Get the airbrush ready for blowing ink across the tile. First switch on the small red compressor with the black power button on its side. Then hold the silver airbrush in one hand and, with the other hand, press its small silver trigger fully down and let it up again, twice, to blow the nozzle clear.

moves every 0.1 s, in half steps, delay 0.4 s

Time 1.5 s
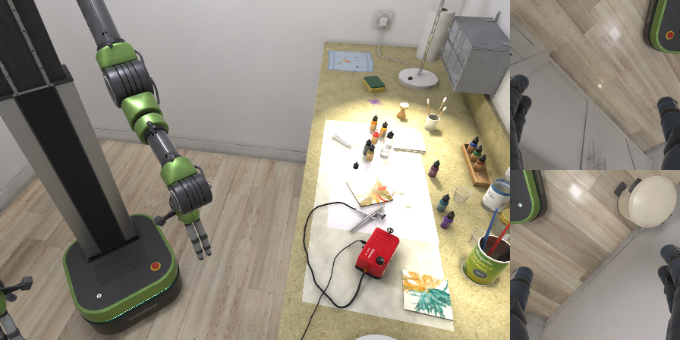C543 R359695335500600500555500417126t500425646i512574647m488574647e324608388 L451695396500600500445500583126t500575645i512426647m488426647e416608449

R498498504 L498498504
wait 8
R502496504t500501500i500499500m500499500 L500496502498498500500t500499500i500501500m500501500
R515496508500504496500t500509500i500491500m500491500 L508490497496492500500t500491500i500509500m500509500
R535494514501510494500t500512500i500488500m500488500 L519484490490482499500t500488500i500512500m500512500
R556490520501516490500t500511500i500489500m500489500 L532478481486472500500t500489500i500511500m500511500
R572488526501520488500t500510499i500490499m500490499 L543472476480464500500t500489500i500511500m500511500
R579484531503522486500t500511500i500489500m500489500 L551466473478460502500t500489500i500511500m500511500
R581480533503524486500t500502500i500499500m500499500 L551464473478458502500t500489500i500511500m500511500
R581476533505526487500t500514501i500490501m500490501 L553460474478458502500t500497500i500502500m500502500
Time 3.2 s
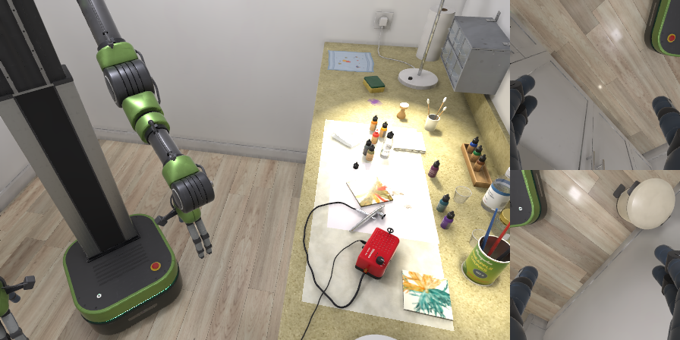C543 R362694336501600500554500416115t500433646i512565647m488565647e325608388 L452694395500600498441502581116t500567646i512434647m488434647e417608450

R581474533507526489500t500502500i500499500m500499500 L553458475478458502500t500486500i500510500m500510500
R579470533509526489500t500513500i500489500m500489500 L555456476477458504500t500499500i500500499m500500499
R579466535509524489500t500498499i500500499m500500499 L555454476477456504500t500487499i500511500m500511500
R579464537509524489500t500509500i500494500m500494500 L557452476477458504500t500503500i500499500m500499500
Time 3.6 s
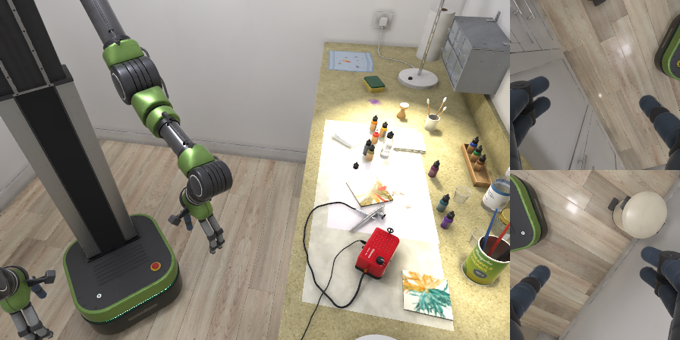C543 R375692340508600501542497409093t500444646i512554647m488554647e329606389 L461689390501599486425510565090t500554646i512447647m488447647e421607452

R577462536511524489500t500495499i500503499m500503499 L555450478477458506500
R577458536513526489500 L556448480477458506500t500506500i500497500m500497500
R575454536513526489500i500503500m500503500 L556446480479458506500
R572452538515524490500 L556444482479458508500
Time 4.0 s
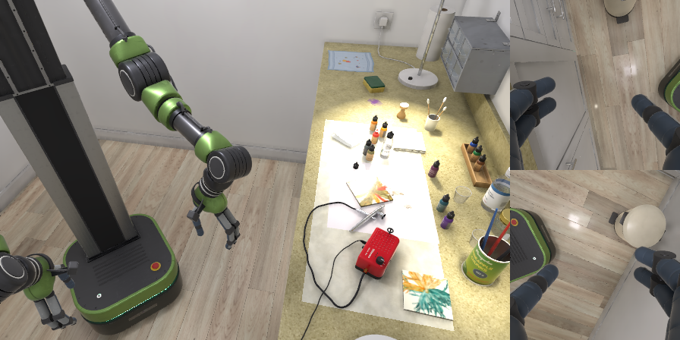C543 R391687346516599504526500403079t500452646i512548647m488548647e334602389 L472681384505596473409516539073t500544646i512455647m488455647e427605455

R572448538515524492500t500499500 L556440482477458508500
R572446538517524492500 L556438486477458510500
R570444542519524492500 L556438488477458510500
R568442539519522492500 L556436488477460512500
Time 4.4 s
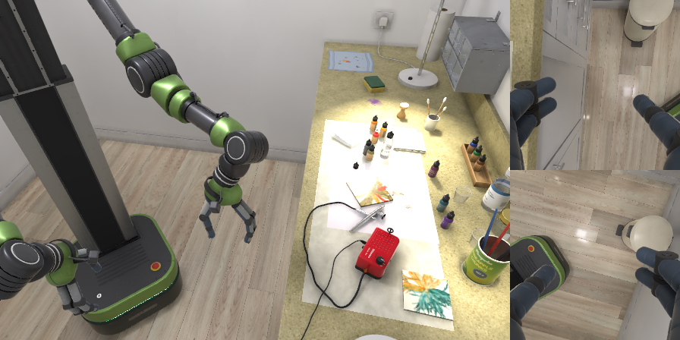C543 R404681351521597508513505401083t500449645i512550646m488550646e338600390 L481673381509593464403516516080t500549646i512452647m488452647e430604457

R568438541521522492500 L555434490477460512500
R566434541521522494500 L555432492477460512500
R564432541523522494500 L553430494476460514500
R564430541523520494500 L553428496476462516500
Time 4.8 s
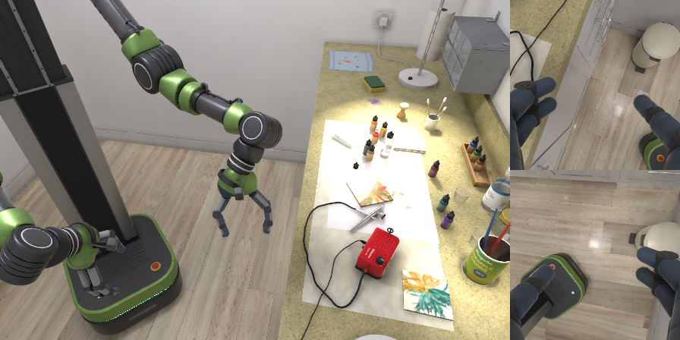C543 R417673358527595514499514401085t500448645i512550647m488550647e342597391 L491663378514588456401511489080t500549646i512452647m488452647e434603460

R562428541523520494500 L555426498476462516500
R562426543525520495500 L554426500476462516500
R560424543525520495500 L554424502474462517500
R558422542527518495500 L552422504474464517500
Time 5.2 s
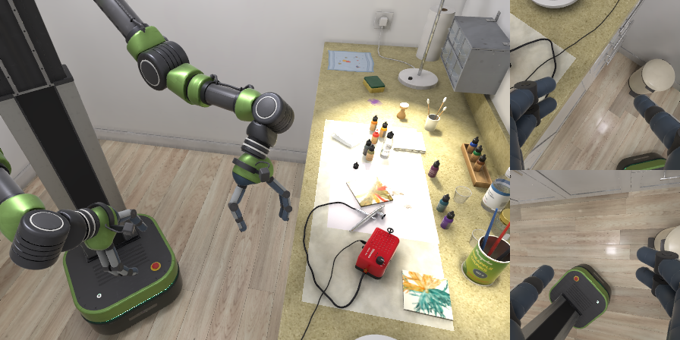C543 R430662364532592521487526404085t500448645i512550647m488550647e346594392 L502652375520583448406500465080t500549646i512452647m488452647e437602462

R556418542527518495500 L552422506474466517500
R556416542527516495500 L550422507474466519500
R554416542527516495500 L549420509472466519500
R552414542529516495500 L549418513472466521500
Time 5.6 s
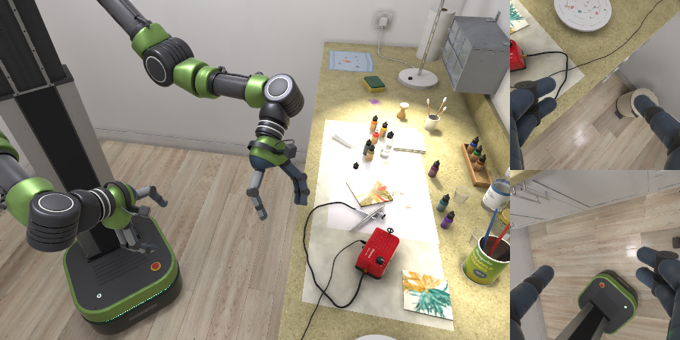C543 R443648372538587531476542412085t500448645i512550647m488550647e351589393 L513638375524577441419483444080t500549646i512452647m488452647e441601465

R550412544528516497500 L549418515472468521500
R548410541530516497500 L548416517470470521500
R548408541530514497500 L546416519470470521500
R546408539530514497500 L546414521469470523500
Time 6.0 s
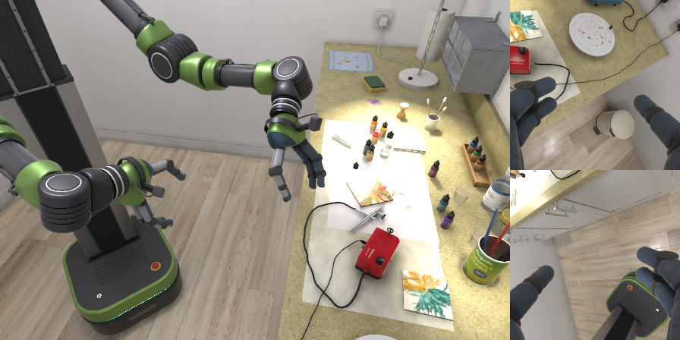C543 R453636378543581539469554421085t500448645i512550647m488550647e354586394 L521627376528571436432467434080t500549646i512452647m488452647e443600467

R542406539530514497500 L546416525469472523500
R540404537533514495500 L545416527469472523500
R540404538532512497500 L543414531467474523500
R538406536534512498500 L543414533467474525500
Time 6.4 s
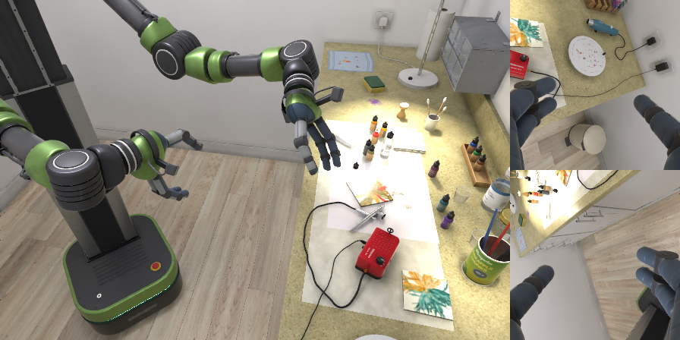C543 R463619386548572550463568437085t500448645i512550647m488550647e358581396 L532611379532563429453445431080t500549646i512452647m488452647e446598471

R537406534532512497500 L541416533467476523500
R529418527530510497500 L537424532470478521500
R522432522524508499500 L529438527474484515500
R511456513516506500500 L516460518485490510500
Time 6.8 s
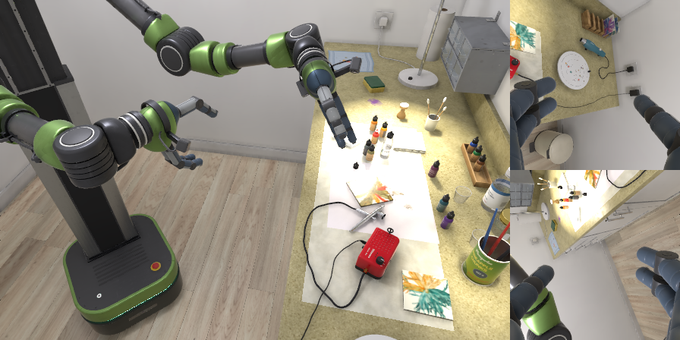C543 R472603393553561558459579454085t500448645i512550647m488550647e361578398 L540596383535554424474427436080t500549646i512452647m488452647e448597473

hold
R496490504 L498492504498498500500
hold
hold
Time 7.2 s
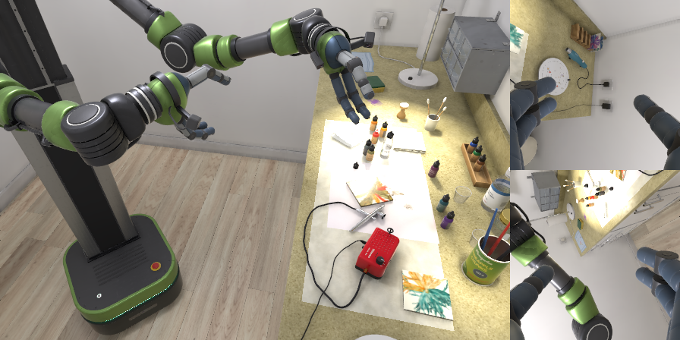C543 R477591397557551564458585469085t500448645i512550647m488550647e363576399 L547585388538546420489416447080t500549646i512452647m488452647e449596475

hold
hold
hold
L492496501
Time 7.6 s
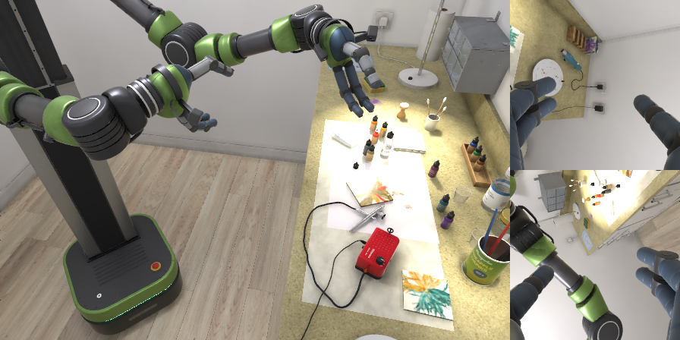C543 R479588397558549565457586473085t500448645i512550647m488550647e363576400 L548583388539544419492414449080t500549646i512452647m488452647e450596475

L492494501
L492494501
hold
L494496501
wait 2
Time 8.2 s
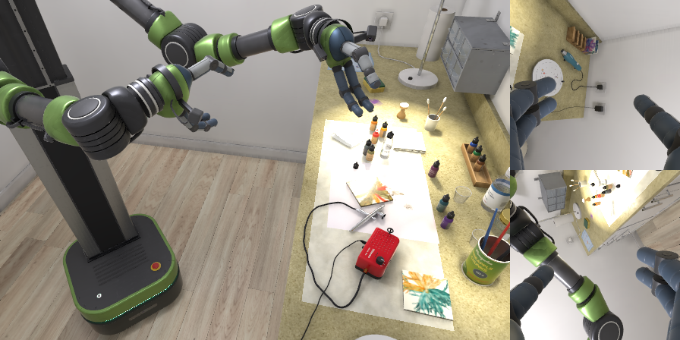C543 R479588397558549565457586473085t500448645i512550647m488550647e363576400 L548583389539544419491414449080t500549646i512452647m488452647e449596475

hold
R494502503 L496500502
R494508503e504494496 L496506502e502504498
R494516503e504504496 L496516502e502514498
R494522501e504514496 L496524502e502524496
R494530501e504522496 L496532502e504532496
R494538501e504530496 L496538500e504538496
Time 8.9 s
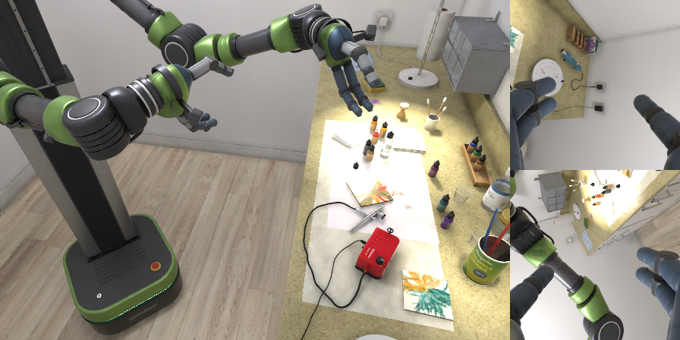C543 R479588397558549565457586473085t500448645i512550647m488550647e363576400 L547583389539544419491414449080t500549646i512452647m488452647e449597475

R494548503e504536496 L496546500e502544496
R494554503e504540496 L496552502e502548498
R494560503e504540496 L494560501e500552498
R492558503e504540496 L496558502e500550498
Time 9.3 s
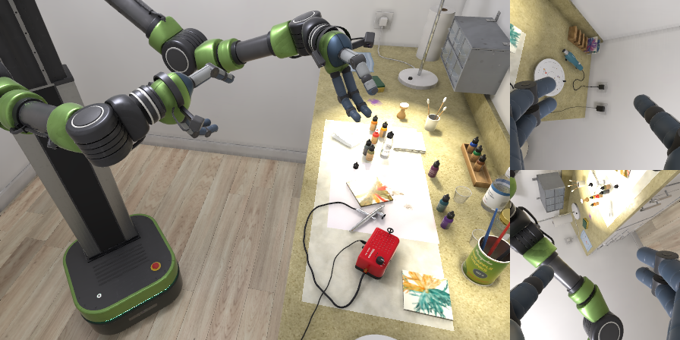C543 R479593397558549565457586473085t500448645i512550647m488550647e363582400 L547588389539544419492414449080t500549646i512452647m488452647e449603475

R492552503e504538496 L496552502e502548498
R492548501e504538496 L496546502e502544496
R494548501e504536496 L496546502e502546498
R494548501e504538496 L496548502e502546498
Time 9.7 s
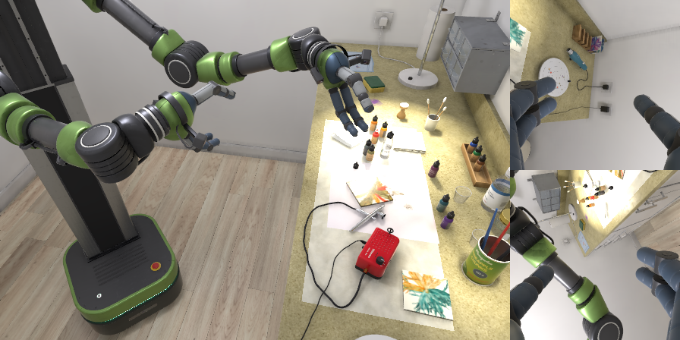C543 R479602397558549565457586473085t500448645i512550647m488550647e363589400 L547596389539544419492414449080t500549646i512452647m488452647e449610475

R494550503e504538496 L496550502e502548498
R494548503e504540496 L496548500e502546496
R494548503e504540496 L496548500e502546496
R494546503e504540496 L496546500e502546496
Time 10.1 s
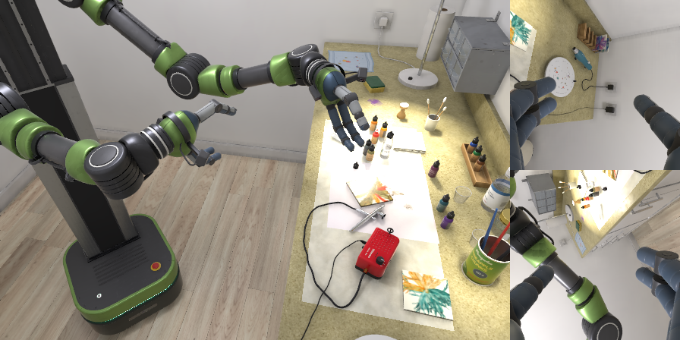C543 R479611397558549565457586473085t500448645i512550647m488550647e363597400 L547606389539544419492414449080t500549646i512452647m488452647e449618475

R494546501e504540496 L496546502e502546498
R494550501e504540496 L496548502e502548498
R494550501e504542496 L496548502e502550498
R494552503e504544496 L496552502e502552498
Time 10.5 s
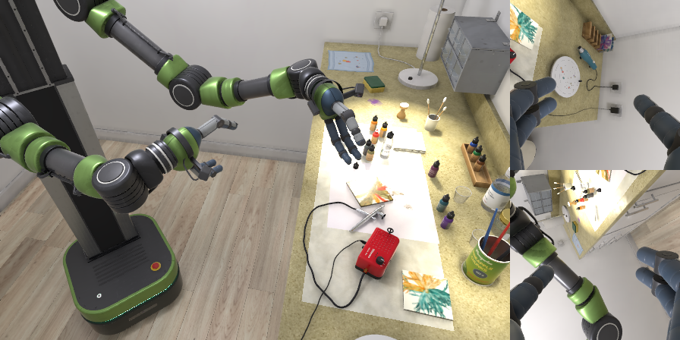C543 R479620397558549565457586473085t500448645i512550647m488550647e363606400 L547615389539544419492414449080t500549646i512452647m488452647e449627475

R494550503e502544498 L496550502e502550498
R494550503e502542498 L496550502e502548498
R494548503e502540498 L496548502e502546498
R494548503e504538496 L496546502e502546498
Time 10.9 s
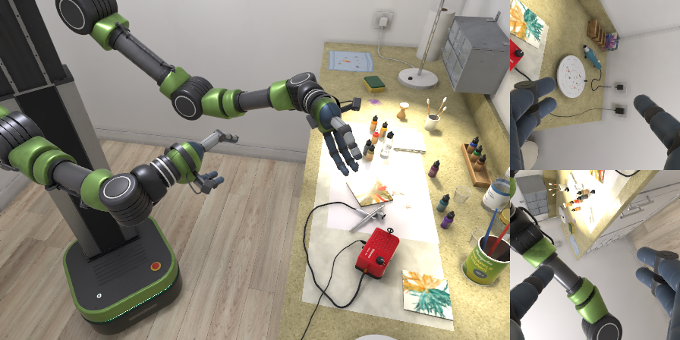C543 R479629397558549565457586473085t500448645i512550647m488550647e363615400 L547623389539544419492414449080t500549646i512452647m488452647e449636475

R494546501e504538496 L496546502e502546498
R494546501e504540496 L496546500e502546496
R494550501e502542496 L496550500e502548498
R494550503e502542498 L496550500e502548498
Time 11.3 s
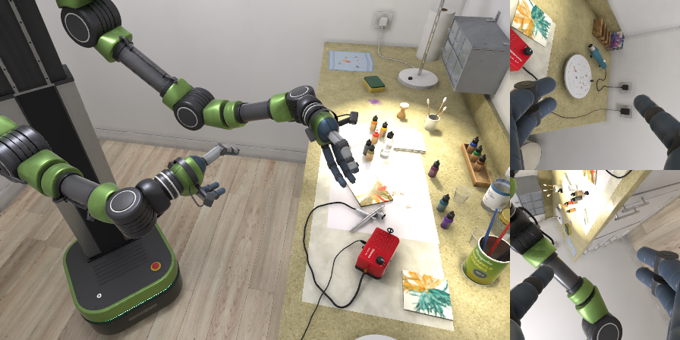C543 R479639398558549565457586473085t500448645i512550647m488550647e363626400 L547634389539544419491414449080t500549646i512452647m488452647e449647475

R494550503e502540498 L496548502e502548498
R494546503e504540498 L496546502e502546498
R494548501e504538496 L496546502e502546498
R494546501e504540496 L496546502e502546498
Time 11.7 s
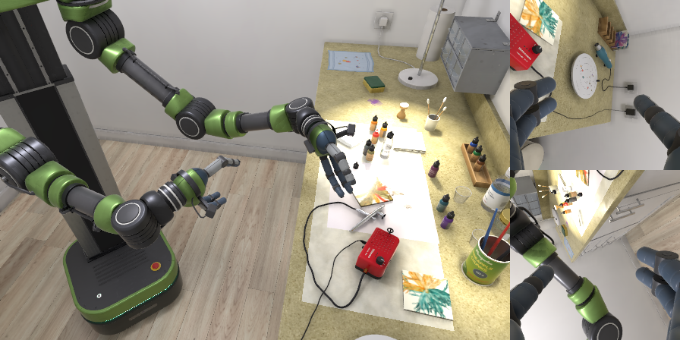C543 R479648397558549565457586473085t500448645i512550647m488550647e363635400 L547642389539544419491414449080t500549646i512452647m488452647e449656475

R494548501e504540496 L496548502e502548498
R494548501e504540498 L496548500e502548498
R494548503e504540498 L496548500e502548498
R494548503e504540498 L496548500e502546498
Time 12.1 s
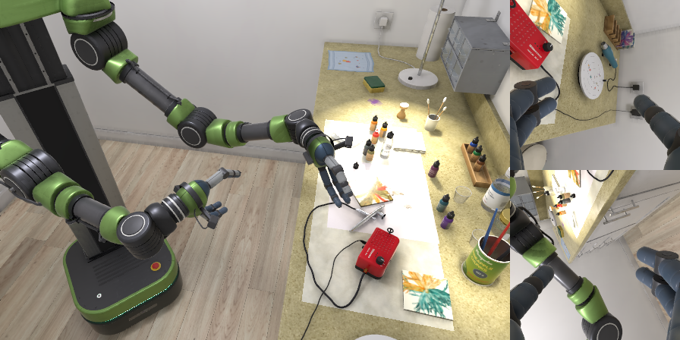C543 R478657398558549565457586473085t500448645i512550647m488550647e363644400 L547651389539544419491414449080t500549646i512452647m488452647e449665475

R494546503e504538498 L496546502e502546498
R494544501e504538498 L496544502e502544498
R496544502e504538496 L498544502e502544498
R496546502e504540496 L498546502e502546498
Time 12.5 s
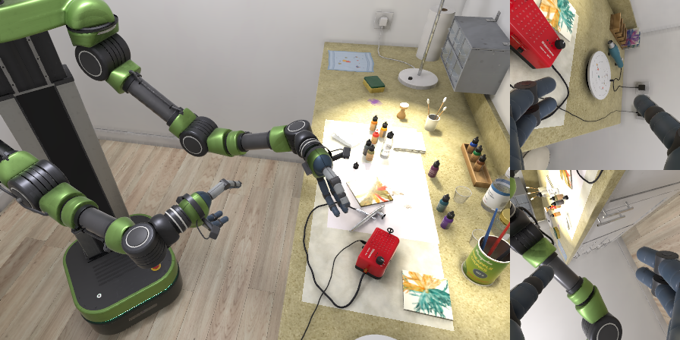C543 R478664397558549565457586473085t500448645i512550647m488550647e363650400 L547659389539544419492414449080t500549646i512452647m488452647e449671475

R496548502e504542498 L498546502e502548498
R494548503e502544498 L496548502e502550498
R494548503e502542498 L496546500e502548498
R494544503e502542498 L496542500e502546498
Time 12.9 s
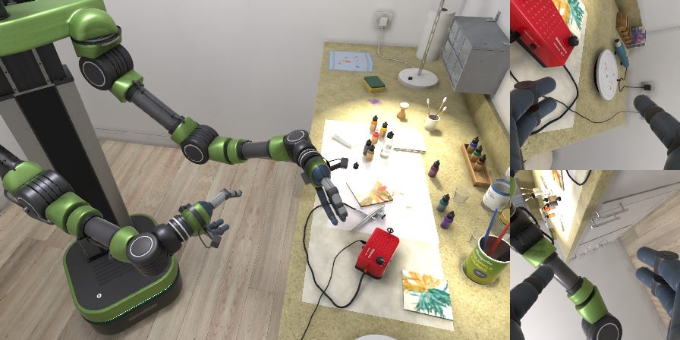C543 R478673397558549565457586473085t500448645i512550647m488550647e363658400 L547667389539544419491414449080t500549646i512452647m488452647e449680475

R494536501e502540498 L496536500e504544496
R496528502e502532498 L496528502e504536496
R496520502e502520496 L496520502e504526498
Re502508496 L498510502
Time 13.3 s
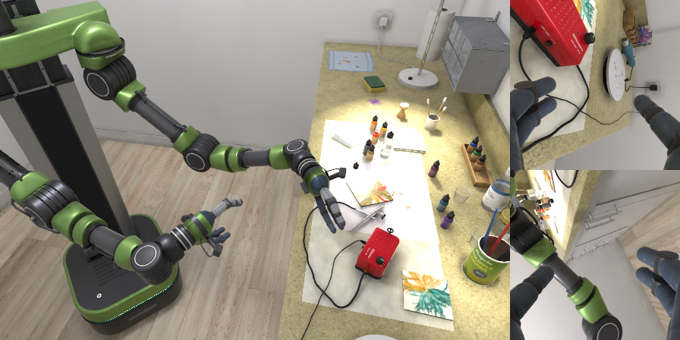C543 R478681398558549565457586473085t500448645i512550647m488550647e363667400 L547676389539544419492414449080t500549646i512452647m488452647e449689475

R494504503
hold
R494500501
hold
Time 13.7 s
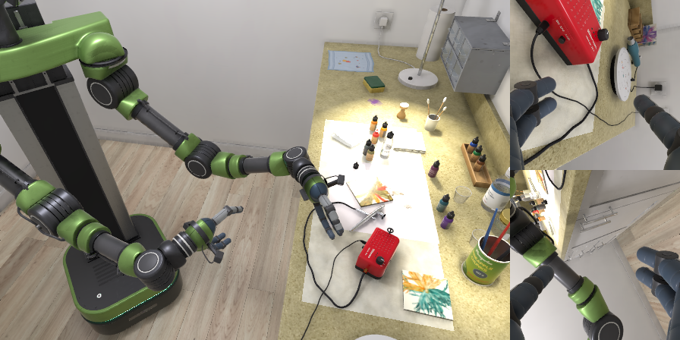C543 R479687397558549565457586473085t500448645i512550647m488550647e363675400 L547682389539544419491414449080t500549646i512452647m488452647e450696475

hold
hold
L513504487
L533510475
L548514465
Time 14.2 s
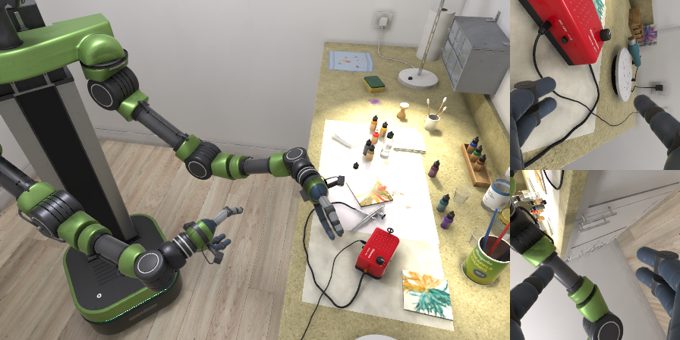C543 R478688398558549565457586473085t500448645i512550647m488550647e363676400 L547682389539544419491414449080t500549646i512452647m488452647e450696475

L550514463
L544510468
L533502475
L522500482
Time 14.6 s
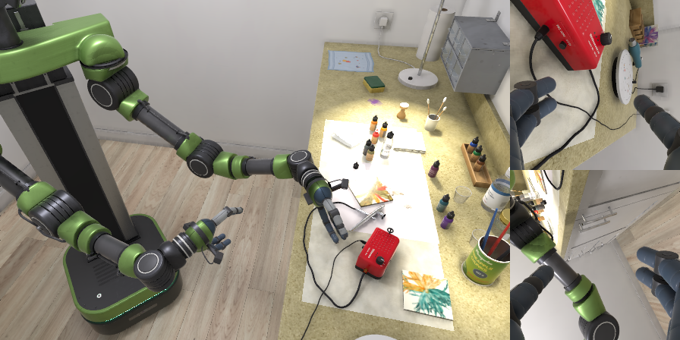C543 R478688398558549565457586473085t500448645i512550647m488550647e363676400 L551684386539544419491414449080t500549646i512452647m488452647e451693474

L513500487
hold
hold
hold
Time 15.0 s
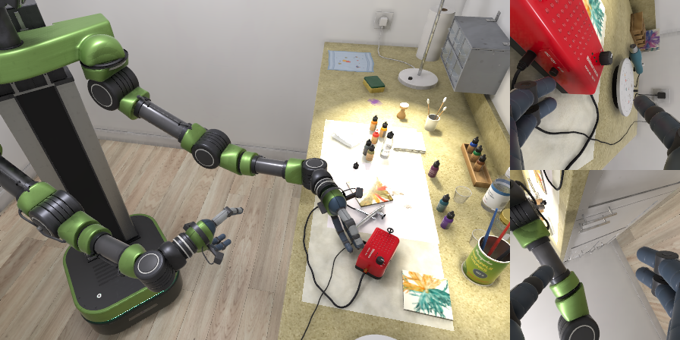C543 R478688397558549565457586473085t500448645i512550647m488550647e363676400 L559686381539544419491414449080t500549646i512452647m488452647e458679470

hold
Li500499500
L494496501
hold
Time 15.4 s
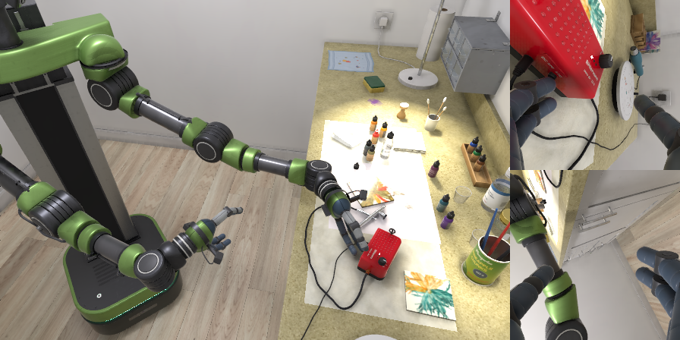C543 R478688398558549565457586473085t500448645i512550647m488550647e363676400 L561686379539544419492414449080t500549646i512452647m488452647e461671469

hold
hold
L478494514t500493496i500508494m500508494
L461490524t500489490i500512489m500511489
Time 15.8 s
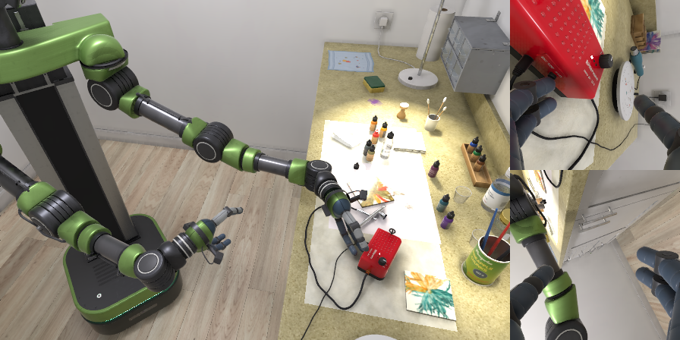C543 R478688397558549565457586473085t500448645i512550647m488550647e363676400 L561686379539544419492414449080t500549646i512452647m488452647e461671468

L450484533502502500500t500487487i500514486m500513485
L450470533506510505500t500487487i500512489m500511489
L460462536513516509500t500488492i500511494m500511494
L477464544522514516500t500489496i500511498m500511498
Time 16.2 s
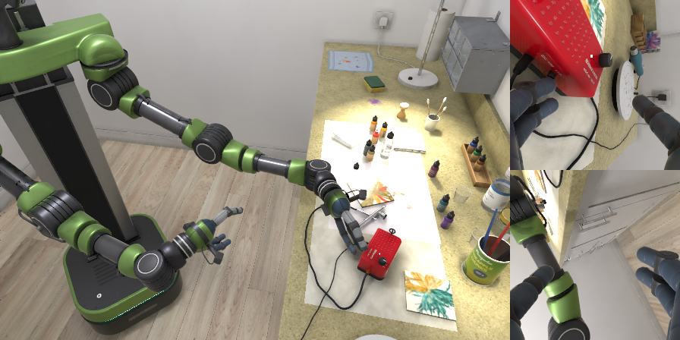C543 R478688397558549565457586473085t500448645i512550647m488550647e363676400 L559686381539545420492415449066t500543642i512460641m488460642e459678470

L498474556530504521500t500494499i500506499m500506499
L519484564532494524500t500495500i500505500m500505500
L533490568529484525500t500495500i500505500m500505500
L543494567528478523500t500497499i500502499m500502499
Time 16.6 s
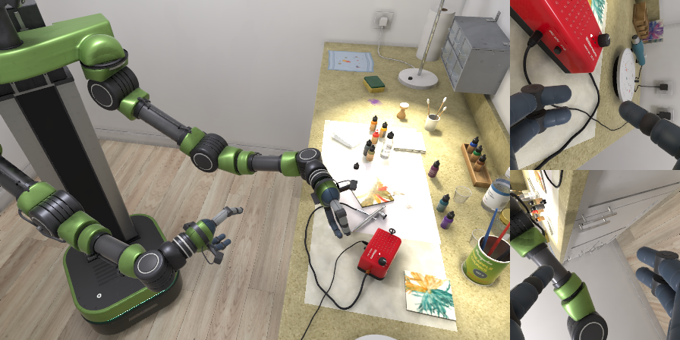C543 R478688397558549565457586473085t500448645i512550647m488550647e363676400 L552681387532551420492418444037t500528630i512474631m488474631e457684473

L546496563526472523500t500499500i500501500m500501500
L548498559524468521500t500496498i500503499m500503499
L548498555520466518500t500500501i500500501m500500501
L547500549518466516500t500497499i500502499m500502499
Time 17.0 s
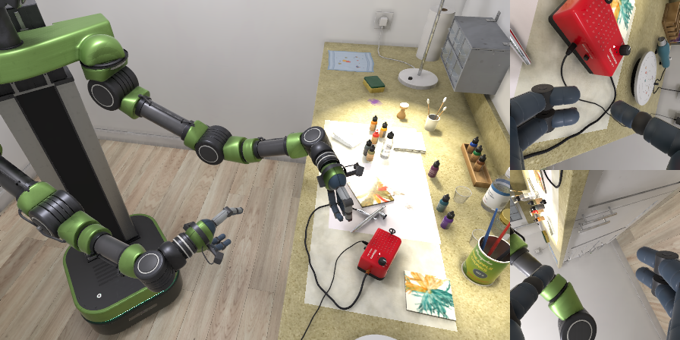C543 R478688398558549565457586473085t500448645i512550647m488550647e363676400 L557680398528569433508429430025t500522629i512480631m488480631e461677476

L540504540518466516500t500500501i500500501m500500501
L533510526518464518500
L521520508518466518500
L504526484514474518500
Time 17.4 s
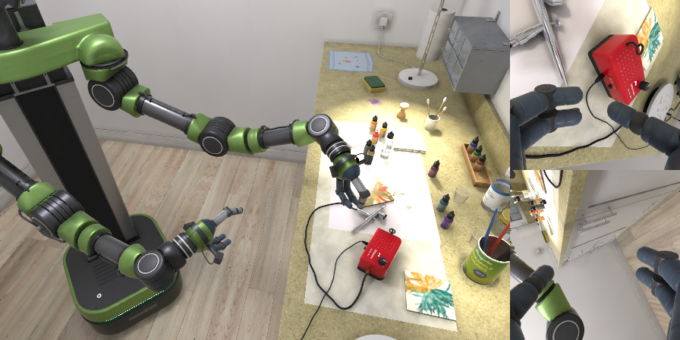C543 R478688397558549565457586473085t500448645i512550647m488550647e363676400 L566681408530580448529440425023t500520629i512481630m488481630e464670477

L489526471511482513500
L486518476507490509500
L489508489
L494498499
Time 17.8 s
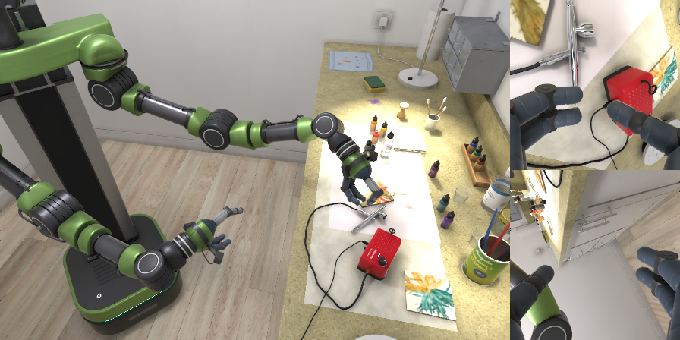C543 R478688398558549565457586473085t500448645i512550647m488550647e363676400 L571684411530587461548451427022t500520629i512481631m488481631e466663475

hold
hold
hold
hold
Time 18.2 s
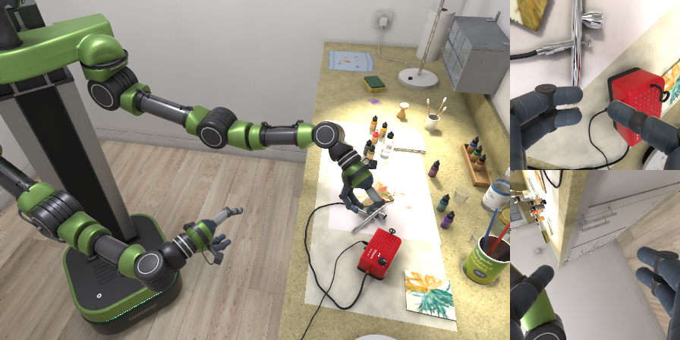C543 R478688397558549565457586473085t500448645i512550647m488550647e363676400 L570687408527590466555457428022t500520629i512481631m488481631e465659471

hold
L494498501
hold
hold
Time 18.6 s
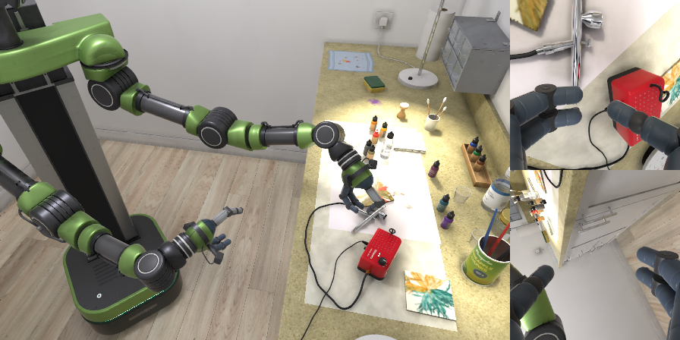C543 R478688397558549565457586473085t500448645i512550647m488550647e363676400 L570687407527590466555457428022t500520629i512481631m488481631e465659471

L494496499
hold
L494496501
Lt500502503
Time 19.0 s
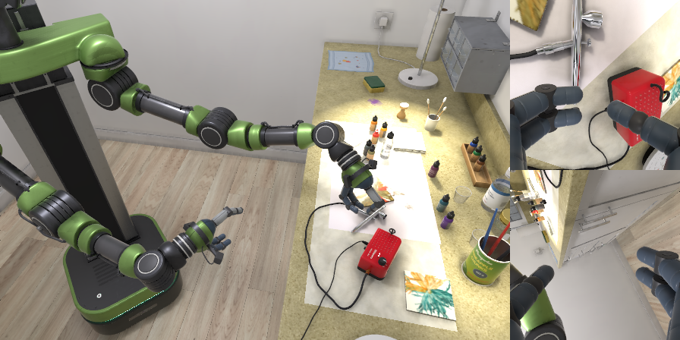C543 R478688397558549565457586473085t500448645i512550647m488550647e363676400 L570687407527590466555457428022t500520629i512481631m488481631e465659471

Lt500491506
Lt500491506
Lt500491506
Lt500500507
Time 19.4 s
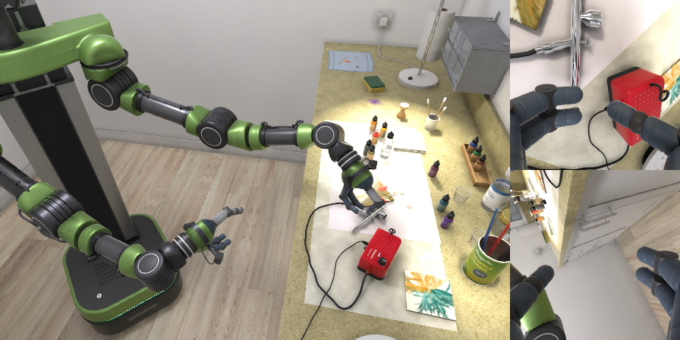C543 R478688397558549565457586473085t500448645i512550647m488550647e363676400 L570687407527590466555457428022t500520630i512481631m488481631e465659471

Lt500505507
Lt500508507
hold
hold
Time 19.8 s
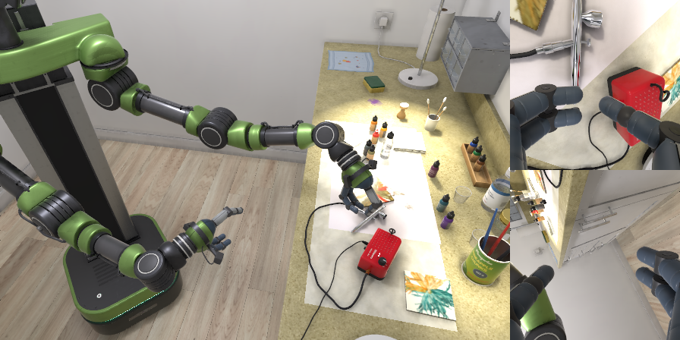C543 R478688397558549565457586473085t500448645i512550647m488550647e363676400 L570687407527590466555457428015t500512639i512481631m488481631e465659471

hold
L496526502498498500500
L498554502498496500500
L498568502
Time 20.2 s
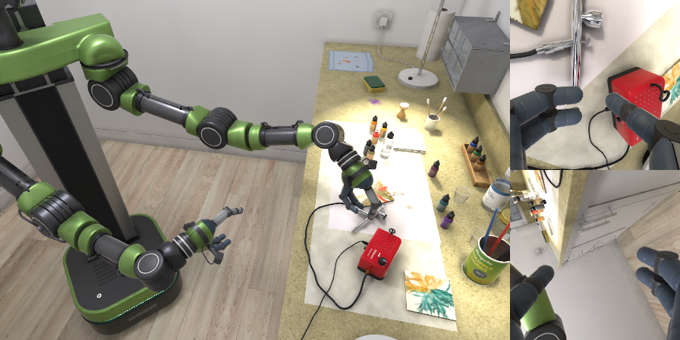C543 R478688397558549565457586473085t500448645i512550647m488550647e363676400 L570687407527590466555457428022t500520645i512481631m488481631e465659471

L496558502
L494544501
L494530501
L494518501
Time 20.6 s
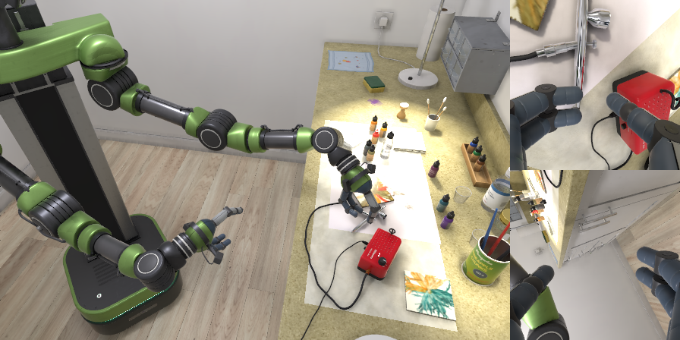C543 R478688397558549565457586473085t500448645i512550647m488550647e363676400 L570694407528590466556456430023t500520646i512481631m488481631e465662471

hold
hold
Li500499500m500499500
hold
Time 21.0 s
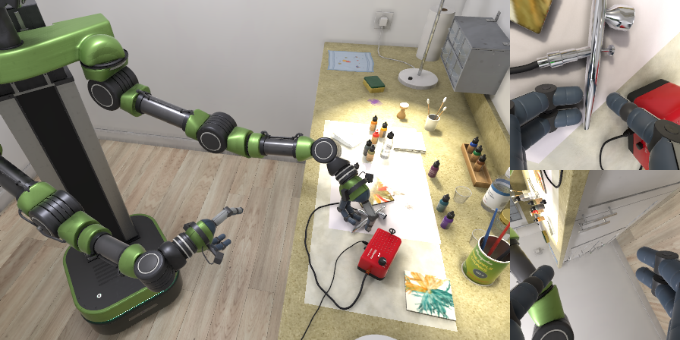C543 R478688398558549565457586473085t500448645i512550647m488550647e363676400 L570700407528590466556456430022t500520646i512481631m488481631e464663471

hold
Lt500481496
L494506499498500498500t500480496
hold
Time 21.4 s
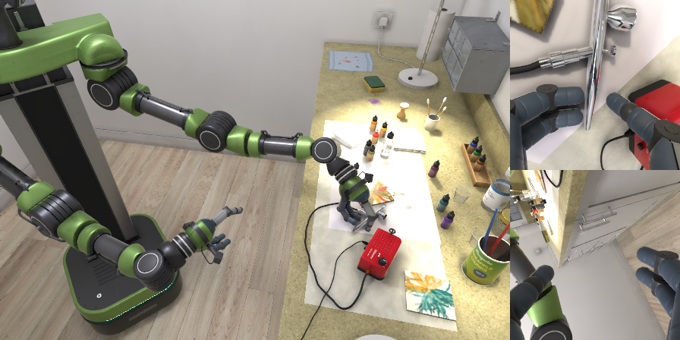C543 R478688398558549565457586473085t500448645i512550647m488550647e363676400 L570700408528590466556456430021t500520646i512482630m488482630e464662471

Lt500491497
Lt500491496
Lt500489495
Lt500488494
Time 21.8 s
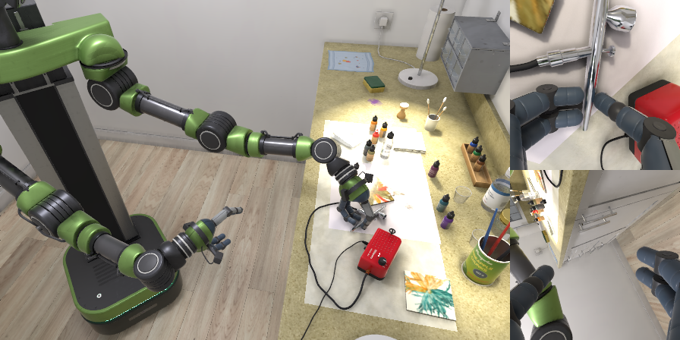C543 R478688398558549565457586473085t500448645i512550647m488550647e363676400 L570700408528590466556456430006t500505643i512482630m488482630e464663471

Lt500488493i500501500m500501500
Lt500488492
hold
hold
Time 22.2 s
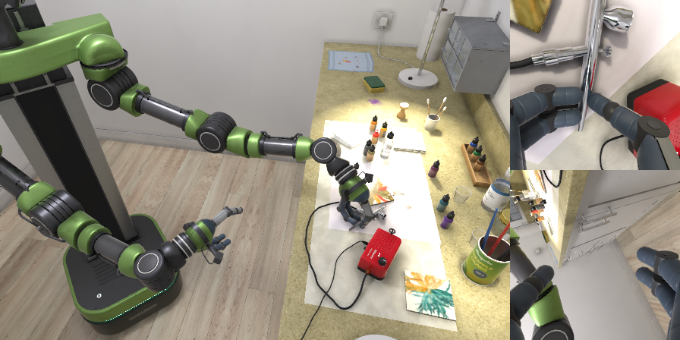C543 R478688397558549565457586473085t500448645i512550647m488550647e363676400 L570700407528590466556456430003t500501642i512480630m488480630e464663471

L484504500502500502500
L472500499502500504500
L456500497503500506500
L442500494
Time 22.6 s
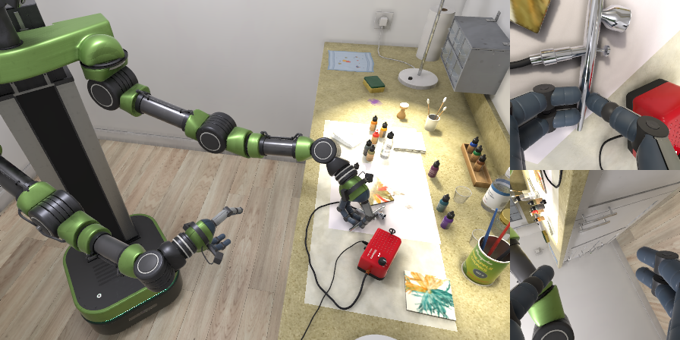C543 R478688397558549565457586473085t500448645i512550647m488550647e363676400 L571700407529590466555455430003t500500641i512479630m488480630e464664471

L434500493
L430500495502500502500
L430502495
L434502495
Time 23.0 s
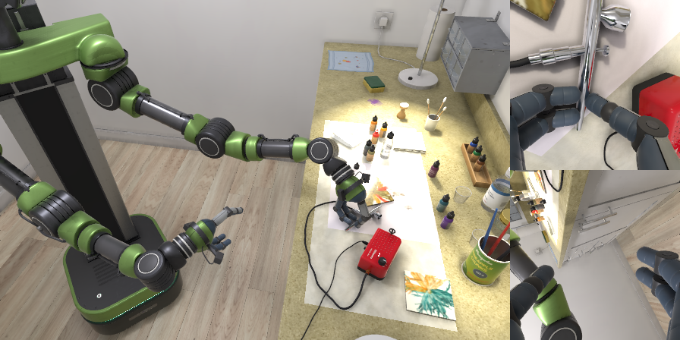C543 R478688398558549565457586473085t500448645i512550647m488550647e363676400 L565700407526591467556458429002t500498640i512478631m488479631e462672471

L442502494
L454502495t500505503
L470502499t500509505
Lt500512506m500499501
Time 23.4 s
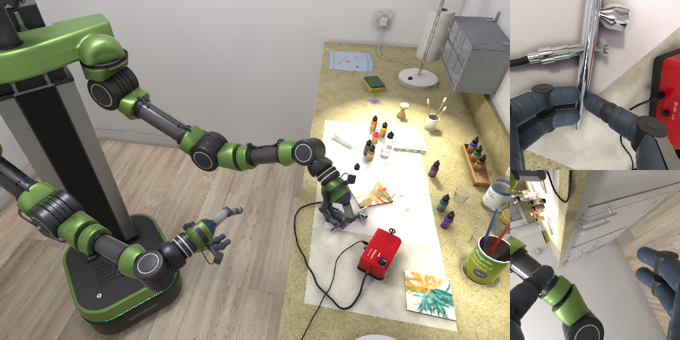C543 R478688397558549565457586473085t500448645i512550647m488550647e363676400 L556700406526591468557459429002t500497640i512478631m488479631e457682470

Lt500509504m500500501
L496498500t500500499
Lt500494497
Lt500493497m500499500
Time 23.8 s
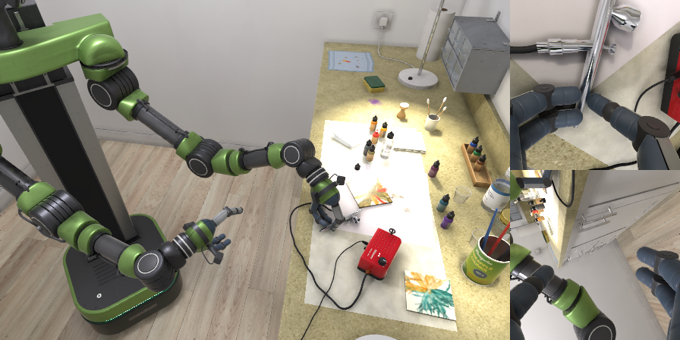C543 R478688397558549565457586473085t500448645i512550647m488550647e363676400 L549700405526591468557459429004t500503642i512480631m488482630e452689470

Lt500512502i500501500m500501500
L498496498t500529502i500506497m500506498
L498494498t500515499i500512494m500510495
L498488500504500502500t500496493i500514493m500512494
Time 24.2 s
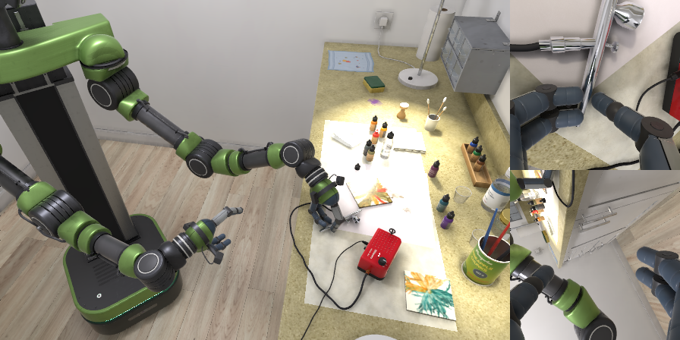C543 R478688398558549565457586473085t500448645i512550647m488550647e363676400 L549700405525591468557459429004t500503642i512481630m488483630e452689470

L496482504509500507500t500487491i500510495
L498474504517500512500t500491491i500504498m500504498
L499470506522500516500t500521493i500487506m500487506
L501470506526500521500t500516494
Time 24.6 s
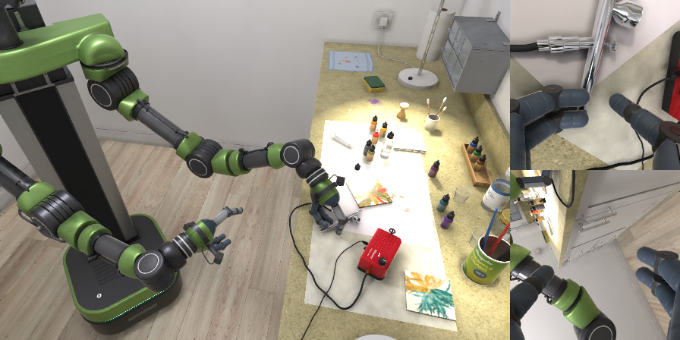C543 R478688397558549565457586473085t500448645i512550647m488550647e363676400 L549700405525591468557459429016t500522643i512489627m488489627e452689470

L503472510528500523500t500504495m500489505
L505478513528500521500t500495497m500495502
L504482515526500519500i500498501
L501490512521500514500
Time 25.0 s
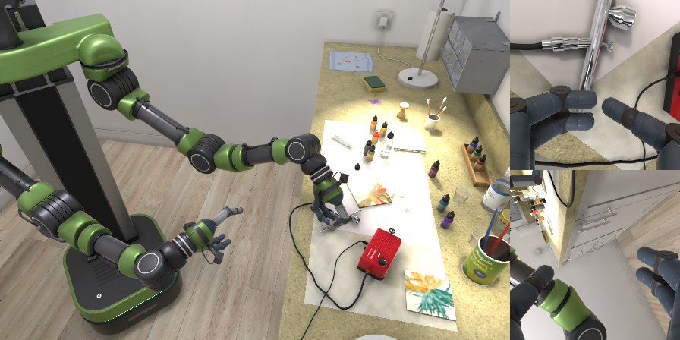C543 R478688397558549565457586473085t500448645i512550647m488550647e363676400 L549696405518596477560471425015t500522634i512490627m488489627e455682467

L499492510515500510500t500499500
hold
hold
L496498504500500500500
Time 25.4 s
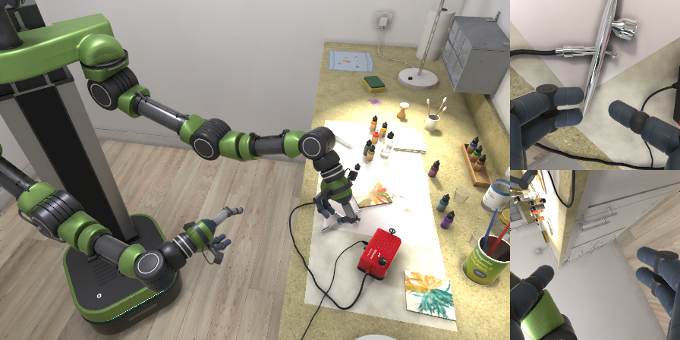C543 R478688397558549565457586473085t500448645i512550647m488550647e363676400 L550693408504600494562493422022t500521630i512482630m488481630e462660463

hold
hold
hold
hold
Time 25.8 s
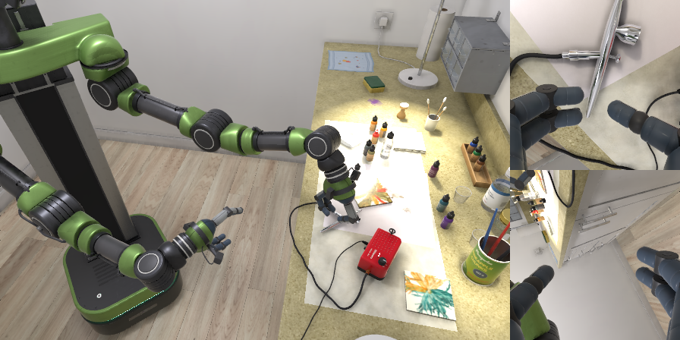C543 R478688397558549565457586473085t500448645i512550647m488550647e363676400 L551693409502600498562497422022t500520630i512482630m488481631e462655462

L498504502498508498500
L500512504496516498500
L501520506494522495500
L501522506492522495500
L499530506
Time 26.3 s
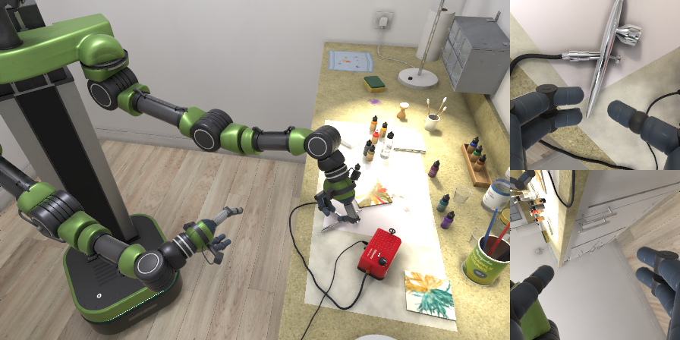C543 R478688397558549565457586473085t500448645i512550647m488550647e363676400 L551693409502600497561497421022t500520630i512482630m488481631e462655463

L498534504
L496536502
L496528502
L494516501
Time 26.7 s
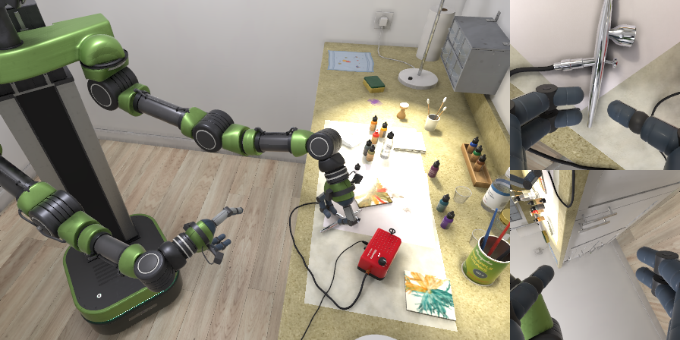C543 R478688398558549565457586473085t500448645i512550647m488550647e363676400 L552698409504600494551492415022t500520630i512482630m488481631e463658465

hold
L494502501
Li500499501
Lm500499501
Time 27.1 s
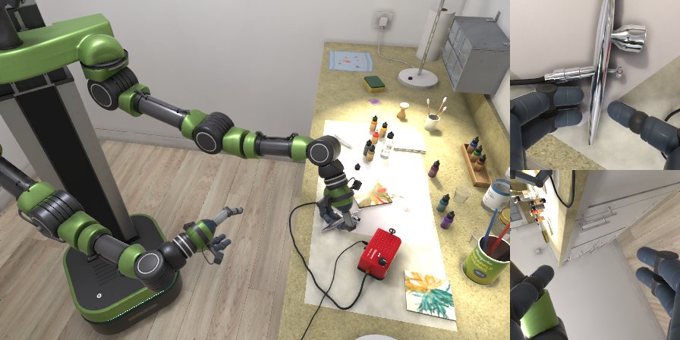C543 R478688397558549565457586473085t500448645i512550647m488550647e363676400 L552703409504600493551492414022t500520630i512482630m488481630e463660465

Li500498501
Lt500495500i500504501m500504501
L494500501
Lt500495500i500504501m500504501
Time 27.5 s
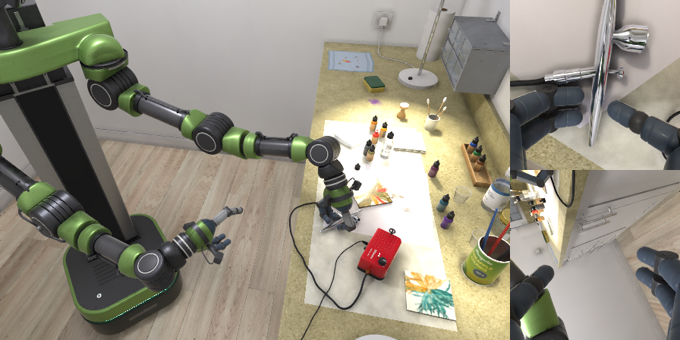C543 R478688398558549565457586473085t500448645i512550647m488550647e363676400 L552703409504600493551492414021t500520630i512482630m488482630e463660465

Lt500495500i500505500m500505500
Lt500495500i500505500m500505500
R496498502 Lt500495500i500505500m500505500
Lt500500499i500505500m500505500
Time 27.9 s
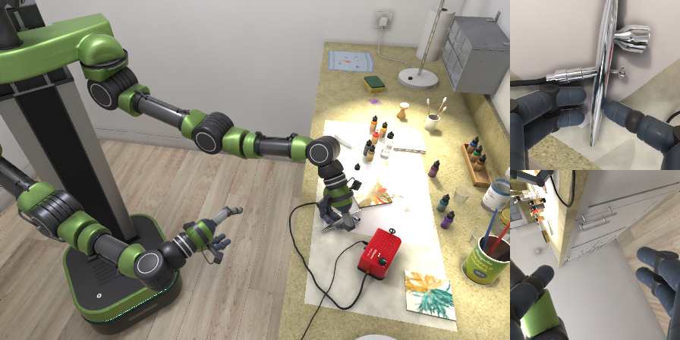C543 R478688398558549565457586473085t500448645i512550647m488550647e363676400 L552703410504600493551492414015t500516630i512484631m488484631e463660465

Lt500492495i500506497m500506497
Lt500485489i500511493m500511493
Lt500479485i500515491m500514491
Lt500482487i500514492
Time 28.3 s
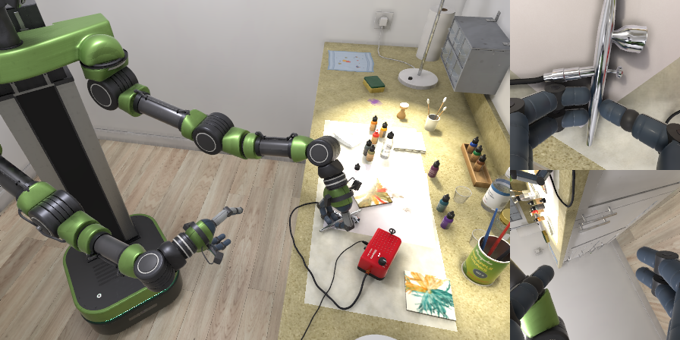C543 R478688398558549565457586473085t500448645i512550647m488550647e363676400 L552703409504600493551492414007t500513630i512488631m488488631e463660465

Lt500487492i500513493m500512493
Lt500487491m500513492
Lt500486490i500513492
hold
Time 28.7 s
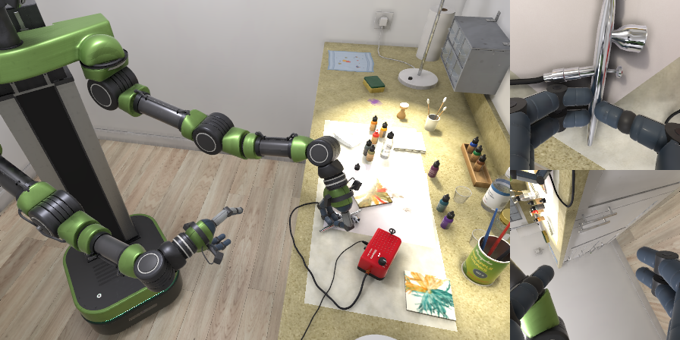C543 R478688397558549565457586473085t500448645i512550647m488550647e363676400 L552703409504600493551492414002t500508626i512490630m488489630e463660465

hold
L494494501t500485489i500514491m500514491
L494486501
L496470502
R496496504502500500500 L492454499500502500500
R495496510508500505500 L478444496496508498500
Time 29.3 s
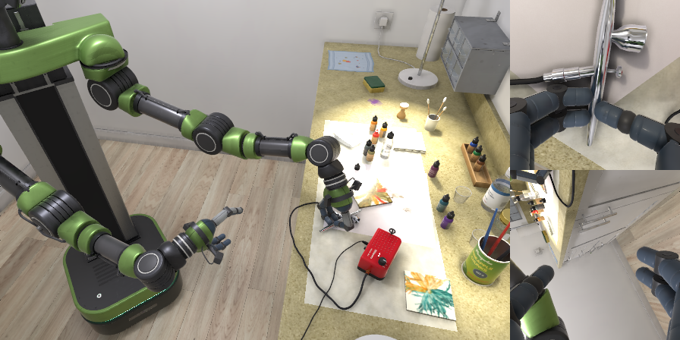C543 R478688398558549565457586473085t500448645i512550647m488550647e363676400 L552703409504600493551492414002t500508626i512490630m488489630e463660465

R494498515517500510500 L462444494494514495500
R495502512525504515500 L441454504490518495500
R494510503530508517500 L427462520487518495500
R495516491532512520500 L411476541484520496500
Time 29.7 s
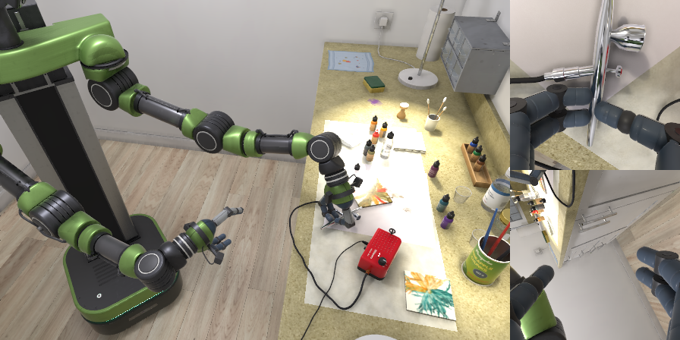C543 R478688398557549566457586474085t500448645i512550647m488550647e363676400 L551697409504600493550492414002t500508626i512489630m488489630e463659465

R496518483532514520500 L400486554484520498500
R496520481532514520500 L391494559484520498500
R498522484530514519500 L387498556486518499500
R501518492528512517500 L384500548490518499500
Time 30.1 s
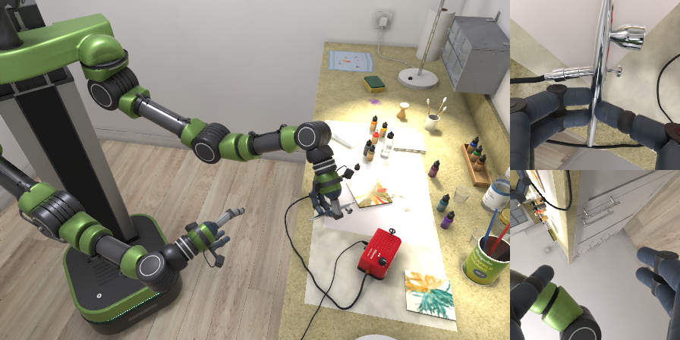C543 R478689399555544571449585487085t500448645i512550647m488550647e363677400 L543691410506599486541485410002t500508626i512489630m488489630e460670466

R504514500525510515500 L381500540494518499500
R508508515525508515500 L378498527496520500500
R513502530523506514500 L377496517500520500500
R519494548523502514500 L377492503502520498500
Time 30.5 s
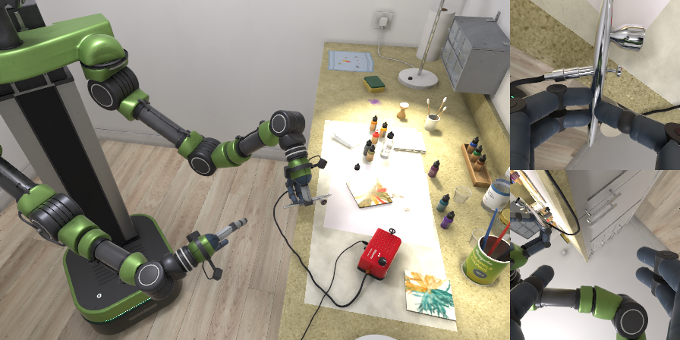C543 R479693396556536574438578509085t500448645i512550647m488550647e362679400 L522690420507597476529475408002t500508626i512489630m488489630e451695475

R521488565521498512500 L380490491504518498500
R521482571519496510500 L395488483504516498500
R517482566513494507500 L416488479506514501500
R509486545 L445490484
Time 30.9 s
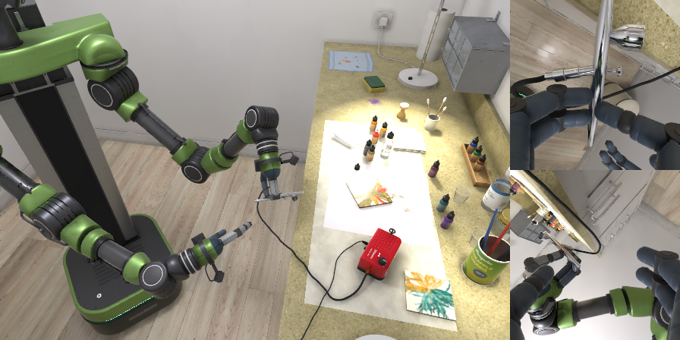C543 R481694399556531577433571521085t500448645i512550647m488550647e362680401 L504690423506596474520473406002t500508626i512489630m488489630e445703477

R503492525504498500500 L473494491
R497496508
hold
R494496501500500500500
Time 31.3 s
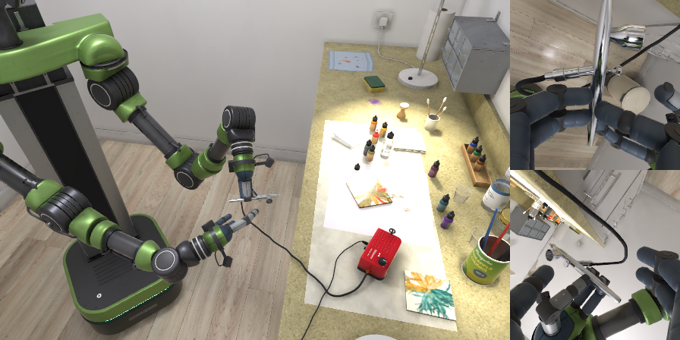C543 R485692410552526581428564526085t500448645i512550647m488550647e365679406 L488688421504597476511475404002t500508626i512489630m488489630e438708475

hold
hold
hold
hold
hold
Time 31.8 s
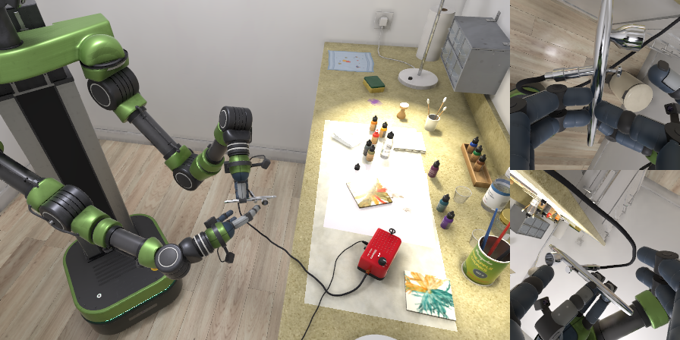C543 R486691411552525582428564527085t500448645i512550647m488550647e365679407 L486688420503597476510476403002t500508626i512489630m488489630e438708474

L500496500
hold
L500498500500500498500
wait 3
R494502517
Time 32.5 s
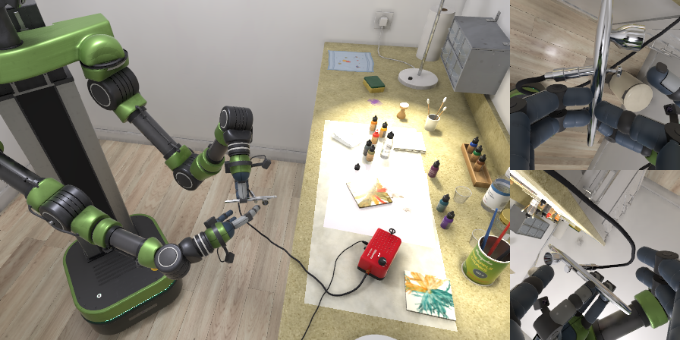C543 R486691411552525582428564526085t500448645i512550647m488550647e365679407 L486688420503597476510476403002t500508626i512489630m488489630e438708474

R492506533
R492508541
R492506537
R493504529
R493504523
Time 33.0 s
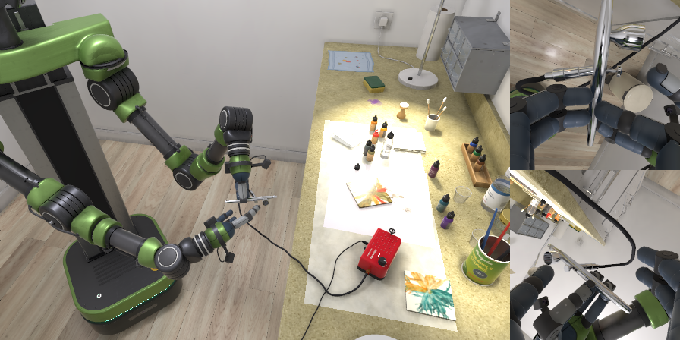C543 R486692412552525582428564527085t500448645i512550647m488550647e365679407 L486688420504597477510476403002t500508626i512489630m488489630e438708474

hold
R495500512 L496496500
Rt500503501
hold
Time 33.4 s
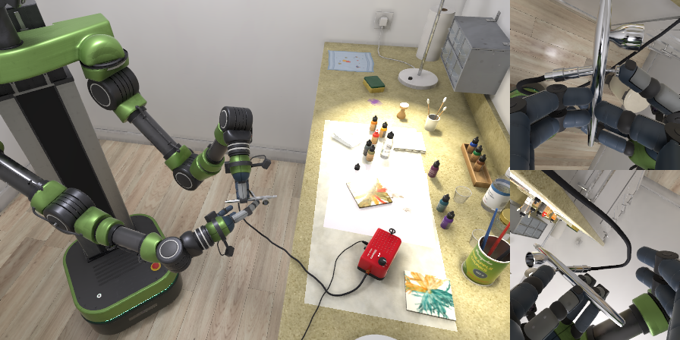C543 R485693418552525582428564527086t500447645i512550647m488550647e363687411 L486688420504597477510476403002t500508626i512489630m488489630e438708474

Rt500504501
hold
R496496496t500505501
R499492476
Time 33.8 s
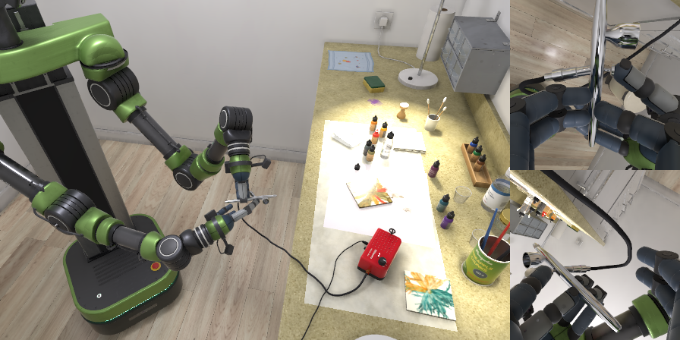C543 R485694419553525581428564527087t500446645i512550647m488550647e362688412 L486688420504597477510476403002t500508626i512489631m488489630e438708474

R499488468
Rt500504500
R494496495t500500499
R494502517t500498500
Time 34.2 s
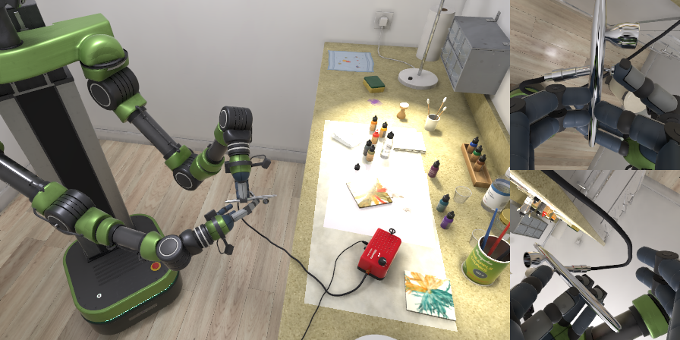C543 R485694419553525581428564527086t500447645i512550647m488550647e363688412 L486688420504597477510476403002t500508626i512489631m488489630e438708474

R493504529t500497500
R493504531t500498500
R494502521
hold
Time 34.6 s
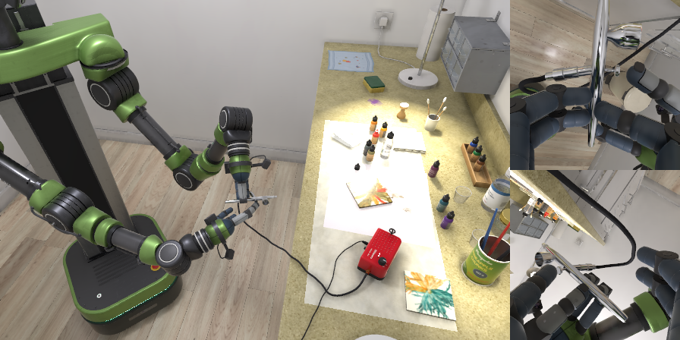C543 R485693415552525582428564527082t500451646i512550647m488550647e364684410 L486688420504597477510476403002t500508626i512489630m488489630e438708474

R495498510
Rt500502500
Rt500503500
hold
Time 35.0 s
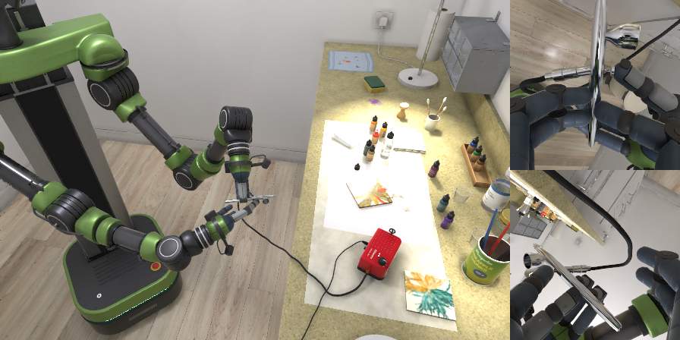C543 R485694419552525581428564527086t500447645i512550647m488550647e363688412 L486688420504597477510476403002t500508626i512488631m488489630e438708474

R495498506
R497496494t500504501
R498492480
R499488468
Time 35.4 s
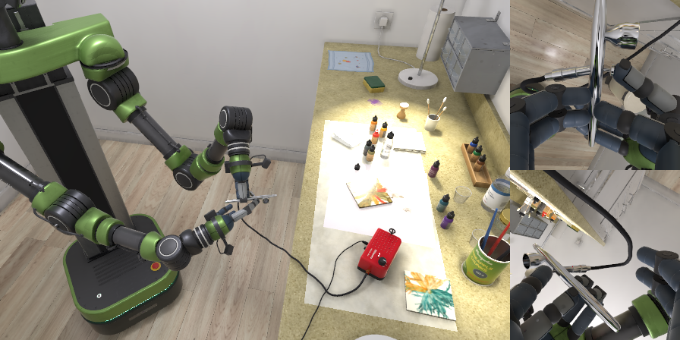C543 R485694419553525581428564527087t500447645i512550647m488550647e362688412 L486688420504597477510476403002t500508626i512488631m488489630e438708474

R500488462t500503500 L502498502
R493498451494502497500t500501500 L519504514500496500500
R484508440488506495500t500499500 L544508525498490500500
R477514433483508492500t500498500 L577512528498484500500
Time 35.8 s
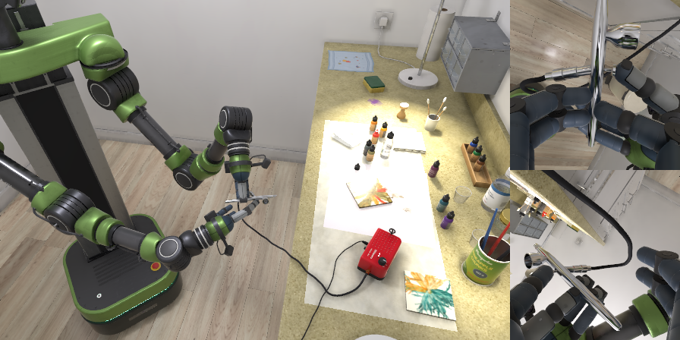C543 R485693417552525582428564527084t500449646i512550647m488550647e364685410 L486688420504597476510476403002t500508626i512489630m488489630e438708474

R471514433479506490500 L606510523498480498500
R472506447477502488500 L622506511500478498500
R474498461475498487500 L629502498502478496500
R476490481475494487500 L630498484505478494500
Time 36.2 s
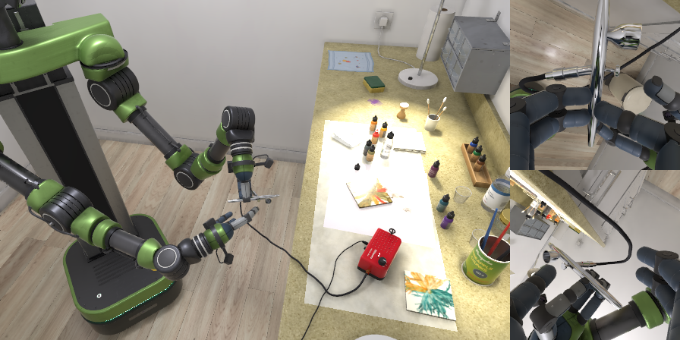C543 R484694408554527580429566526083t500450646i512550647m488550647e364681405 L491689422504597476513476404002t500508626i512489630m488489630e439708476

R479484492475490485500 L629494476507480495500
R480480502475488485500 L628492467507480493500
R481476510476486483500 L625490459507480493500
R482474516474484483500 L624490455505478490500
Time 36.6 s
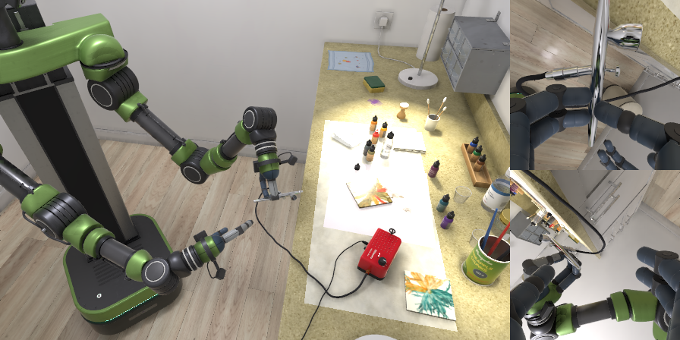C543 R481695399557534575434574517084t500449646i512550647m488550647e361682402 L512691423508597477525476406002t500508626i512489630m488489630e447700476

R484474518472484481500 L622492451505478490500
R488470515470486479500 L618500450501476492500
R491472509468488478500 L612508454497474494500
R494478497470492479500 L594520470488472495500
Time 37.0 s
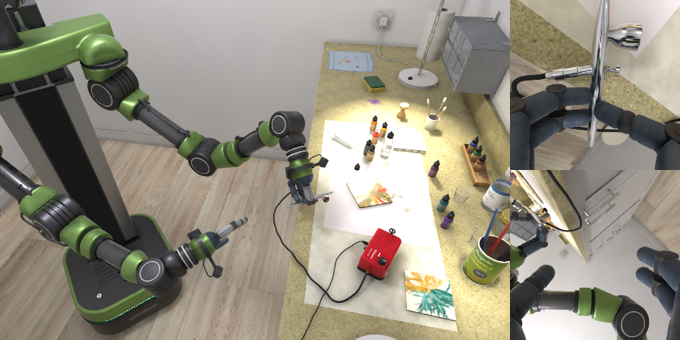C543 R478693399556539573440580503084t500449646i512550647m488550647e361682401 L532691419511598482534479408002t500508626i512489630m488489630e454689473

R497486488474496483500 L576530486482472496500
R500492486483500488500 L546534499484478498500
L522534500
L504530498
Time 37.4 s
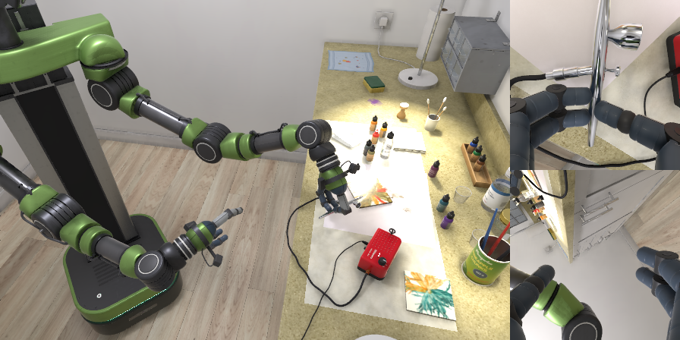C543 R477688401555546570452586481084t500449646i512550647m488550647e362680401 L556691410516598485547479414002t500508626i512489630m488489630e463663467

L498526498
L496522498
L494516499
L494510501
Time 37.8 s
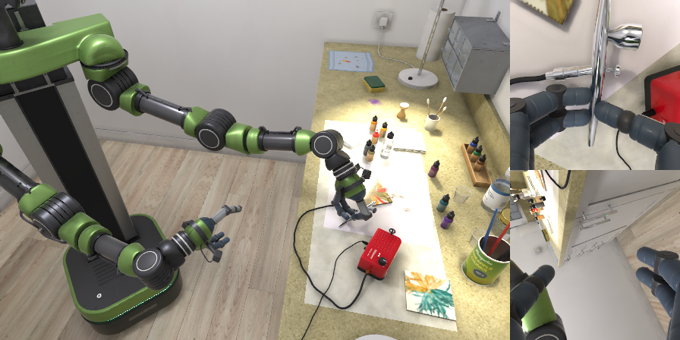C543 R477687399558549566457586473084t500449646i512550647m488550647e362679400 L564697409518596480557473422002t500508626i512489630m488489630e464658468

hold
hold
hold
hold
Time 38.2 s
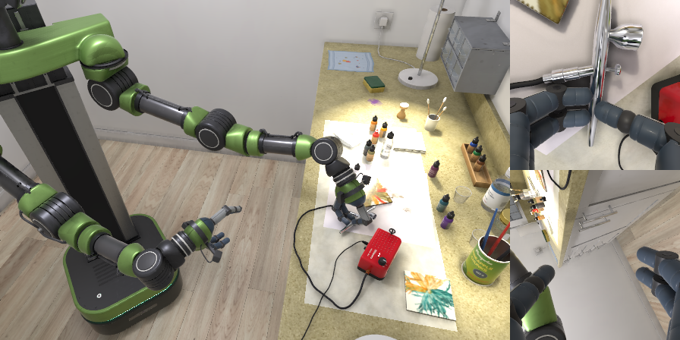C543 R477687398558549565457586473084t500449646i512550647m488550647e362679400 L565702408519596480557473422002t500508627i512489630m488489630e464659468

hold
R492496503
hold
hold
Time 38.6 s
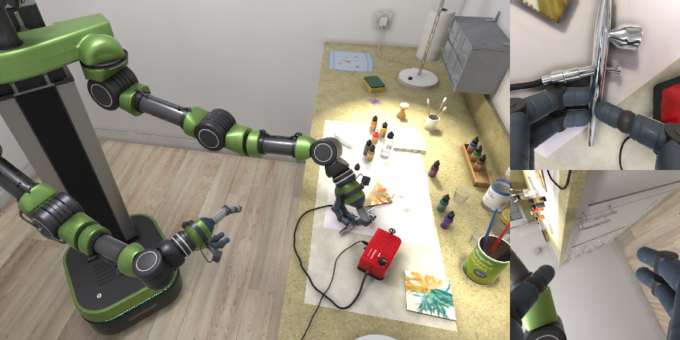C543 R477687398558549565457586473084t500449646i512550647m488550647e362679400 L565702408519596480557473422002t500508627i512489630m488489630e464658468

hold
hold
R488490503 L496498500498500498500t500486490i500514492m500513492
R479482506 L496498498494500497500t500494495i500507495m500506495
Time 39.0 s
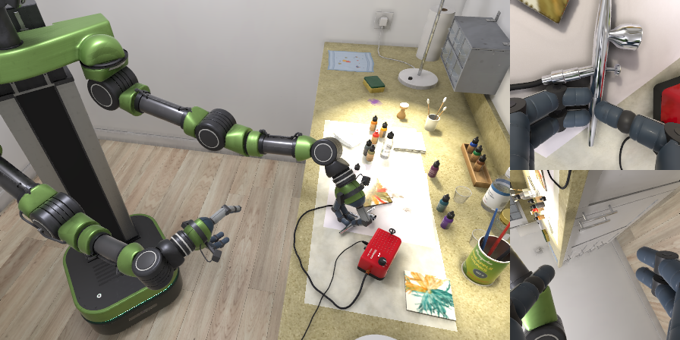C543 R477687399558549565457586473084t500449646i512550647m488550647e362680401 L564702408519596480557473422002t500508627i512489630m488489630e464658468

R467470509 L498496496492502497500t500507501i500496499m500495499
R457464511 L499492494492502497500t500514502i500489500m500489500
R448456513 L501490494490502495500t500516504i500488501m500488502
R444452514 L499488494490500495500t500510502m500489502
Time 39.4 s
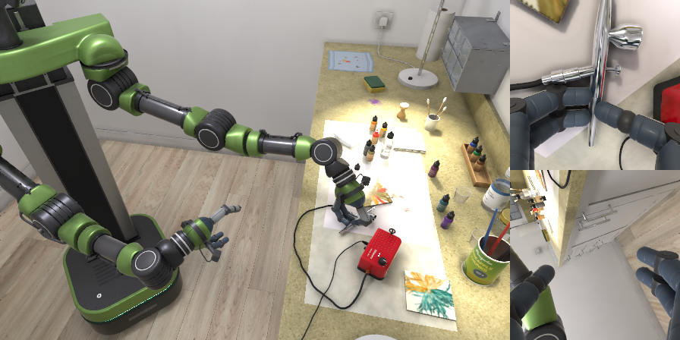C543 R476686399558549565457586473084t500449646i512550647m488550647e361682401 L565702408519596480557472423002t500508627i512489630m488489630e464659468

R444452514 L498486498t500504501i500497501m500495501
R446456512 L496482500i500499500
R455464509 L496474502498500500500m500501500
R465472508 L494464501
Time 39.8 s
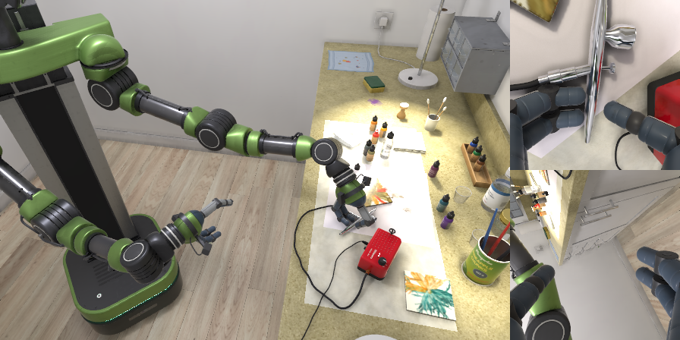C543 R469681400558549565457586473084t500449646i512550647m488550647e356690402 L565701407520595475556468423025t500522629i512480630m488480630e464660469

R479482506 L487442505
R489490505 L479420510
L462400518
L447392526
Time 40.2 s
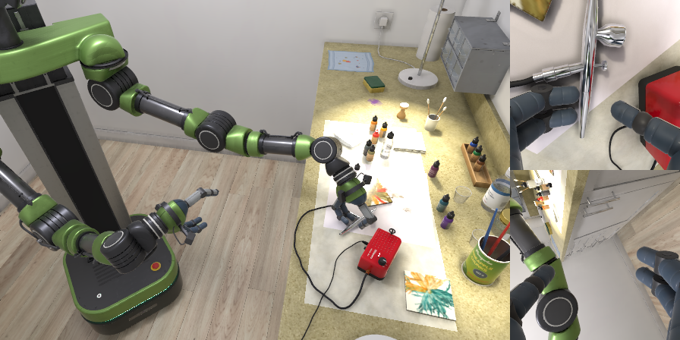C543 R461674402558549565457586473084t500449646i512550647m488550647e353695403 L566698406521594473555465424029t500523629i512478631m488477631e464659469

L438398532
L438414532
L455444523
hold
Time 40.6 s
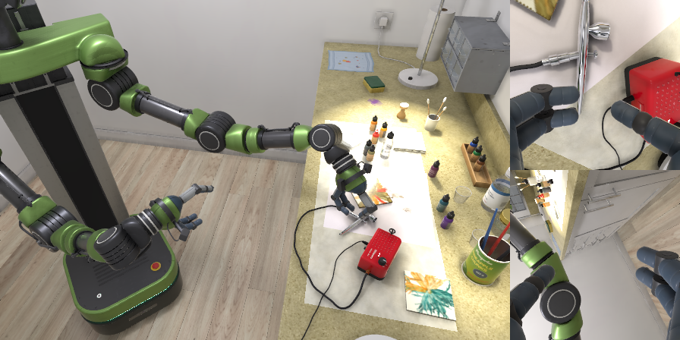C543 R460672403558549565457586473084t500449646i512550647m488550647e353696403 L562685408521594472555465424029t500523629i512478631m488478631e463664469

hold
hold
hold
hold
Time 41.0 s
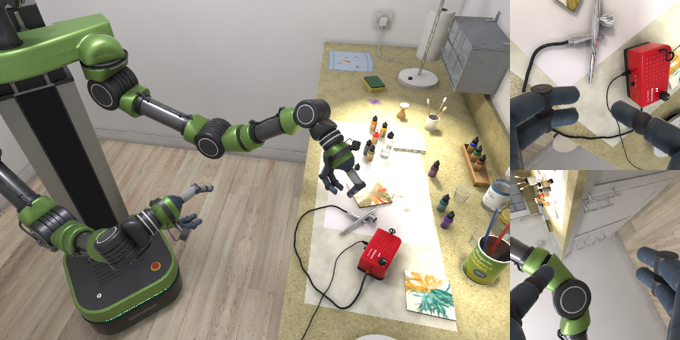C543 R460672403558549565457586473084t500449646i512550647m488550647e353696403 L554672413522594472555465425029t500523629i512478631m488478631e462669470

hold
hold
R496498500
hold
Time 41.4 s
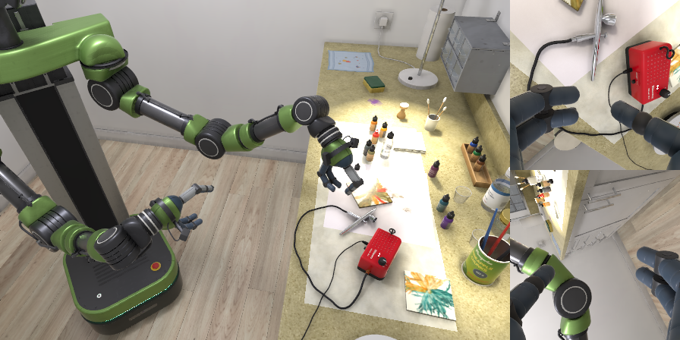C543 R460672403558549565457586473084t500449646i512550647m488550647e353696403 L553672413521594473555465424029t500523629i512478631m488478631e462669470

hold
hold
hold
hold
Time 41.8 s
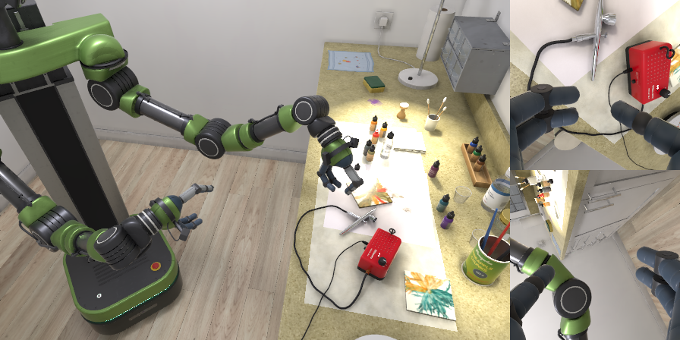C543 R460672403558549565457586473084t500449646i512550647m488550647e353696403 L553672413521594473555465424029t500523629i512478631m488478631e462669470

hold
hold
hold
hold
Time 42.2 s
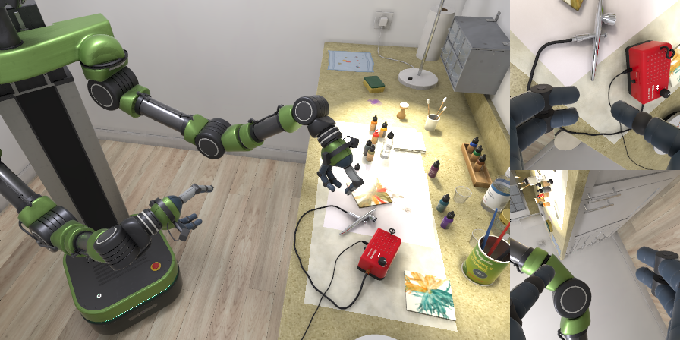C543 R460672403558549565457586473084t500449646i512550647m488550647e353696403 L553672413521594473555465424029t500523629i512478631m488478631e462669470

done
